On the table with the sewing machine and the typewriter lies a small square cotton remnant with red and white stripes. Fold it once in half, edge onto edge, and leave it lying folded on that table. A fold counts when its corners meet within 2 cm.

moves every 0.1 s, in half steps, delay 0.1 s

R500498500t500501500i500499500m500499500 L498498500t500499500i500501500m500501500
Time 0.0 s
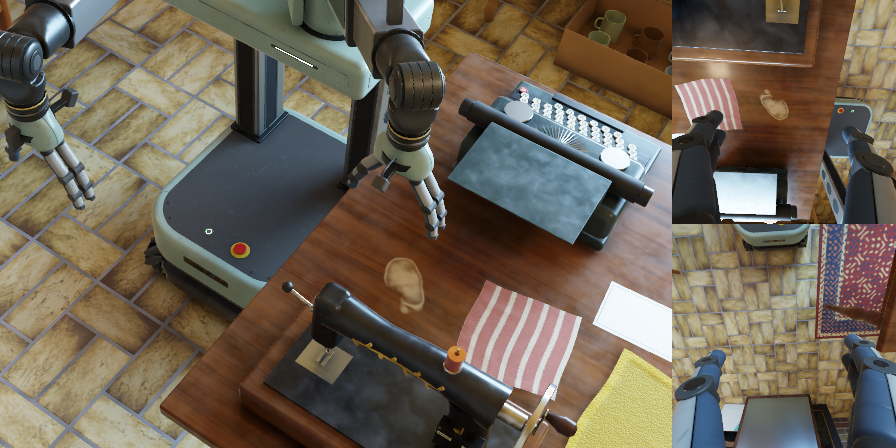C553 R405774476500600500583500445126t500425646i512574647m488574647e411718500 L539764462500600500417500555126t500575645i512426647m488426647e535711485

R509502502500496500500t500512500i500488500m500488500 L504502499500496500500t500488500i500512500m500512500
R521506504500488500500 L512510498500488500500i500512500m500512500
R540514508500480500500t500510499i500490499m500490499 L523520493500480500500t500489500i500511500m500511500
R555520510500472500500t500507499i500490499m500490499 L533528492500472500500t500493499i500511499m500511499
R572526512500464500500t500506500i500489500m500489500 L540536488500464500500t500494500i500511500m500511500
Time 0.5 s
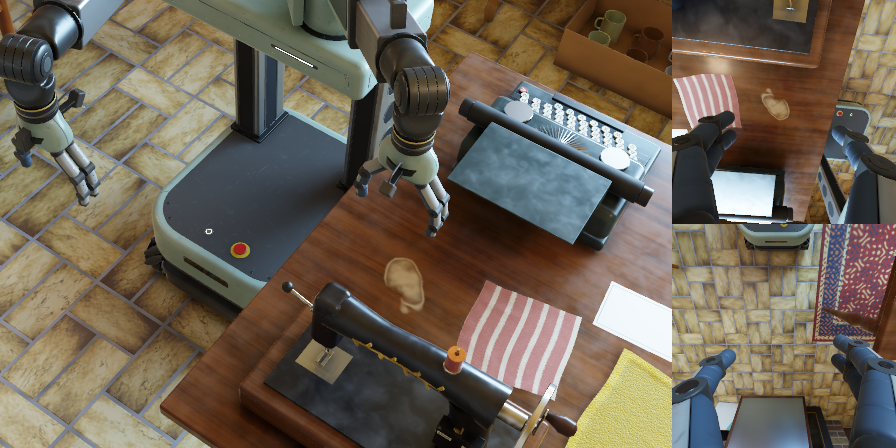C553 R409775477500600500587500451106t500438646i512561647m488561647e414719501 L542766461500600500413500549106t500562646i512439647m488439647e536712485

R582530514500458500500t500506500i500488500m500488500 L546540487500458500500t500494500i500511500m500511500
R591532515500454500500t500506500i500488500m500488500 L550544486500454500500t500494500i500512500m500512500
R593534516500452500500t500507500i500488500m500488500 L554546485500452500500t500493500i500512500m500512500
R595534516500450498500t500508500i500488500m500488500 L554548485500450498500t500492500i500512500m500512500
R597534516500450498500t500509500i500489500m500489500 L556550483500450498500t500491500i500511500m500511500
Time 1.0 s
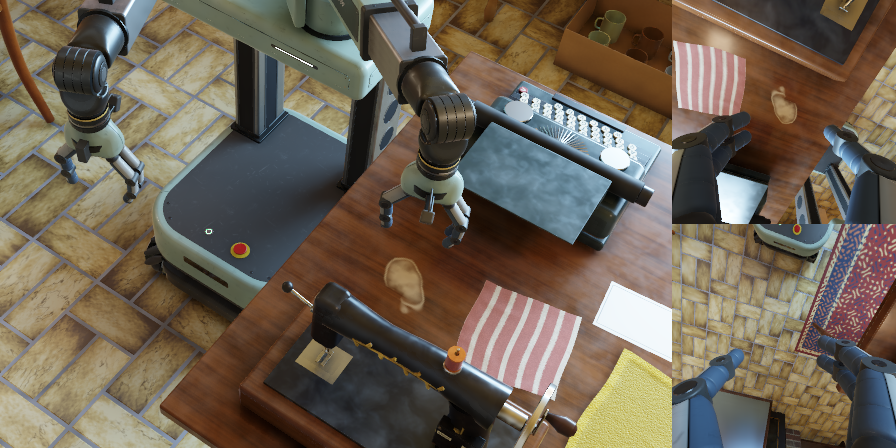C553 R427782480499600500598501480078t500447646i512543647m488543647e428724504 L552775458499600501402499520078t500553646i512457647m488457647e545719482

R597534516500450498500t500509500i500495500m500495500 L554550483500450498500t500491500i500505500m500505500
R597534516500450500500t500509500i500496500m500496500 L556548483498450500500t500491500i500504500m500504500
R595534516500450500500t500509500 L554548485498450500500t500491500
R595536516500450500500t500502500i500497500m500497500 L554548485500452500500t500500499
R595536518500452500500t500509499i500491499m500491499 L554548485500452500500t500494499i500507499m500507499
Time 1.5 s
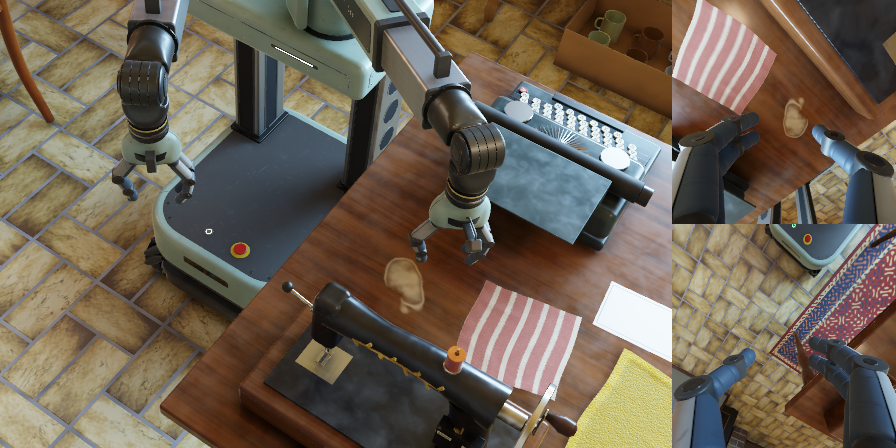C553 R447790483500600500599500517057t500461646i512535647m488535647e445731507 L564786455499600500401499483057t500539646i512465647m488465647e554728478

R597534518500452500500t500503500i500497500m500497500 L554548485500452498500t500496500i500501500m500501500
R597534516500450498500t500511498i500494499m500494499 L556548485500450498500t500492499i500504499m500504499
R595534516500450498500t500500501i500504500m500504500 L554548483500450498500t500498500i500497500m500497500
R595534516500450498500t500499500 L556548483500450500500
R595534516500452500500 L554548483500450500500
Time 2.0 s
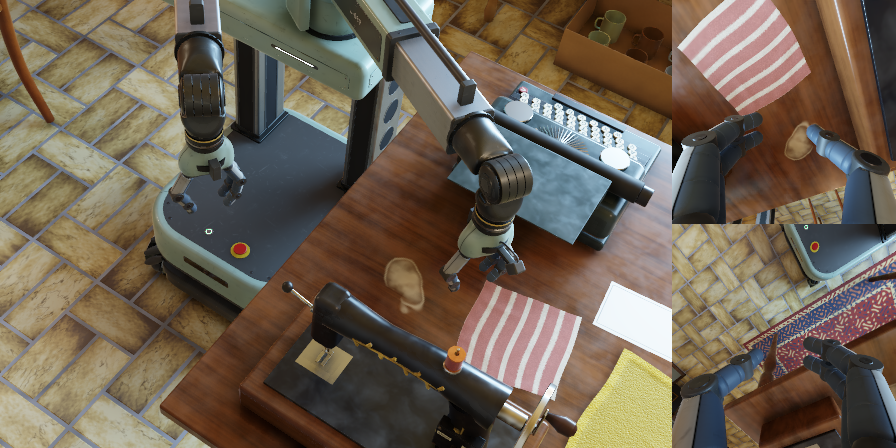C553 R467797486500600500587500550046t500467645i512530646m488530646e462737510 L575797451500600500413500450049t500534645i512468646m488468646e564736474

R595536516500452500500 L554548485500450500500
R595536516500450500500 L550550486500452498500
R593534516500452498500 L544554487500452498500
R591532517502452498500 L535560489498454498500
R582528514502458500500 L523562493498458500500
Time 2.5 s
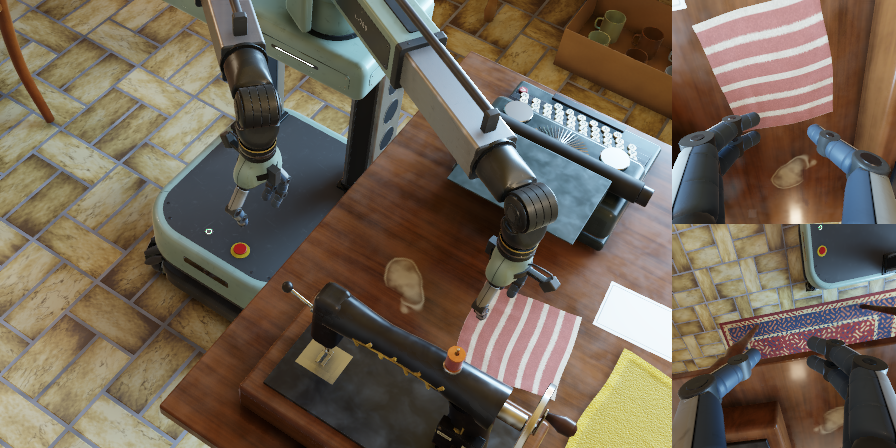C553 R488805489500600500564500577051t500465645i512533646m488533646e479743513 L586808448500600500436500423052t500535645i512466646m488466646e574745470

R574524512500462500500 L512562498500462500500
R559520511500470500500 L504554499500470500500
R545516510500476498500 L500544500500476498500
R528510507500484498500 L498528500500484498500
R515504503 L498514500
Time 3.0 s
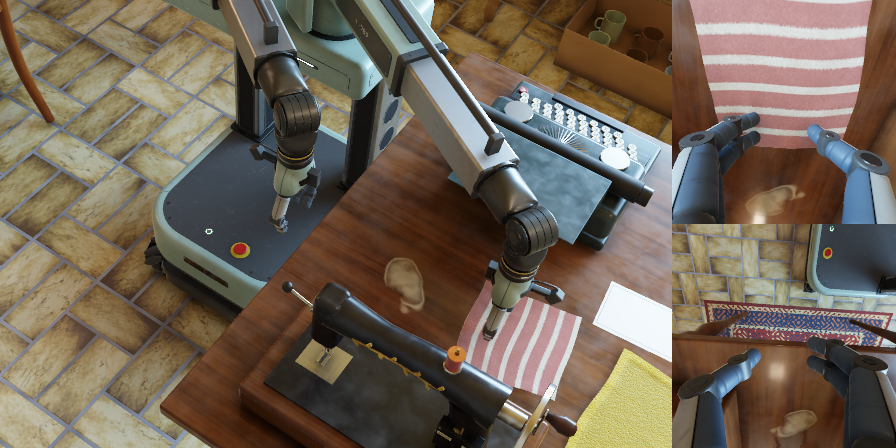C553 R501810491500600500544500590051t500465645i512533646m488533646e492748514 L589820447500600500456500410052t500535645i512466646m488466646e577756469

hold
hold
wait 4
R496496501 L496494501
hold
hold
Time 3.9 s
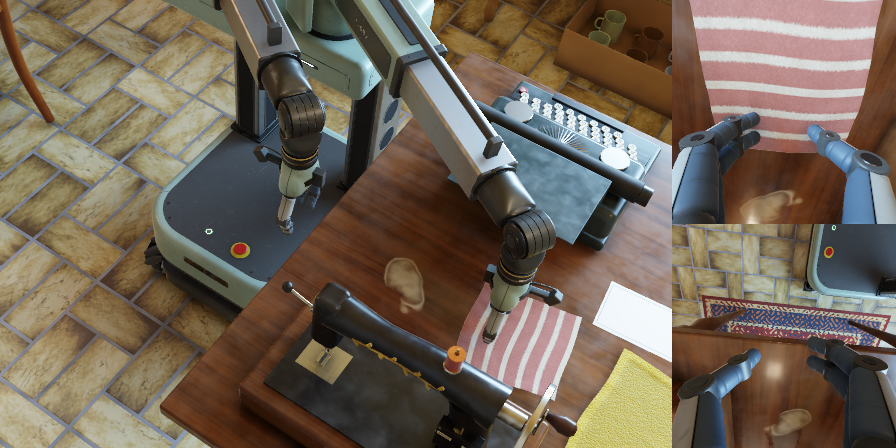C553 R503810491500600500541500591051t500465645i512533646m488533646e493749515 L588821447500600500459500409052t500535645i512466646m488466646e577758469

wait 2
L498500502
L498504502
L498508500
L500508500
L500508500
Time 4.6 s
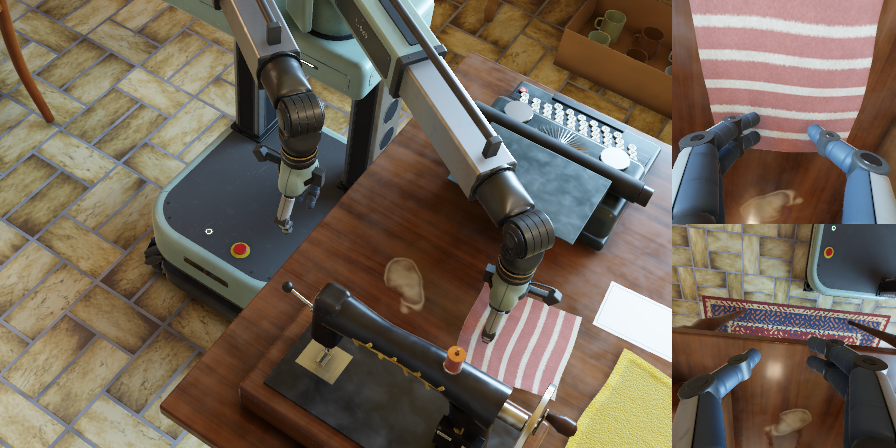C553 R502810491500600500541500591051t500465645i512533646m488533646e493748515 L588822447500600500459500409052t500535645i512466646m488466646e576758470

L498510500
L498510500
L498510500
L498508500
L498508500
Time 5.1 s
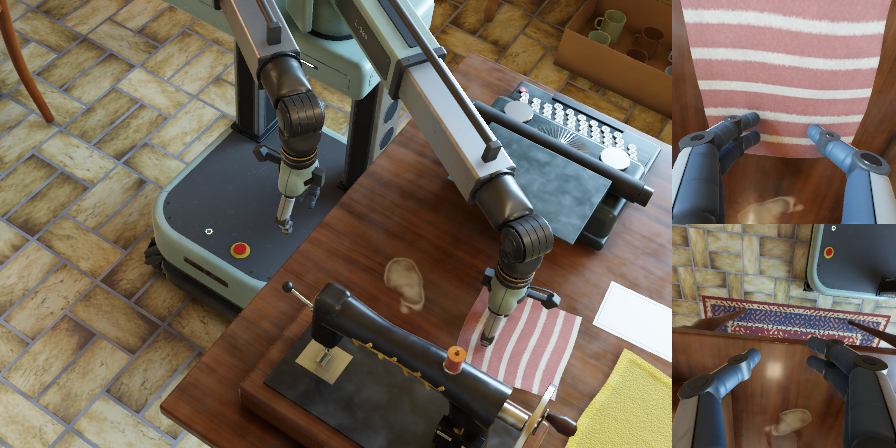C553 R502810491500600500541500591051t500465645i512533646m488533646e493748515 L588824447500600500459500409052t500535645i512466646m488466646e577760469

L498498500
Li500500501m500500501
hold
hold
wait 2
L481500516
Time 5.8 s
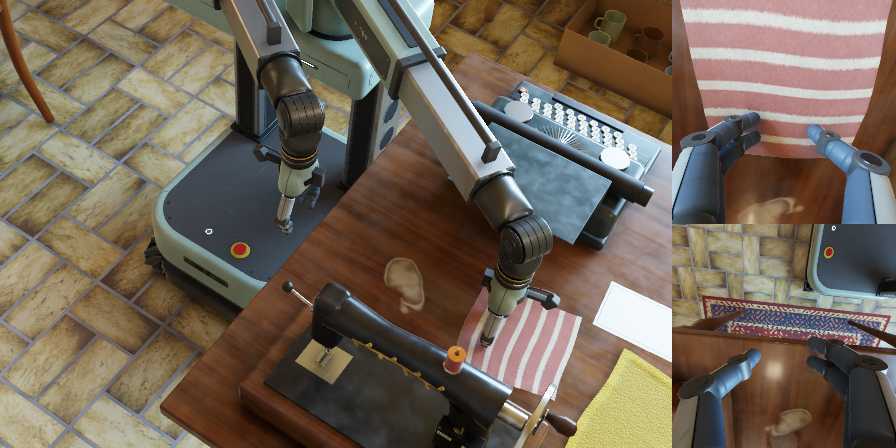C553 R502810491500600500541500591051t500465645i512533646m488533646e493748515 L588824447500600500459500409052t500535645i512466647m488466647e577760469

L459502530
L434502550
L417502563
L404502572
L398500575m500499500
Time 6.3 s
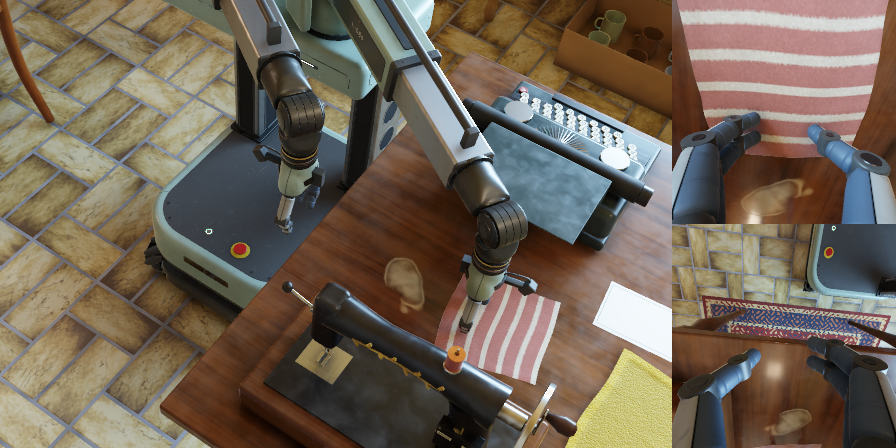C553 R502810491500600500541500591051t500465645i512533646m488533646e493748515 L578824455501600500458500409051t500535645i512466647m488467647e569760476

L397500577i500499500
L399500577
L399500577
L397500577500498502500m500499500
L399500577
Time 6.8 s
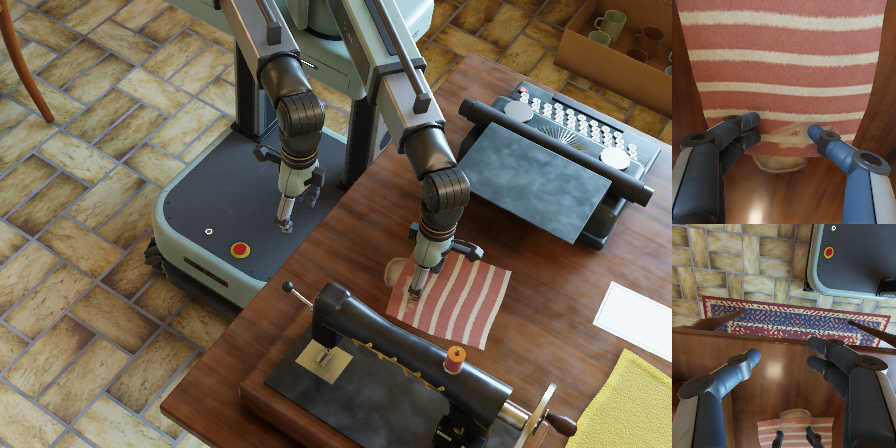C553 R502810491500600500541500591051t500465645i512533646m488533646e493748515 L558824470501600500458500409052t500535645i512466647m488466647e551760492

L402500574
L415500566
L431498552
L456488533
L477476517
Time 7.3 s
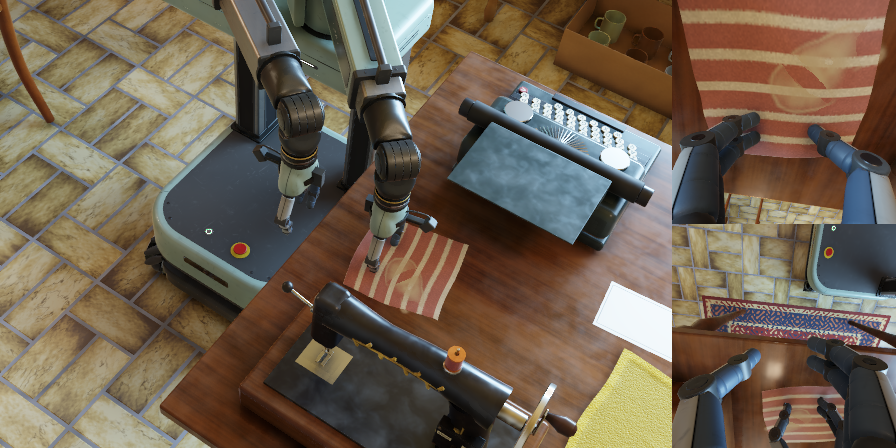C553 R502810491500600500541500591051t500465645i512533646m488533646e493748515 L540824484500600500459500409052t500535645i512466647m488466646e535759507

L491476506
hold
hold
hold
hold
R512502500t500512500i500489500m500489500 L511496496t500489500i500512500m500512500
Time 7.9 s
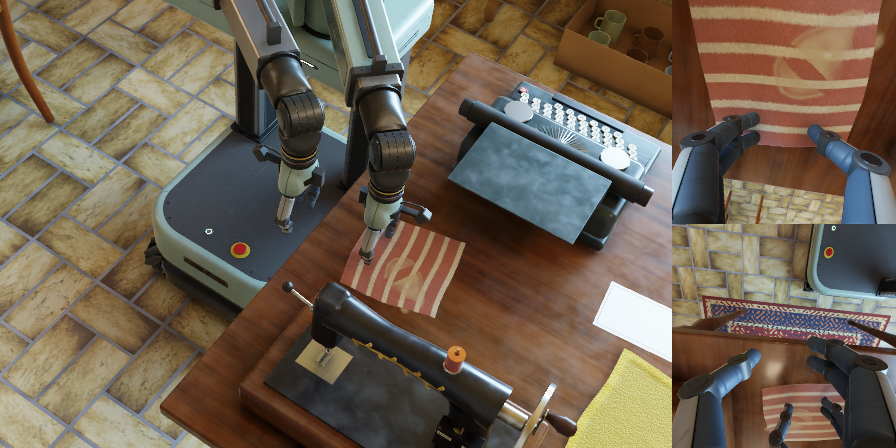C553 R502810491500600500541500591051t500465645i512533646m488533646e493748515 L539821485500600500459500409052t500535645i512466647m488466647e533757509

R526506497 L523496491
R544510495t500511500i500489500m500489500 L538494486t500489500i500512500m500512500
R558514495500498500500t500505498i500496499m500496499 L549494482t500495499i500504499m500504499
R572518494t500502500i500497500m500497500 L563494478500498500500t500497500i500503500m500503500
R584522492500498500500t500506498i500496499m500496499 L574492473t500494499i500506499m500505499
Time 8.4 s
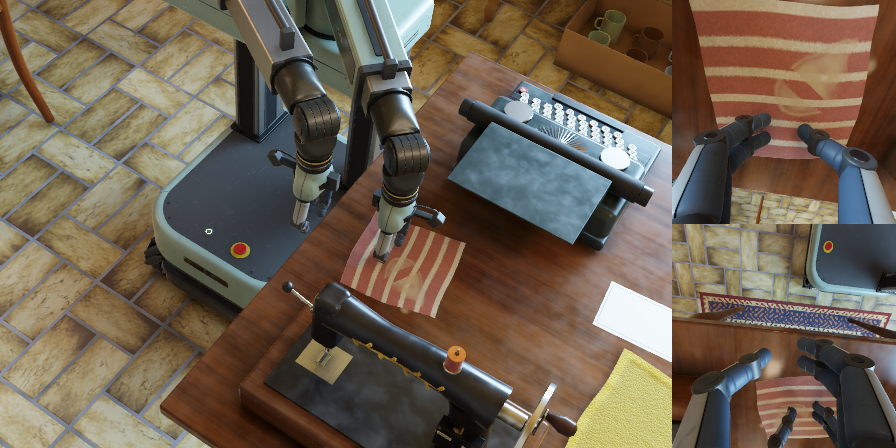C553 R510812490500600500541500591027t500478644i512522646m488522646e498750514 L545821482500600500459500409028t500523645i512478646m488478646e538756507

R594524490500498500500t500500501i500499501m500499501 L582492470t500499501i500501501m500501501
R600526489500498500500t500505499i500496499m500496499 L586492469t500495499i500505499m500504499
R594526490t500497502i500501501m500501501 L580494472500498498500t500502501i500498501m500499501
R584526492500498498500t500498501 L571498476i500499500m500499500
R558532495 L549512482
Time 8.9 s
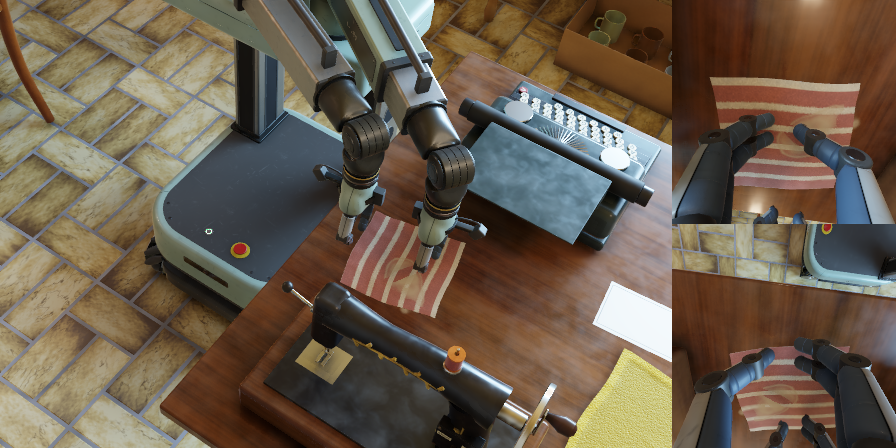C553 R529818488499600500540500592022t500480645i512519646m488519646e515754510 L562820476500600500460500408021t500520645i512481647m488481646e552756500

R536536497500498498500 L528524488i500499500
R516534499 L511528496
R506526501 L504524499
R500516502 L500514500
R498508500
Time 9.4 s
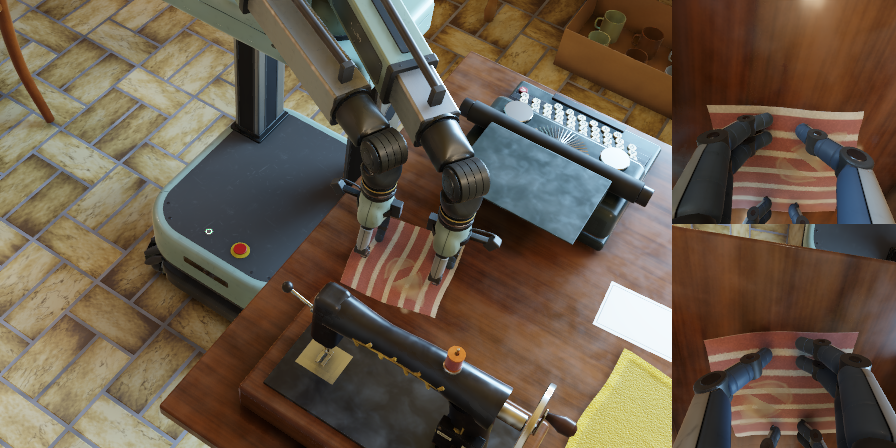C553 R536824488500600500539500592025t500478645i512520647m488520647e523760509 L568824474500600500461500408024t500521646i512480646m488480646e557759497

hold
hold
Rt500505500i500495500m500495500 Lt500495500i500505500m500504500
R498504500
Rm500495500 Lt500495500m500504500
Rt500505500i500496500m500495500 Lt500495500i500504500m500504500
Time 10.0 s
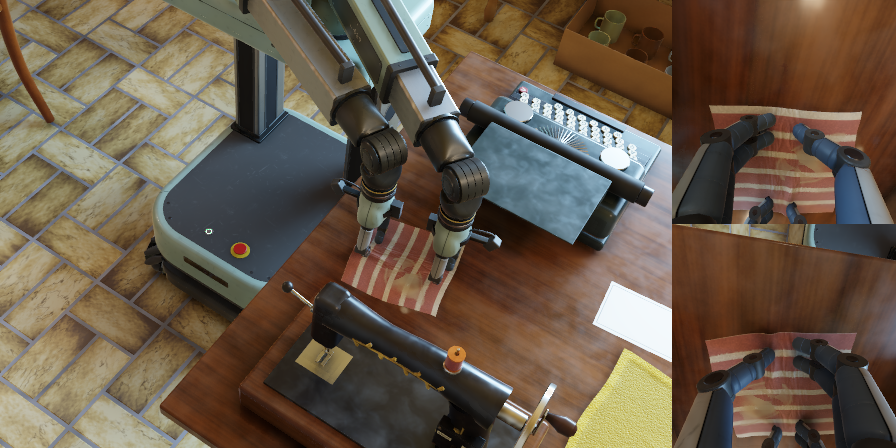C553 R536825488500600500539500592017t500482645i512516646m488516646e523761509 L568824474500600500461500408017t500518645i512484646m488483646e557760497

Ri500496500m500495500 Lt500495500i500504500m500504500
R496502501t500504500i500496500 Li500504500m500504500
Rt500504500i500496500m500496500 Lt500496500i500504500m500504500
Rt500504500i500496500m500496500 Lt500496500i500504500m500504500
R498504500t500504500i500496500m500496500 Lt500496501i500504501m500504501
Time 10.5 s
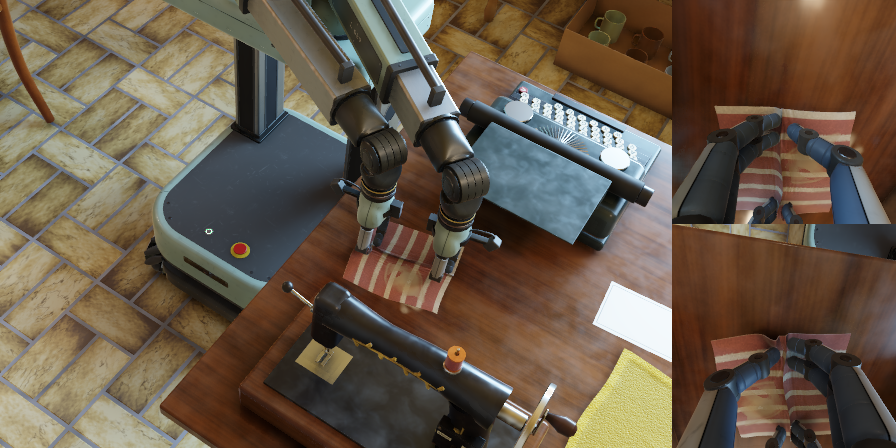C553 R536825488500600500539500592006t500488645i512511646m488510646e523761509 L568825474500600500461500408005t500511645i512489646m488488646e557760497

Rt500504500i500496500m500496500 Lt500496501i500504501m500504501
Rt500504500i500496500m500496500 Lt500496500i500504500m500504500
Rm500496500 Lt500495500i500505500m500505500
Rt500504500i500496500m500495500 Lt500494500i500506500m500506500
Rt500499500i500496500m500495500 Lt500499500
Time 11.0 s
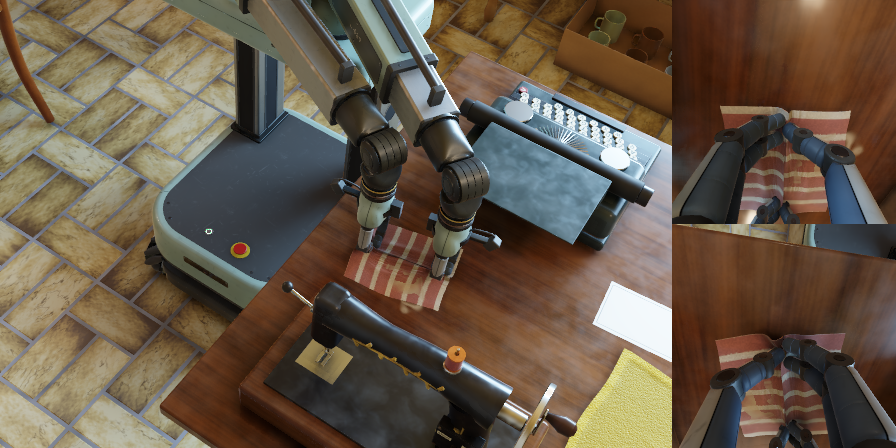C553 R536824488501600500539500592000t500492645i512506646m488506647e523761509 L568824474500600500461500408000t500507646i512494647m488493647e557760497

R496504501i500496500m500499500 L498504500t500500499i500506499m500504499
Ri500495500 L498504500t500493497i500505498m500505498
R496504499t500505498i500499499m500497498 Lt500489496i500506497m500507497
Rt500508497i500497498m500494498 L498502498i500506497m500507497
Rt500509497
Rm500494498
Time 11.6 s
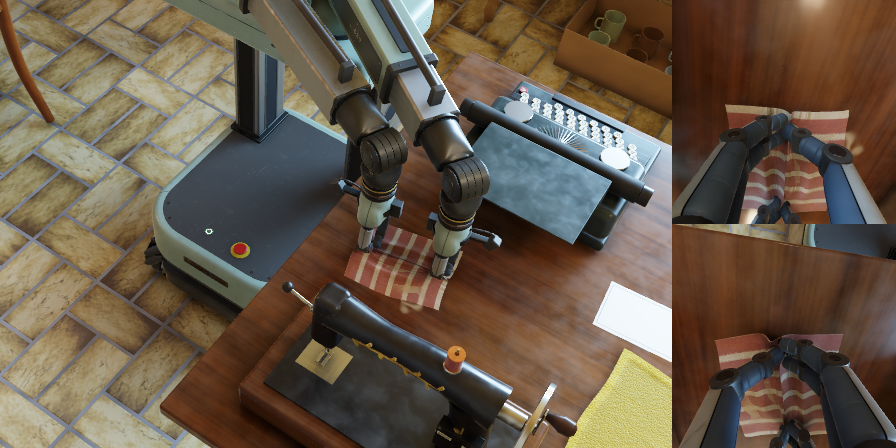C553 R536824488501600500539500592000t500491645i512504646m488505647e523761509 L567824474500600500461500408000t500505646i512497647m488494647e557760497

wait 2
R498492502 L501492504
R499480506502500500500 L502478508502498502500
R502460510504500497500 L504460511506498501500
R503442516505500495500 L505442513509498502500
R503428518507500493500 L505430517511498502500
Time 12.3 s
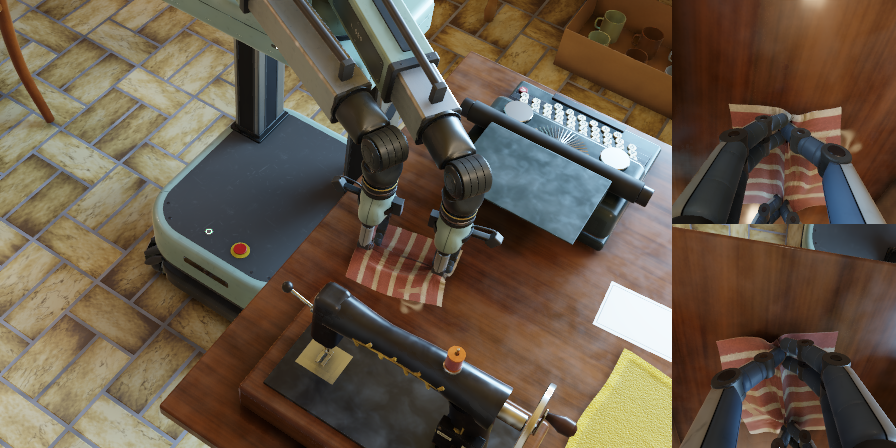C553 R537822488501600501539499592000t500492645i512504646m488505647e523759509 L568822475500600501461501408000t500505646i512497647m488494647e558757497

R504422520506500491500 L506422519511498502500
R506422519506500491500 L506422519510498500500
R506424519507500493500 L506426519510498500500
R505434517507498493500 L503436518510500500500
R505448513 L503450514509500502500
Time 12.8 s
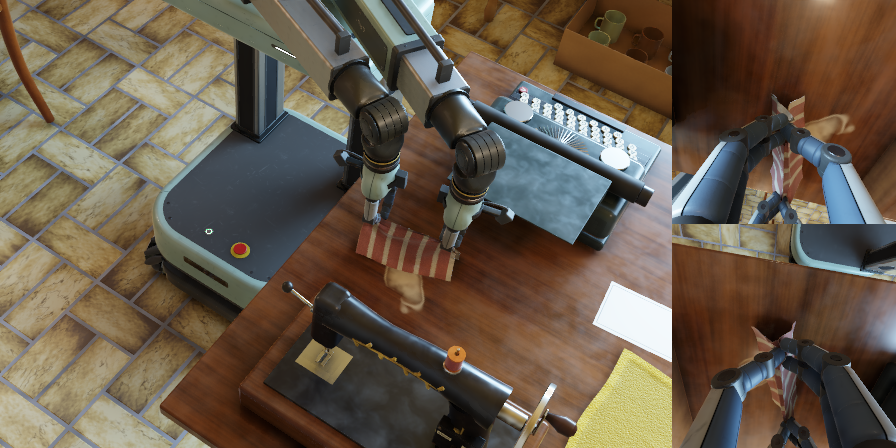C553 R538807492507600505538493592000t500492645i512504646m488505647e521746511 L569807479499600508463507408000t500505646i512497647m488494647e559746497

R502468508503500495500 L502468508
hold
hold
R498496500 L498496500t500494497
hold
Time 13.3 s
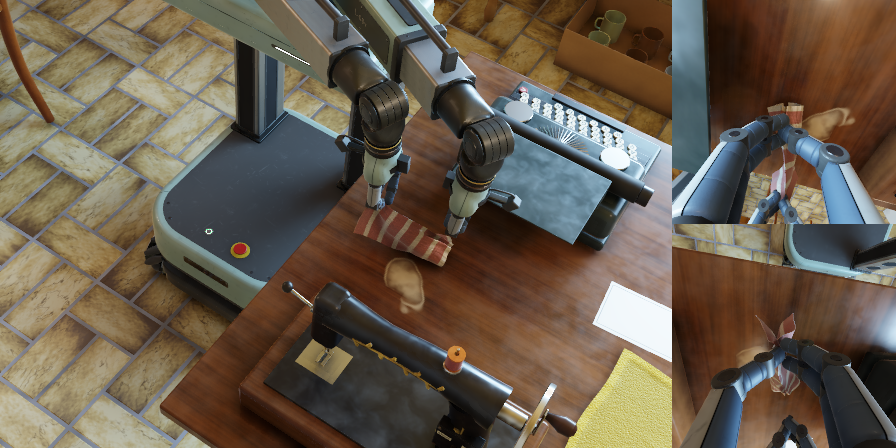C553 R539801494509599507538490592000t500492645i512504646m488505647e520741511 L570800481498599512462510408000t500502645i512498647m488497646e560741496

hold
Lt500503500i500499500m500499500
hold
Li500499500
Lt500501500m500501500
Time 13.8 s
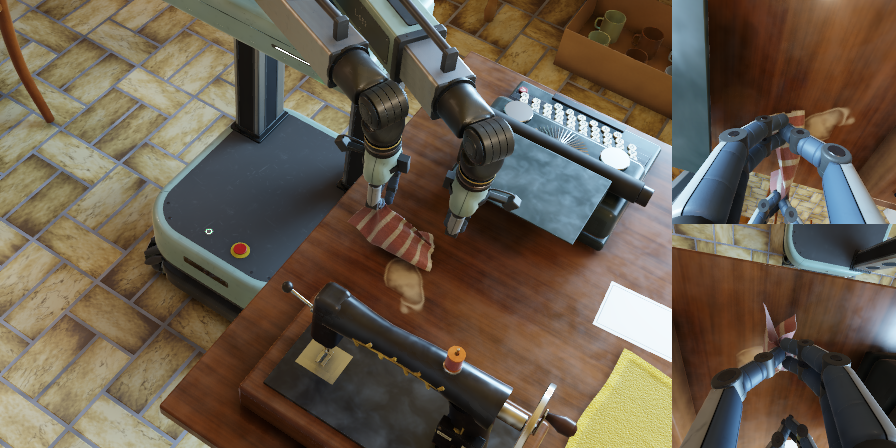C553 R539800494509599507538490592000t500492645i512504646m488505647e520740511 L570800481498599512462510408000t500504645i512497647m488496647e560741496

Lt500499500i500500499
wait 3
Li500501500m500501499
hold
Lt500500499i500500501
Lt500501500i500501500
Li500500499
Lt500499500
hold
Lt500499499i500501500
Li500501500
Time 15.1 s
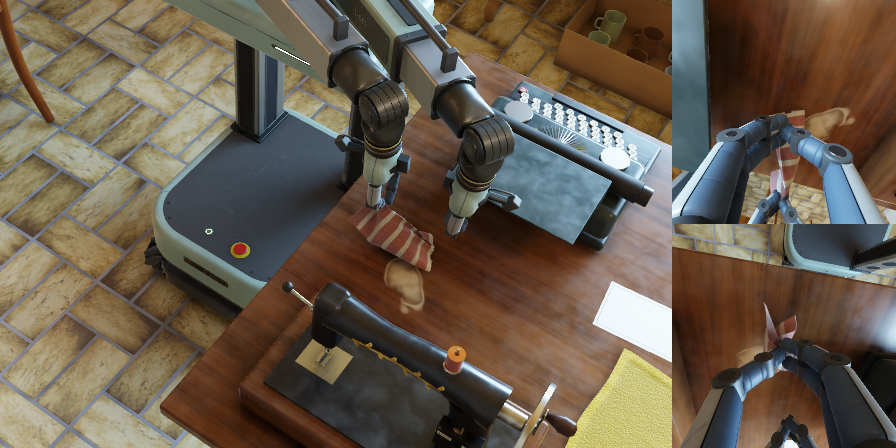C553 R539800494509599507538490592000t500492645i512504646m488505647e520740511 L570800481498599512462510408000t500504644i512497646m488496646e560741496

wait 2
Lm500502500
Lm500501500
R496492501 L496496501500500502500t500509501i500490501m500491501
R494486499498500502500 L492494500501500506500t500522502i500481502m500475501
R491480498 L489492498500498510500t500532501i500469501m500470500
R489474496496500503500 L485492499500498512500t500527500i500476500m500478500
R487468494 L483490497501498516500t500517499i500481499m500484499
R485462495496498503500 L481488498504500520500
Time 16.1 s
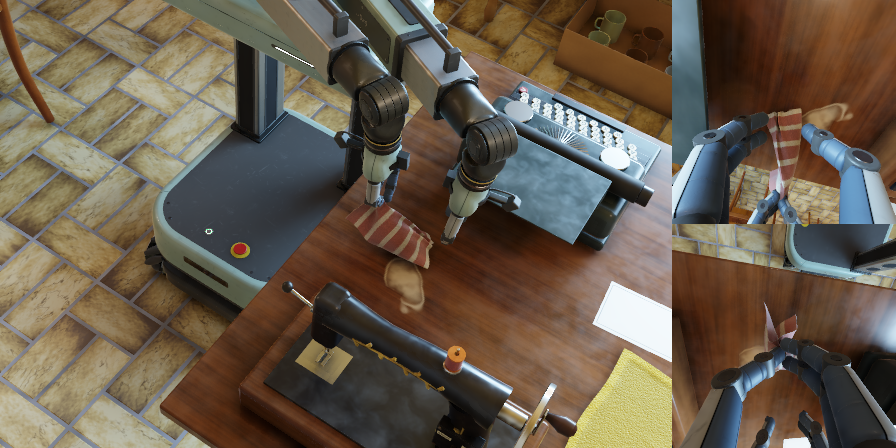C553 R538798494508599506538491592000t500492645i512504646m488505647e520738511 L569800481493599512463509408044t500533646i512471647m488471647e562740496

R482458493494498503500 L479486496504500522500t500502500i500495500
R482454493494500503500 L477486496503500524500
R480452494494500503500 L475486497503498526500
R480454494494500503500 L475486497503498526500
R480456494494500503500 L477486496503498524500
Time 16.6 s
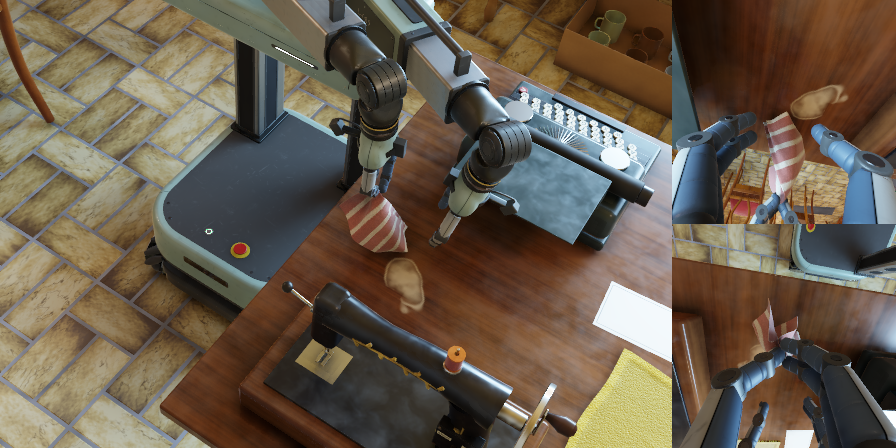C553 R535790492506600503538495592000t500492645i512504646m488505647e518731512 L564797480478596514462505408060t500539646i512462647m488462647e566740493

R483460495494500503500 L479488496502500522500
R485466495 L481488498501500518500
R487470496496500503500 L485490497501500514500
R489476496 L487492498502500512500
R493482497498500502500
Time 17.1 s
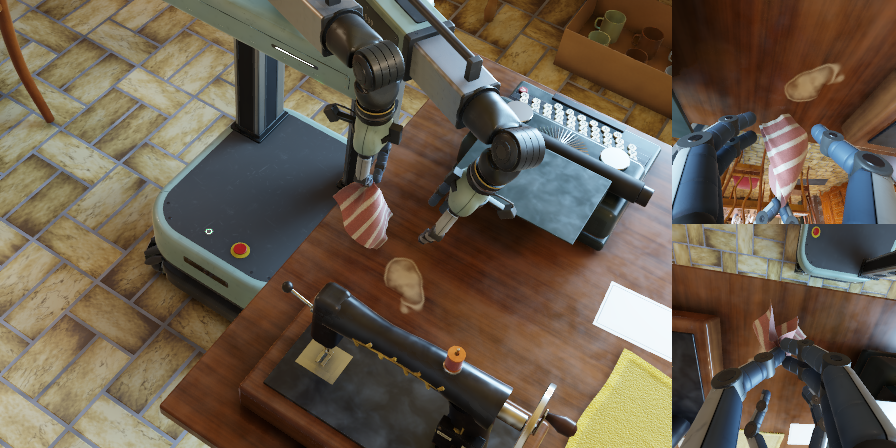C553 R532782491504600500538499593000t500492645i512504646m488505647e516724512 L560795479464592516462501407060t500539646i512462647m488462647e570740492

R496490499 L494496499501500506500
hold
hold
hold
hold
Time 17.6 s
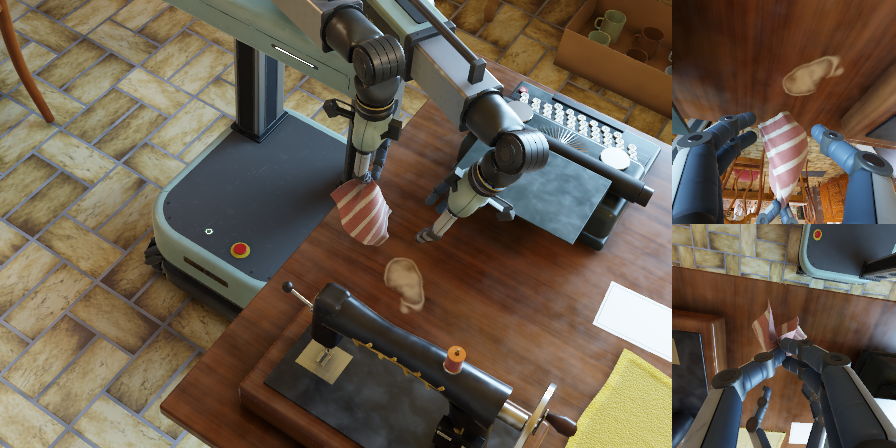C553 R531780490503600499538500593000t500492645i512504646m488505647e516723512 L559795479460590516462500407060t500539646i512462647m488462647e571741491

hold
hold
hold
hold
hold
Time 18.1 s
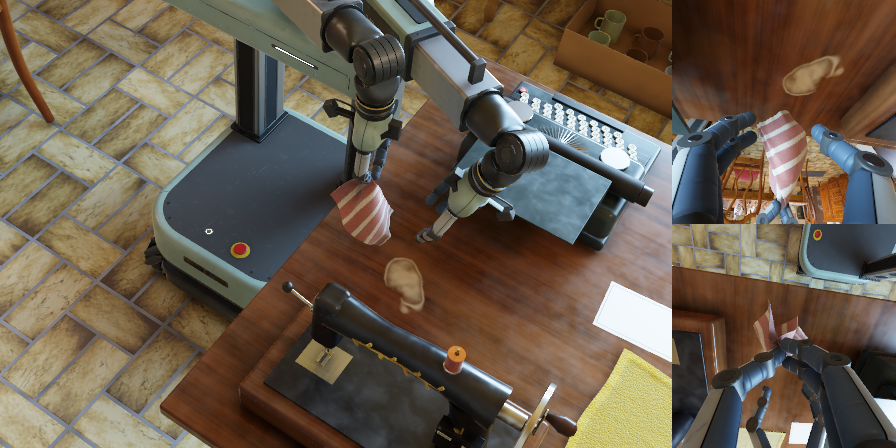C553 R531780490503600499538500593000t500492645i512504646m488505647e516723512 L559795479460590517462500407060t500539646i512462647m488462647e571741491

hold
hold
hold
hold
hold
hold
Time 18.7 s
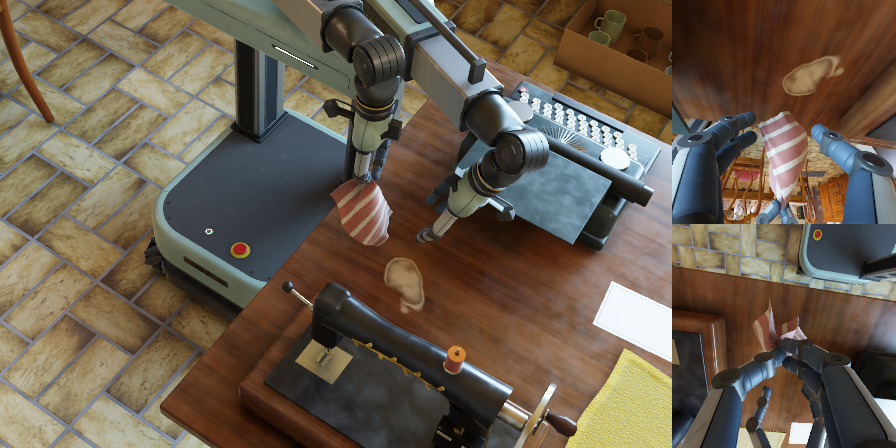C553 R531780490503600499538500593000t500492645i512504646m488505647e516723512 L559795479460590517462500407060t500539646i512462647m488462647e571741491

hold
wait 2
R496498499500504500500 L496500501500498502500t500499500i500501500m500501500
R494498499500510500500 L492502502501498504500t500495499i500504499m500503499
R491498498500516500500 L488504500500496508500t500496500m500504500
R491498496500520500500 L484506501500496512500t500497500m500502500
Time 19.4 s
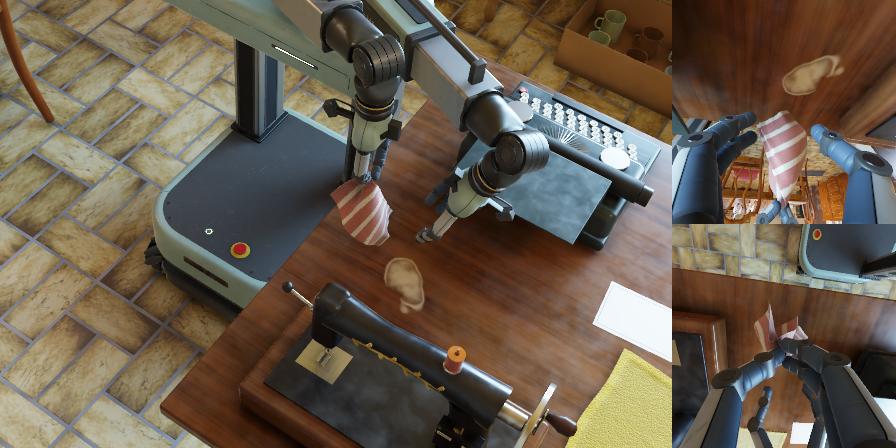C553 R531780490503600499540500592000t500492645i512504646m488505647e516723512 L558795479459590516463500407058t500538645i512463647m488463646e571741491

R489500494500526500500 L482506500501494514500t500500501i500500501m500500501
R487500494500532500500 L480508500501494516500t500496500i500503500m500502500
R485500495500536500500 L475510499501492518500t500499500i500501500m500501500
R484500493500540500500 L471512499500492520500t500500499
R484500493500542498500 L469514500501490524500t500502500
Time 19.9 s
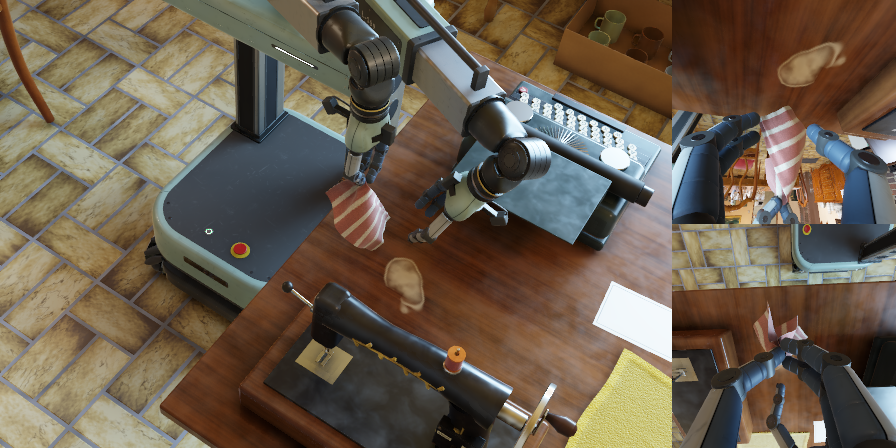C553 R529780489503600499557500582000t500492645i512504646m488505647e515723512 L555797479449585515466497406050t500534646i512466646m488466647e573745491

R482500491500542498500 L467516500501490526500t500501500
R482500491500542500500 L465516501501488528500
R482500491500544500500 L465516501501488528500
R482500491500544500500 L465516499501488526500
R482500493500544500500 L467516498501490524500
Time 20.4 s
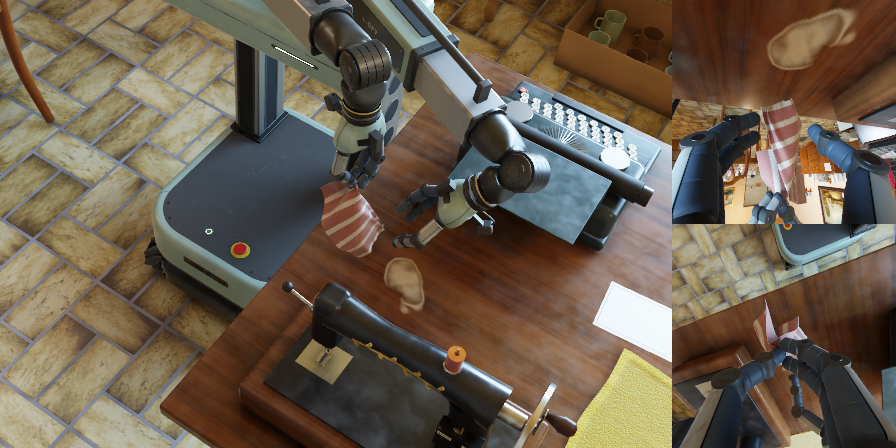C553 R526781487502600498579500562000t500492645i512504646m488505647e512723511 L548800479433574511475492404052t500535645i512466646m488466647e575753493

R482500493500542500500 L469514500500490522500
R484500493500540500500 L472512501500492522500
R486500492500538500500 L476510501502492520500
R487500494500534500500 L478510500501494518500
R489500494500528500500 L482508500501494514500
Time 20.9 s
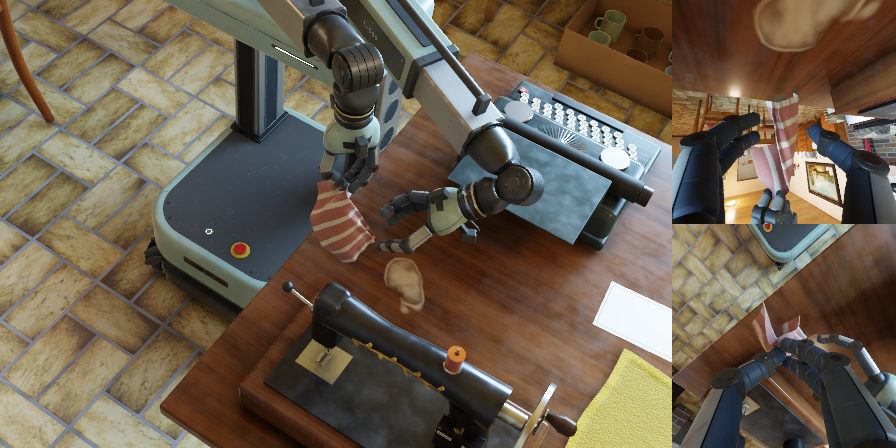C553 R522781486501600497594500535000t500493645i512504646m488505647e510724510 L541803478421561507483489402052t500535645i512466646m488466647e576762495

R489498496500524500500 L484506501500496512500
R491498498500518500500 L486504501500496508500
R492498500500514500500 L490504500499498506500
L492502500
R496498499
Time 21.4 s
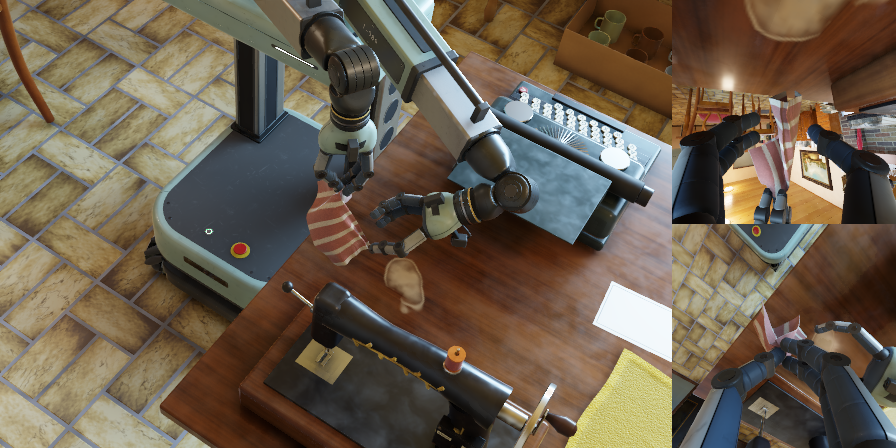C553 R521781485501600497598500519000t500493645i512504646m488505647e509724509 L538805478416554505487488402052t500535645i512466646m488466647e576766496

hold
hold
hold
hold
hold
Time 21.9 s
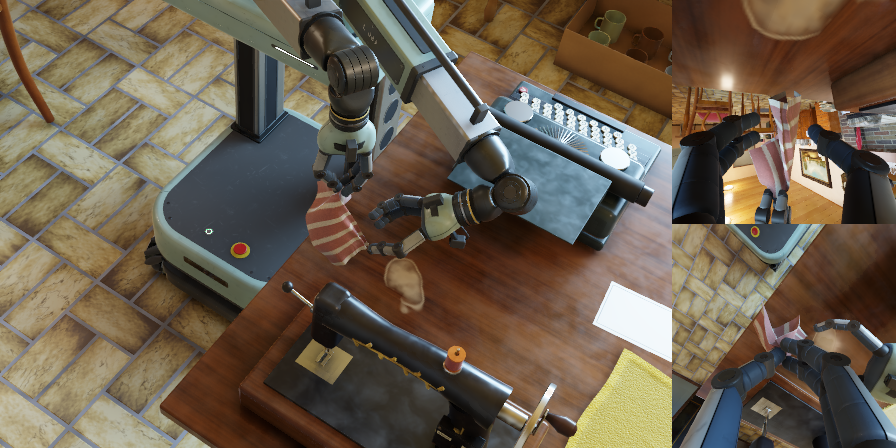C553 R520781485501600497598500517000t500493645i512504646m488505647e509724509 L538805478416554504487488402052t500535645i512466646m488466647e576767496

hold
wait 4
L492502502500498500500t500495500i500505500m500505500
L484506503498496500500
L476510505498494500500t500499500i500501500m500501500
L473512505496494501500t500496500i500503500m500503500
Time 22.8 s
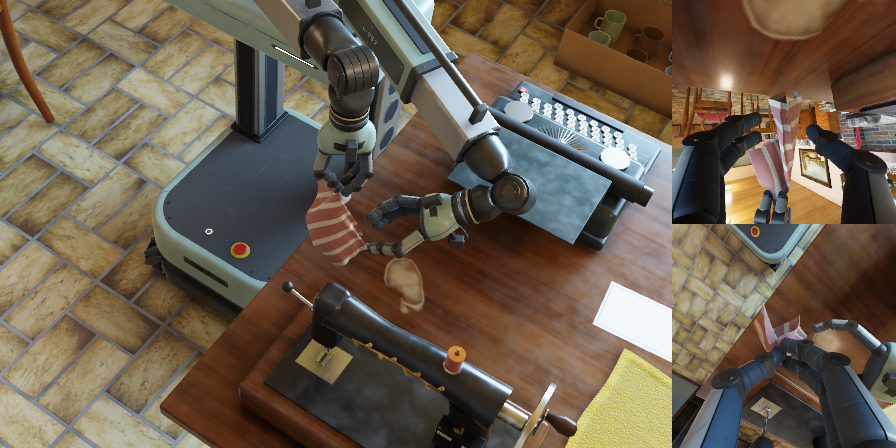C553 R520781485501600497598500517000t500493645i512504646m488505647e509724509 L537805478416554504488488401046t500532645i512469646m488469647e575767497

L473514505496494501500t500499500i500500501m500501500
L473514505496494501500t500496500i500503500m500503500
L476512505t500501500i500501500m500501500
L480508504498496500500t500501500
L486504503t500501500
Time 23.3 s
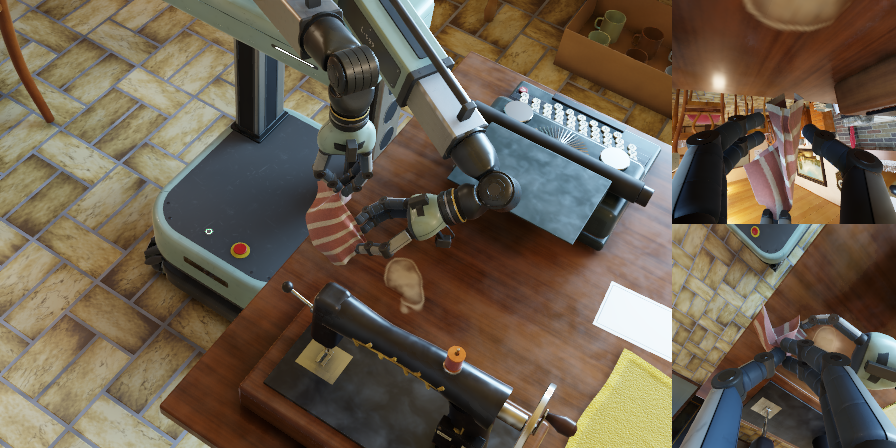C553 R520781485501600497598500517000t500493645i512504646m488505647e509724509 L532809479415553499492485401041t500529645i512471647m488471647e570770501

hold
hold
hold
Lt500495500i500505500m500505500
hold
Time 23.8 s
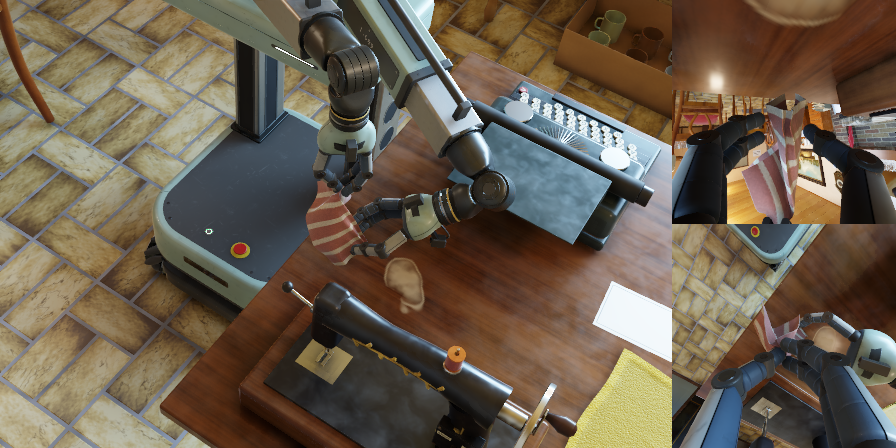C553 R520781485501600497598500517000t500493645i512504646m488505647e509724509 L530809479415553498493485401042t500530645i512471647m488471647e569771502

Lt500495500i500505500m500505500
Lt500495500i500505500m500505500
Lt500495500i500505500m500505500
Lt500495500i500505500m500505500
Lt500495500i500505500m500505500
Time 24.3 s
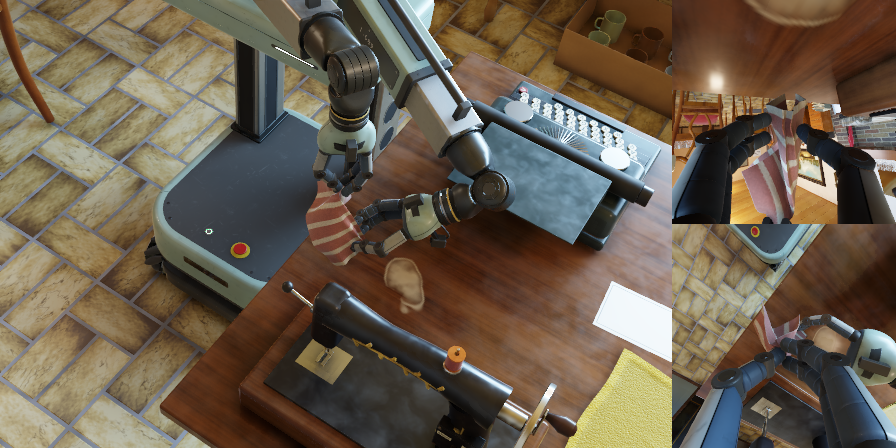C553 R520781485501600497598500517000t500493645i512504646m488505647e509724509 L530809479415553498493485401025t500522645i512479647m488479647e569771502

Lt500495500i500505500m500505500
Lt500495500i500505500m500505500
Lt500495500i500505500m500505500
Lt500495500i500505500m500505500
Lt500495500i500505500m500505500
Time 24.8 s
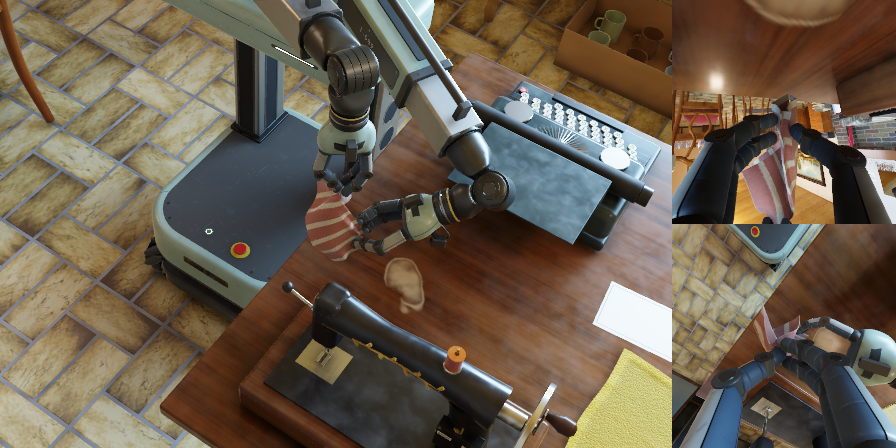C553 R520781485501600497598500517000t500493645i512504646m488505647e509724509 L530809479415553498493485401011t500514645i512486647m488486647e569771502

Lt500495500i500505500m500505500
Lt500495500i500506500m500505500
Lt500495500i500506500m500505500
Lt500495500i500506500m500505500
Lt500495500i500506500m500505500
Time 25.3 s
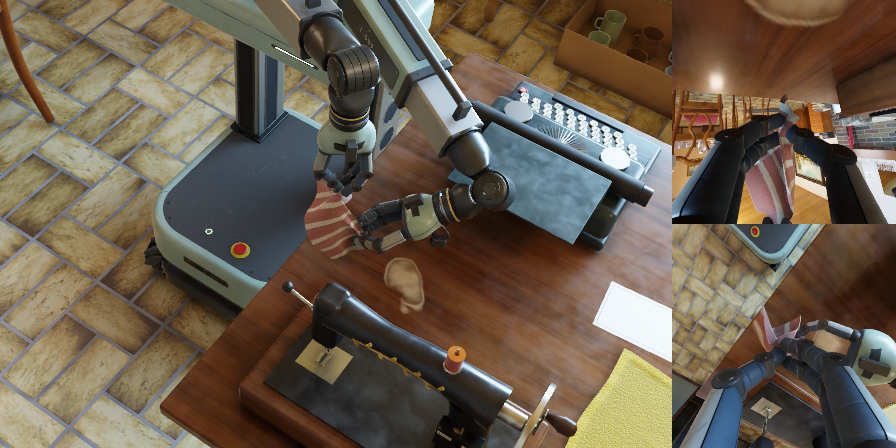C553 R520781485501600497598500517000t500493645i512504646m488505647e509724509 L530809479415553498493485401000t500507646i512494647m488493647e569771502

Lt500494500i500506500m500506500
Lt500497499i500504499m500503499
Lt500492496i500508496m500507497
Lt500489495i500511495m500509496
hold
Li500510496
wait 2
R501498504500496498500 L504496499499502496500
R503498506500492498500 L512494500498502490500
R506500509500484498500 L524490499499506482500
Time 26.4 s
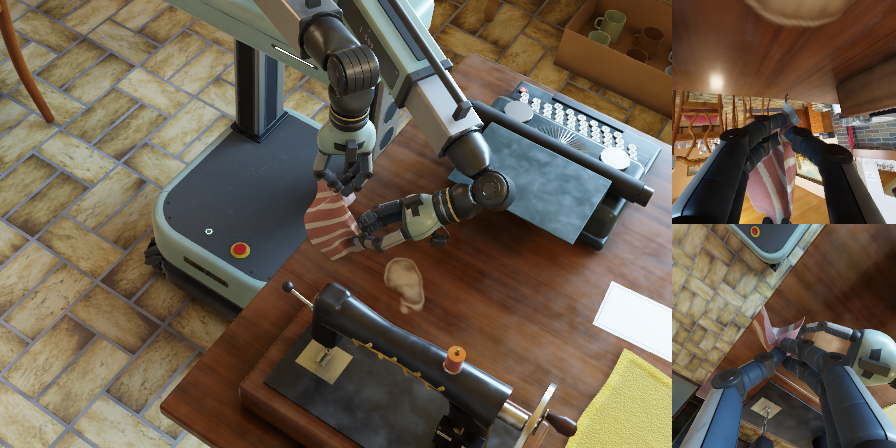C553 R521781485501600497598500518000t500493645i512504646m488505647e509724509 L531809479415553498493485401000t500507647i512495648m488494648e569771502

R509502513502476498500 L535486499499508474500
R513504516502468498500 L543482500499510465500
R516506517504462497500 L547480501501512461500
R516510519503460495500 L549480503500514457500
R516514519503460495500 L551480502500514457500
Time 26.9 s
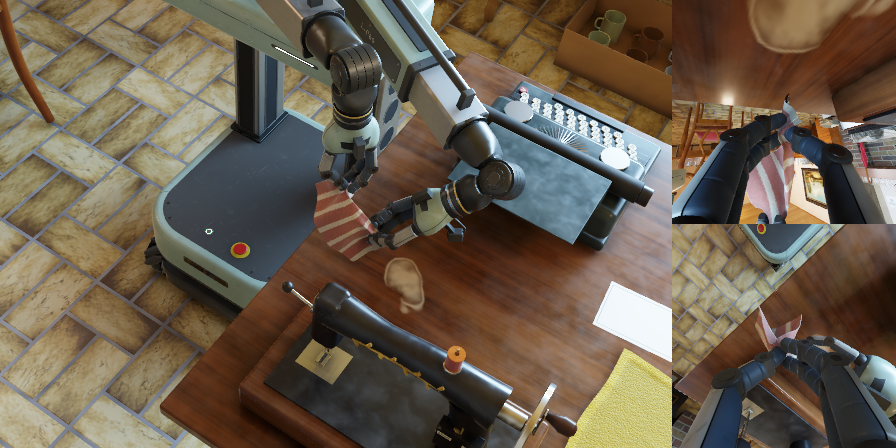C553 R523782487503600498594498535000t500493645i512504646m488505647e510725510 L538807479427568502485486402000t500507647i512495648m488494648e570762500

R518518519501460496500 L549480503500514457500
R518520519501460496500 L545482503500514457500
R518522519501460496500 L542484506499514455500
R516526519503460495500 L540484506499514455500
R516530519504460497500 L538486509499512455500
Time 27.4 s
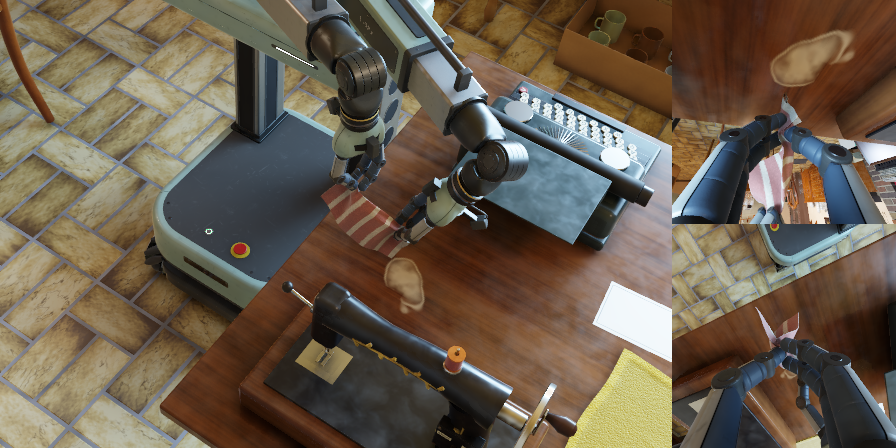C553 R527786491506600501580495560000t500493645i512504646m488505647e512728512 L549804480451587508472493404000t500507647i512495648m488494648e567750497

R518534519504460497500 L536488509500514457500
R518538517501460496500 L533490512500514457500
R518540517501460496500 L529492513500514457500m500509496
R516540517501462496500 L525494511498512460500
R513536516504466497500 L521496512499510465500
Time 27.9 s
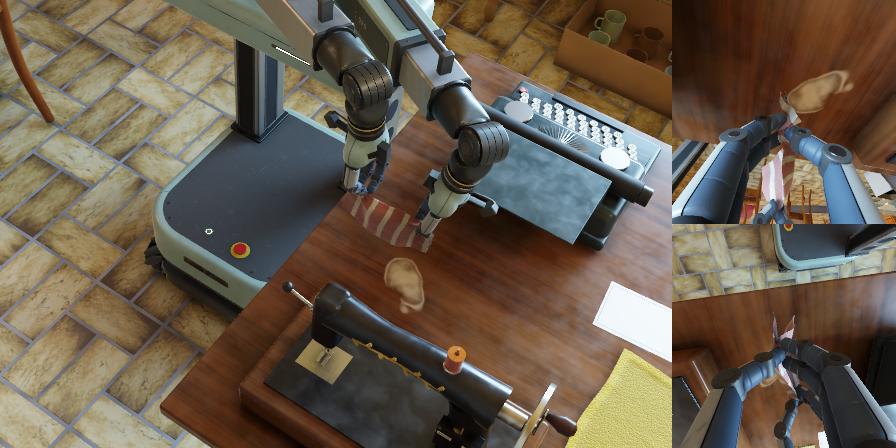C553 R531794495507600505559492580000t500493645i512504646m488505647e514735514 L558803482481598511462503408000t500507647i512495648m488494648e558743498

R511528512502476498500 L514498509499508474500
R506520509502484498500 L507498507500506482500
R503510506500490498500 L503498504500504488500
hold
R498500500500498500500
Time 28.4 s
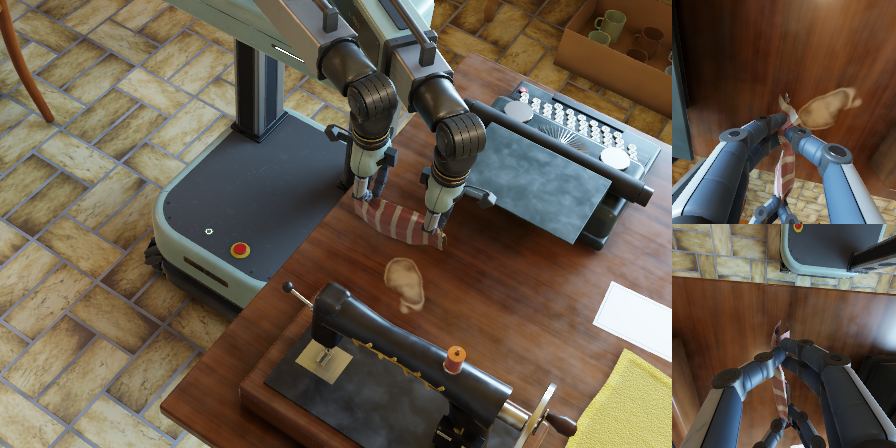C553 R534800497508599508544490589000t500493645i512504646m488505647e516740514 L562803484500599511457510410000t500507647i512495648m488494648e552743501

hold
hold
hold
R498500498 L498500500
R495508493 L495508495
R489520484 L489520486
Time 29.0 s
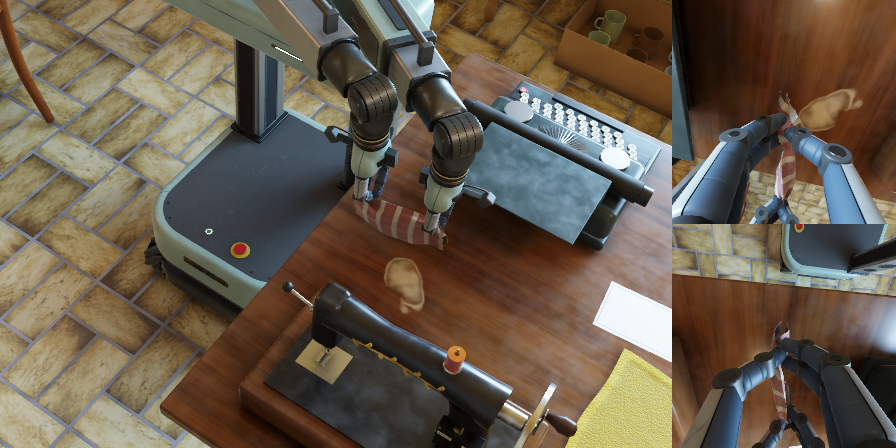C553 R534800497508599508543490590000t500493645i512504646m488505647e516740514 L562803484501599510457510410000t500507647i512495648m488494648e551743501

R482532471 L482532473
R476540462 L478538461
R474542452498500500500 L474538452498500502500
R473540446494500501500 L474534448496500503500
R471538445492500500500 L471532445494500503500
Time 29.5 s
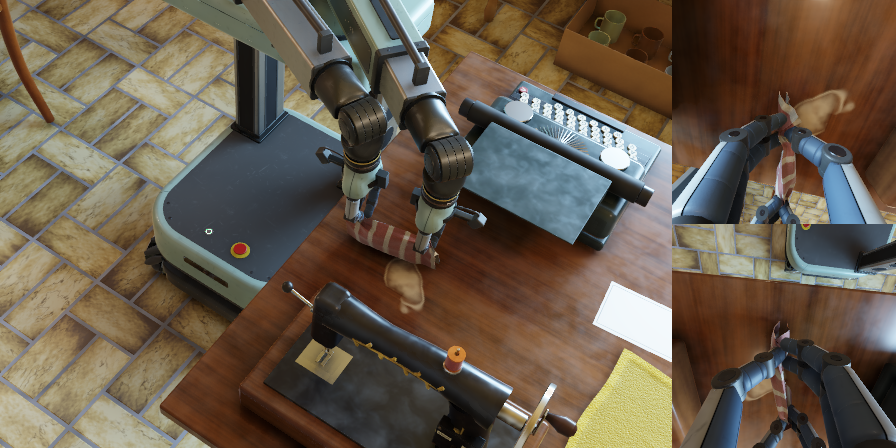C553 R530808490508599507543490590000t500493645i512504646m488505647e514746509 L558810477501599510457510410000t500507647i512495648m488494648e549748495

R471538445491500496500 L471532445
R471538447490500492500 L471532445494500501500
R469538447488502490500 L473532444494500501500
R470538449487502488500 L473534446494500503500
R472536450487502486500 L476532450
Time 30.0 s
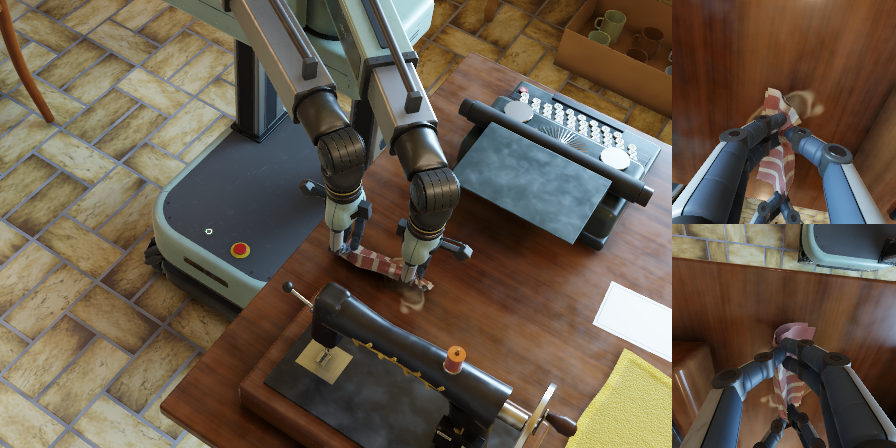C553 R524816478512599501543494590000t500493645i512504646m488505647e508753501 L553817465499600507457506410000t500507647i512495648m488494648e546754486

R475532458489500486500 L478526460496500501500
R482524469491500487500 L482520469
R486512482 L488512482
R495504493
hold
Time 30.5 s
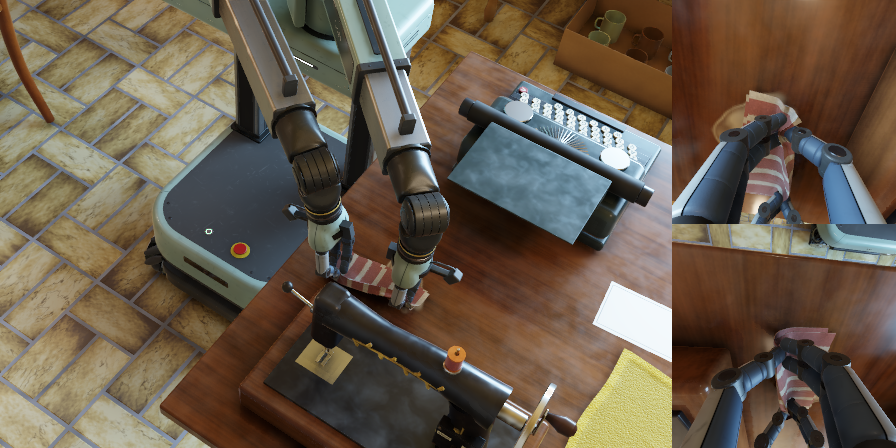C553 R521822471520598494543497590000t500493645i512504646m488505647e500759498 L549822458499600505457504410000t500507647i512495648m488494648e544758479

hold
R498498500
hold
Rt500504498i500499499m500497498 Lt500493496i500507497m500506497
Rt500492500i500510500m500509500 L498496500t500506499i500493499m500493499
Rt500479500i500518500m500518500 Lt500518499i500481499m500483499
Rt500475500i500524500m500524500 Lt500524499i500475499m500477499
Ri500521500m500521500 Lt500521500i500478500m500480500
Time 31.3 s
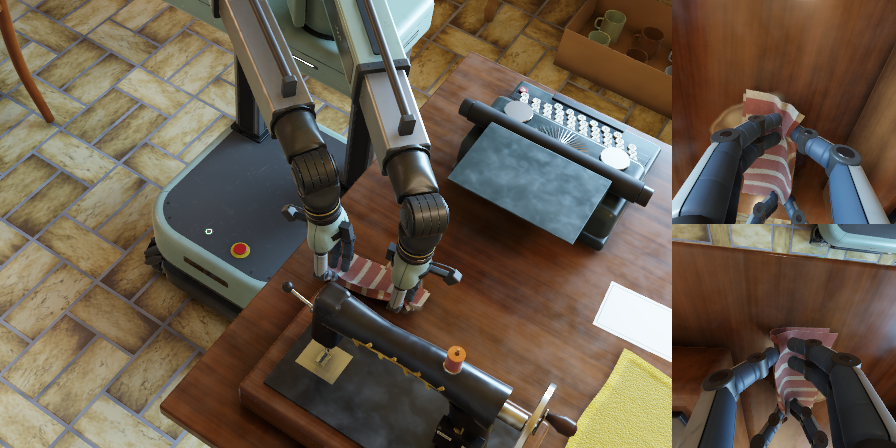C553 R521822471520598494543497590018t500480646i512515646m488515647e499760498 L549822458499600505457504410014t500517646i512485647m488485647e544758479

Rt500491500i500513500 Li500487499m500487499
Lt500505500m500493500
hold
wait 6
R498490500 L498490500
R498476500 L498476500
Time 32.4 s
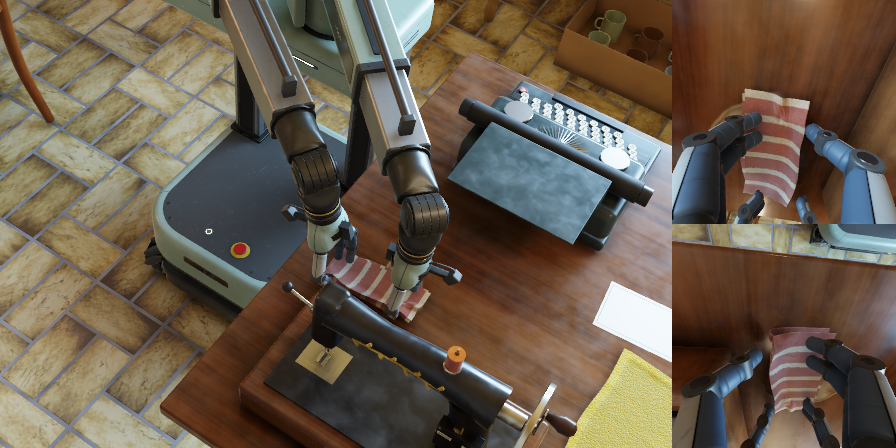C553 R521822471520598494543497590048t500467646i512532646m488532647e499759498 L549822458499600505457504410047t500533646i512468646m488468647e544758479

R498458502 L500458502
R499440504 L501440504
R501424514501500504500 L508426511498500500500
R501416528505500513500 L518414521
R506414542506500521500 L527416533496500499500
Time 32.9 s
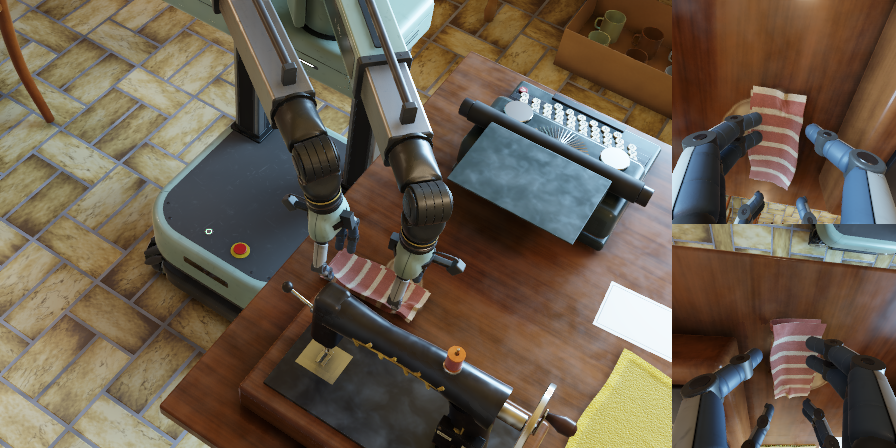C553 R521813471519598494543497590048t500467646i512532646m488532647e499752498 L549814458499600505457504410047t500533646i512468646m488468647e544751479

R508424551507500525500 L534424540494500499500
R508438549507500523500 L532438539493500497500
R504450542506500519500 L527452531
R502466530505500515500 L519466523496500499500
R501480516
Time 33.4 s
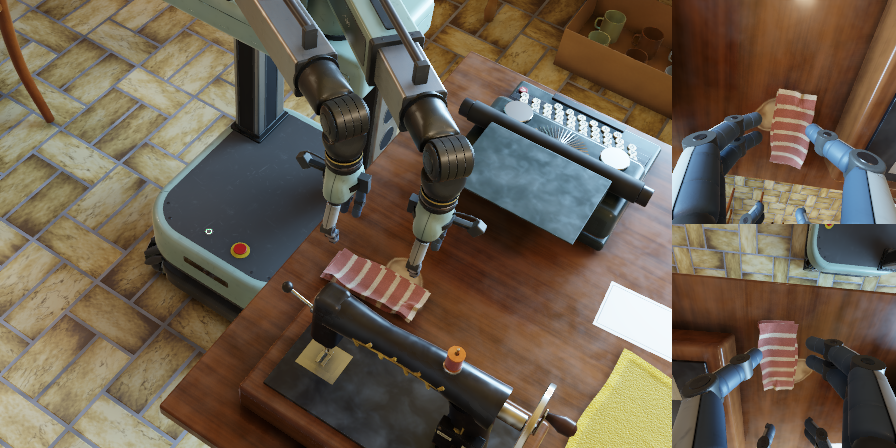C553 R522799480504600498543500590048t500467646i512532646m488532647e508739504 L556799465499600501457500410047t500533646i512468646m488468647e548740488

hold
hold
hold
R501510496499500496500 L491508498502502500500
R506522491499502494500 L485522495
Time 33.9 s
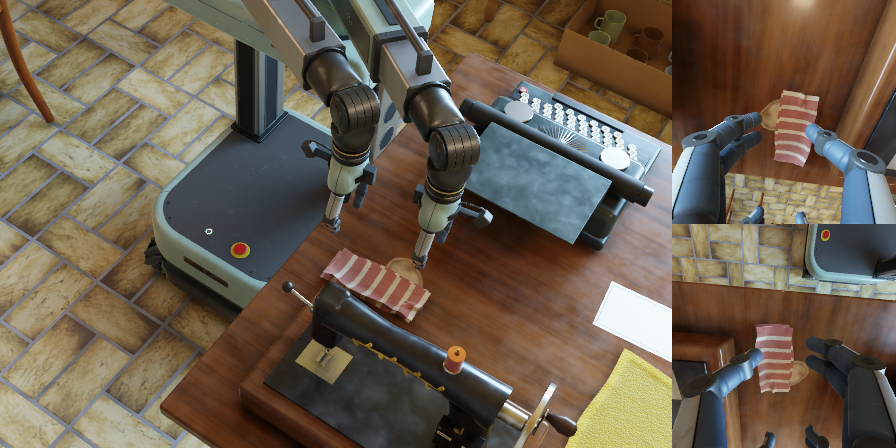C553 R522797482500600500543500590048t500467646i512532646m488532647e511737505 L557797466499600499457499410047t500533646i512468646m488468647e549738490

R509540482496504491500 L474538493502504502500
R512550477494506489500 L467550490502506502500
R515562473493508485500 L461562487502508502500
R519572472493508485500 L458570486502510502500
R515576475493508487500 L467574488
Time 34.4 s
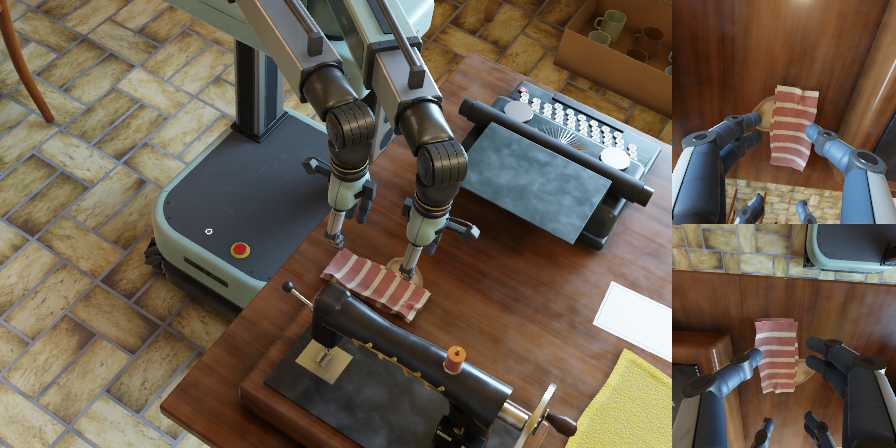C553 R525805479506600497546500589048t500467646i512532646m488532647e509744503 L552805465498600501454500411047t500533646i512468646m488468647e546745488

R511576482 L474574493500506502500
R504568491497502494500 L485566497
R502558498 L494556499
R498542500 L498542500
R498528500 L498530500
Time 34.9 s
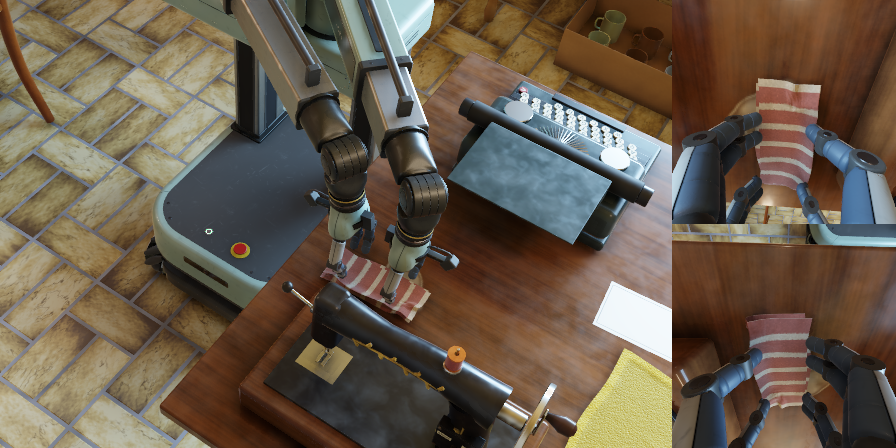C553 R527820475512599494549499587048t500467646i512532646m488532647e509758501 L548820463497600502451501413047t500533646i512468646m488468647e543757486

R498516500 L498516500
hold
hold
hold
R498486500 L498486500
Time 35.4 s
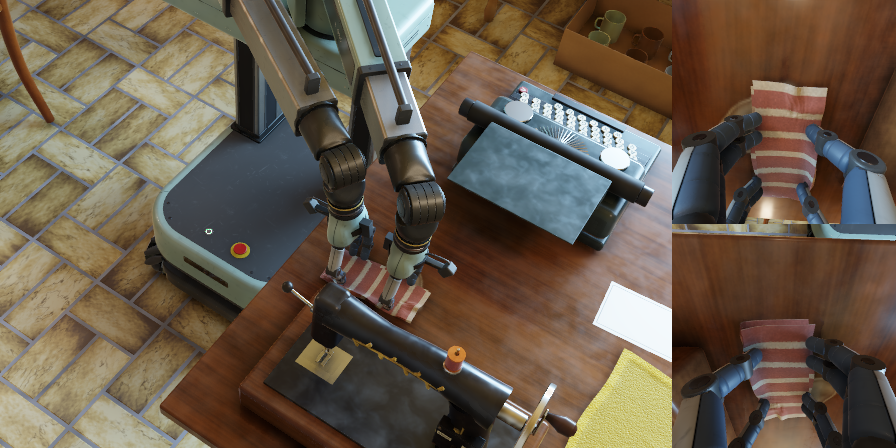C553 R527824475512599494549499587048t500467646i512531646m488532647e509761501 L548824463498600502451500413047t500533646i512468646m488468647e543760486

R498470500i500501501 L498470500i500500501
R498446502 L500448502
R497428507 L502430502
R494412513503500506500 L513412504
R490404522506502511500 L524402506500500498500
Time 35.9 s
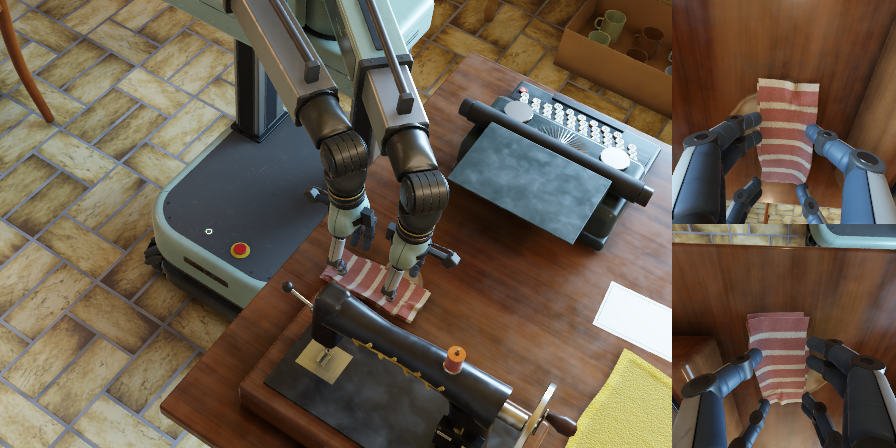C553 R527816475512599494549500587048t500467646i512532647m488532647e509755502 L548816463497600502451500413047t500533646i512468647m488468647e543754486

R487404529507502515500 L530404506497498496500
R488414533507500517500 L532414508
R489432529507500515500 L528432507497500496500
R490448522506500511500 L524448506
R492468514 L513468502500500498500
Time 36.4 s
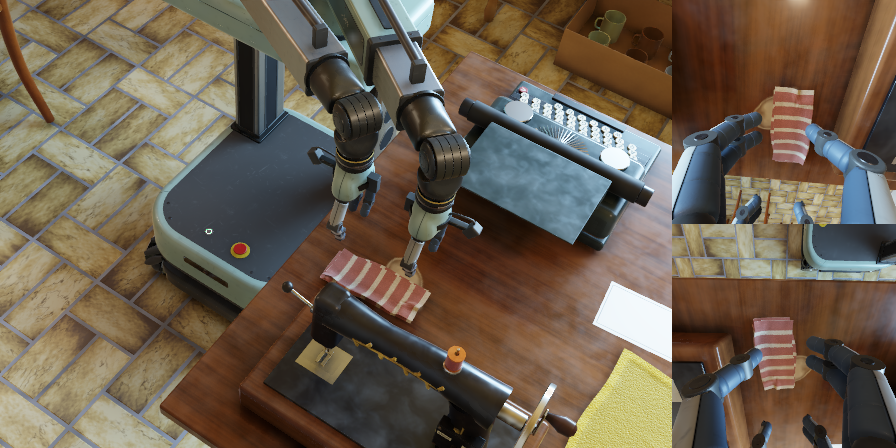C553 R525799481502600498549500587048t500467646i512532647m488532647e512739504 L554799464499600500451500413047t500533646i512468647m488468647e547740488

R495482507503500504500
L500492500
hold
hold
hold
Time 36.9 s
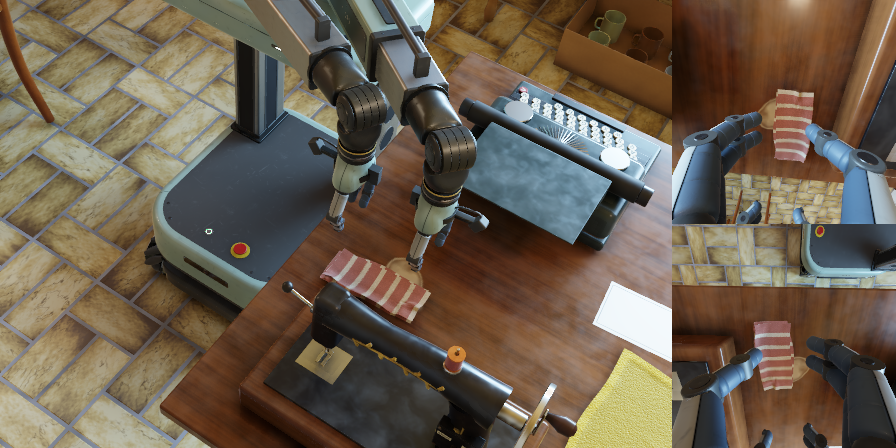C553 R524796482500600500549500587048t500467646i512532647m488532647e513736505 L556796464500600500451500413047t500533646i512468647m488468647e548737488

hold
hold
hold
hold
hold
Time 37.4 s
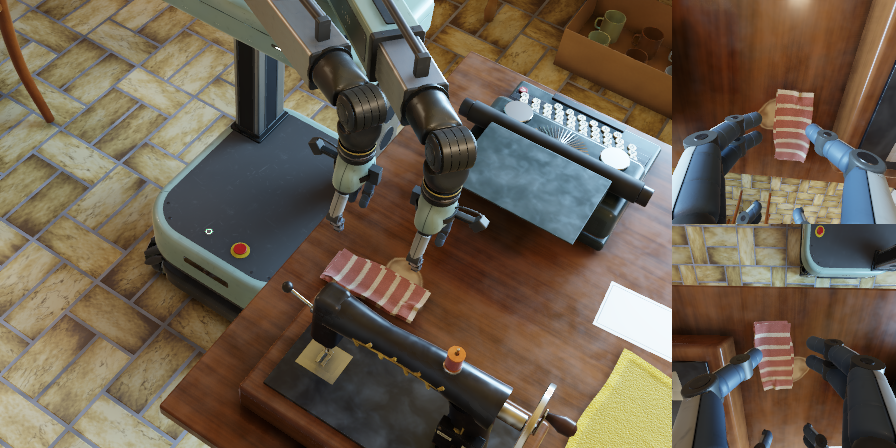C553 R524796482500600500549500587048t500467646i512532647m488532647e513736505 L556796464500600500451500413047t500533646i512468647m488468647e548737488

hold
hold
hold
hold
hold
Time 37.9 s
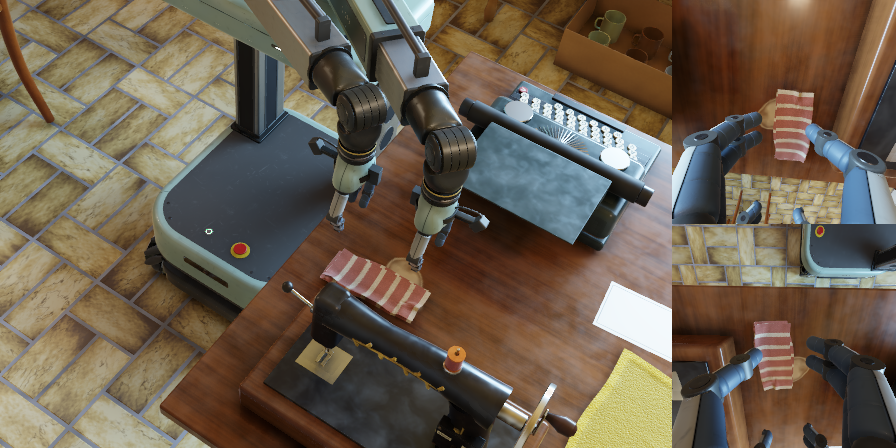C553 R524796482500600500549500587048t500467646i512532647m488532647e513736505 L556796464500600500451500413047t500533646i512468647m488468647e548737488

done
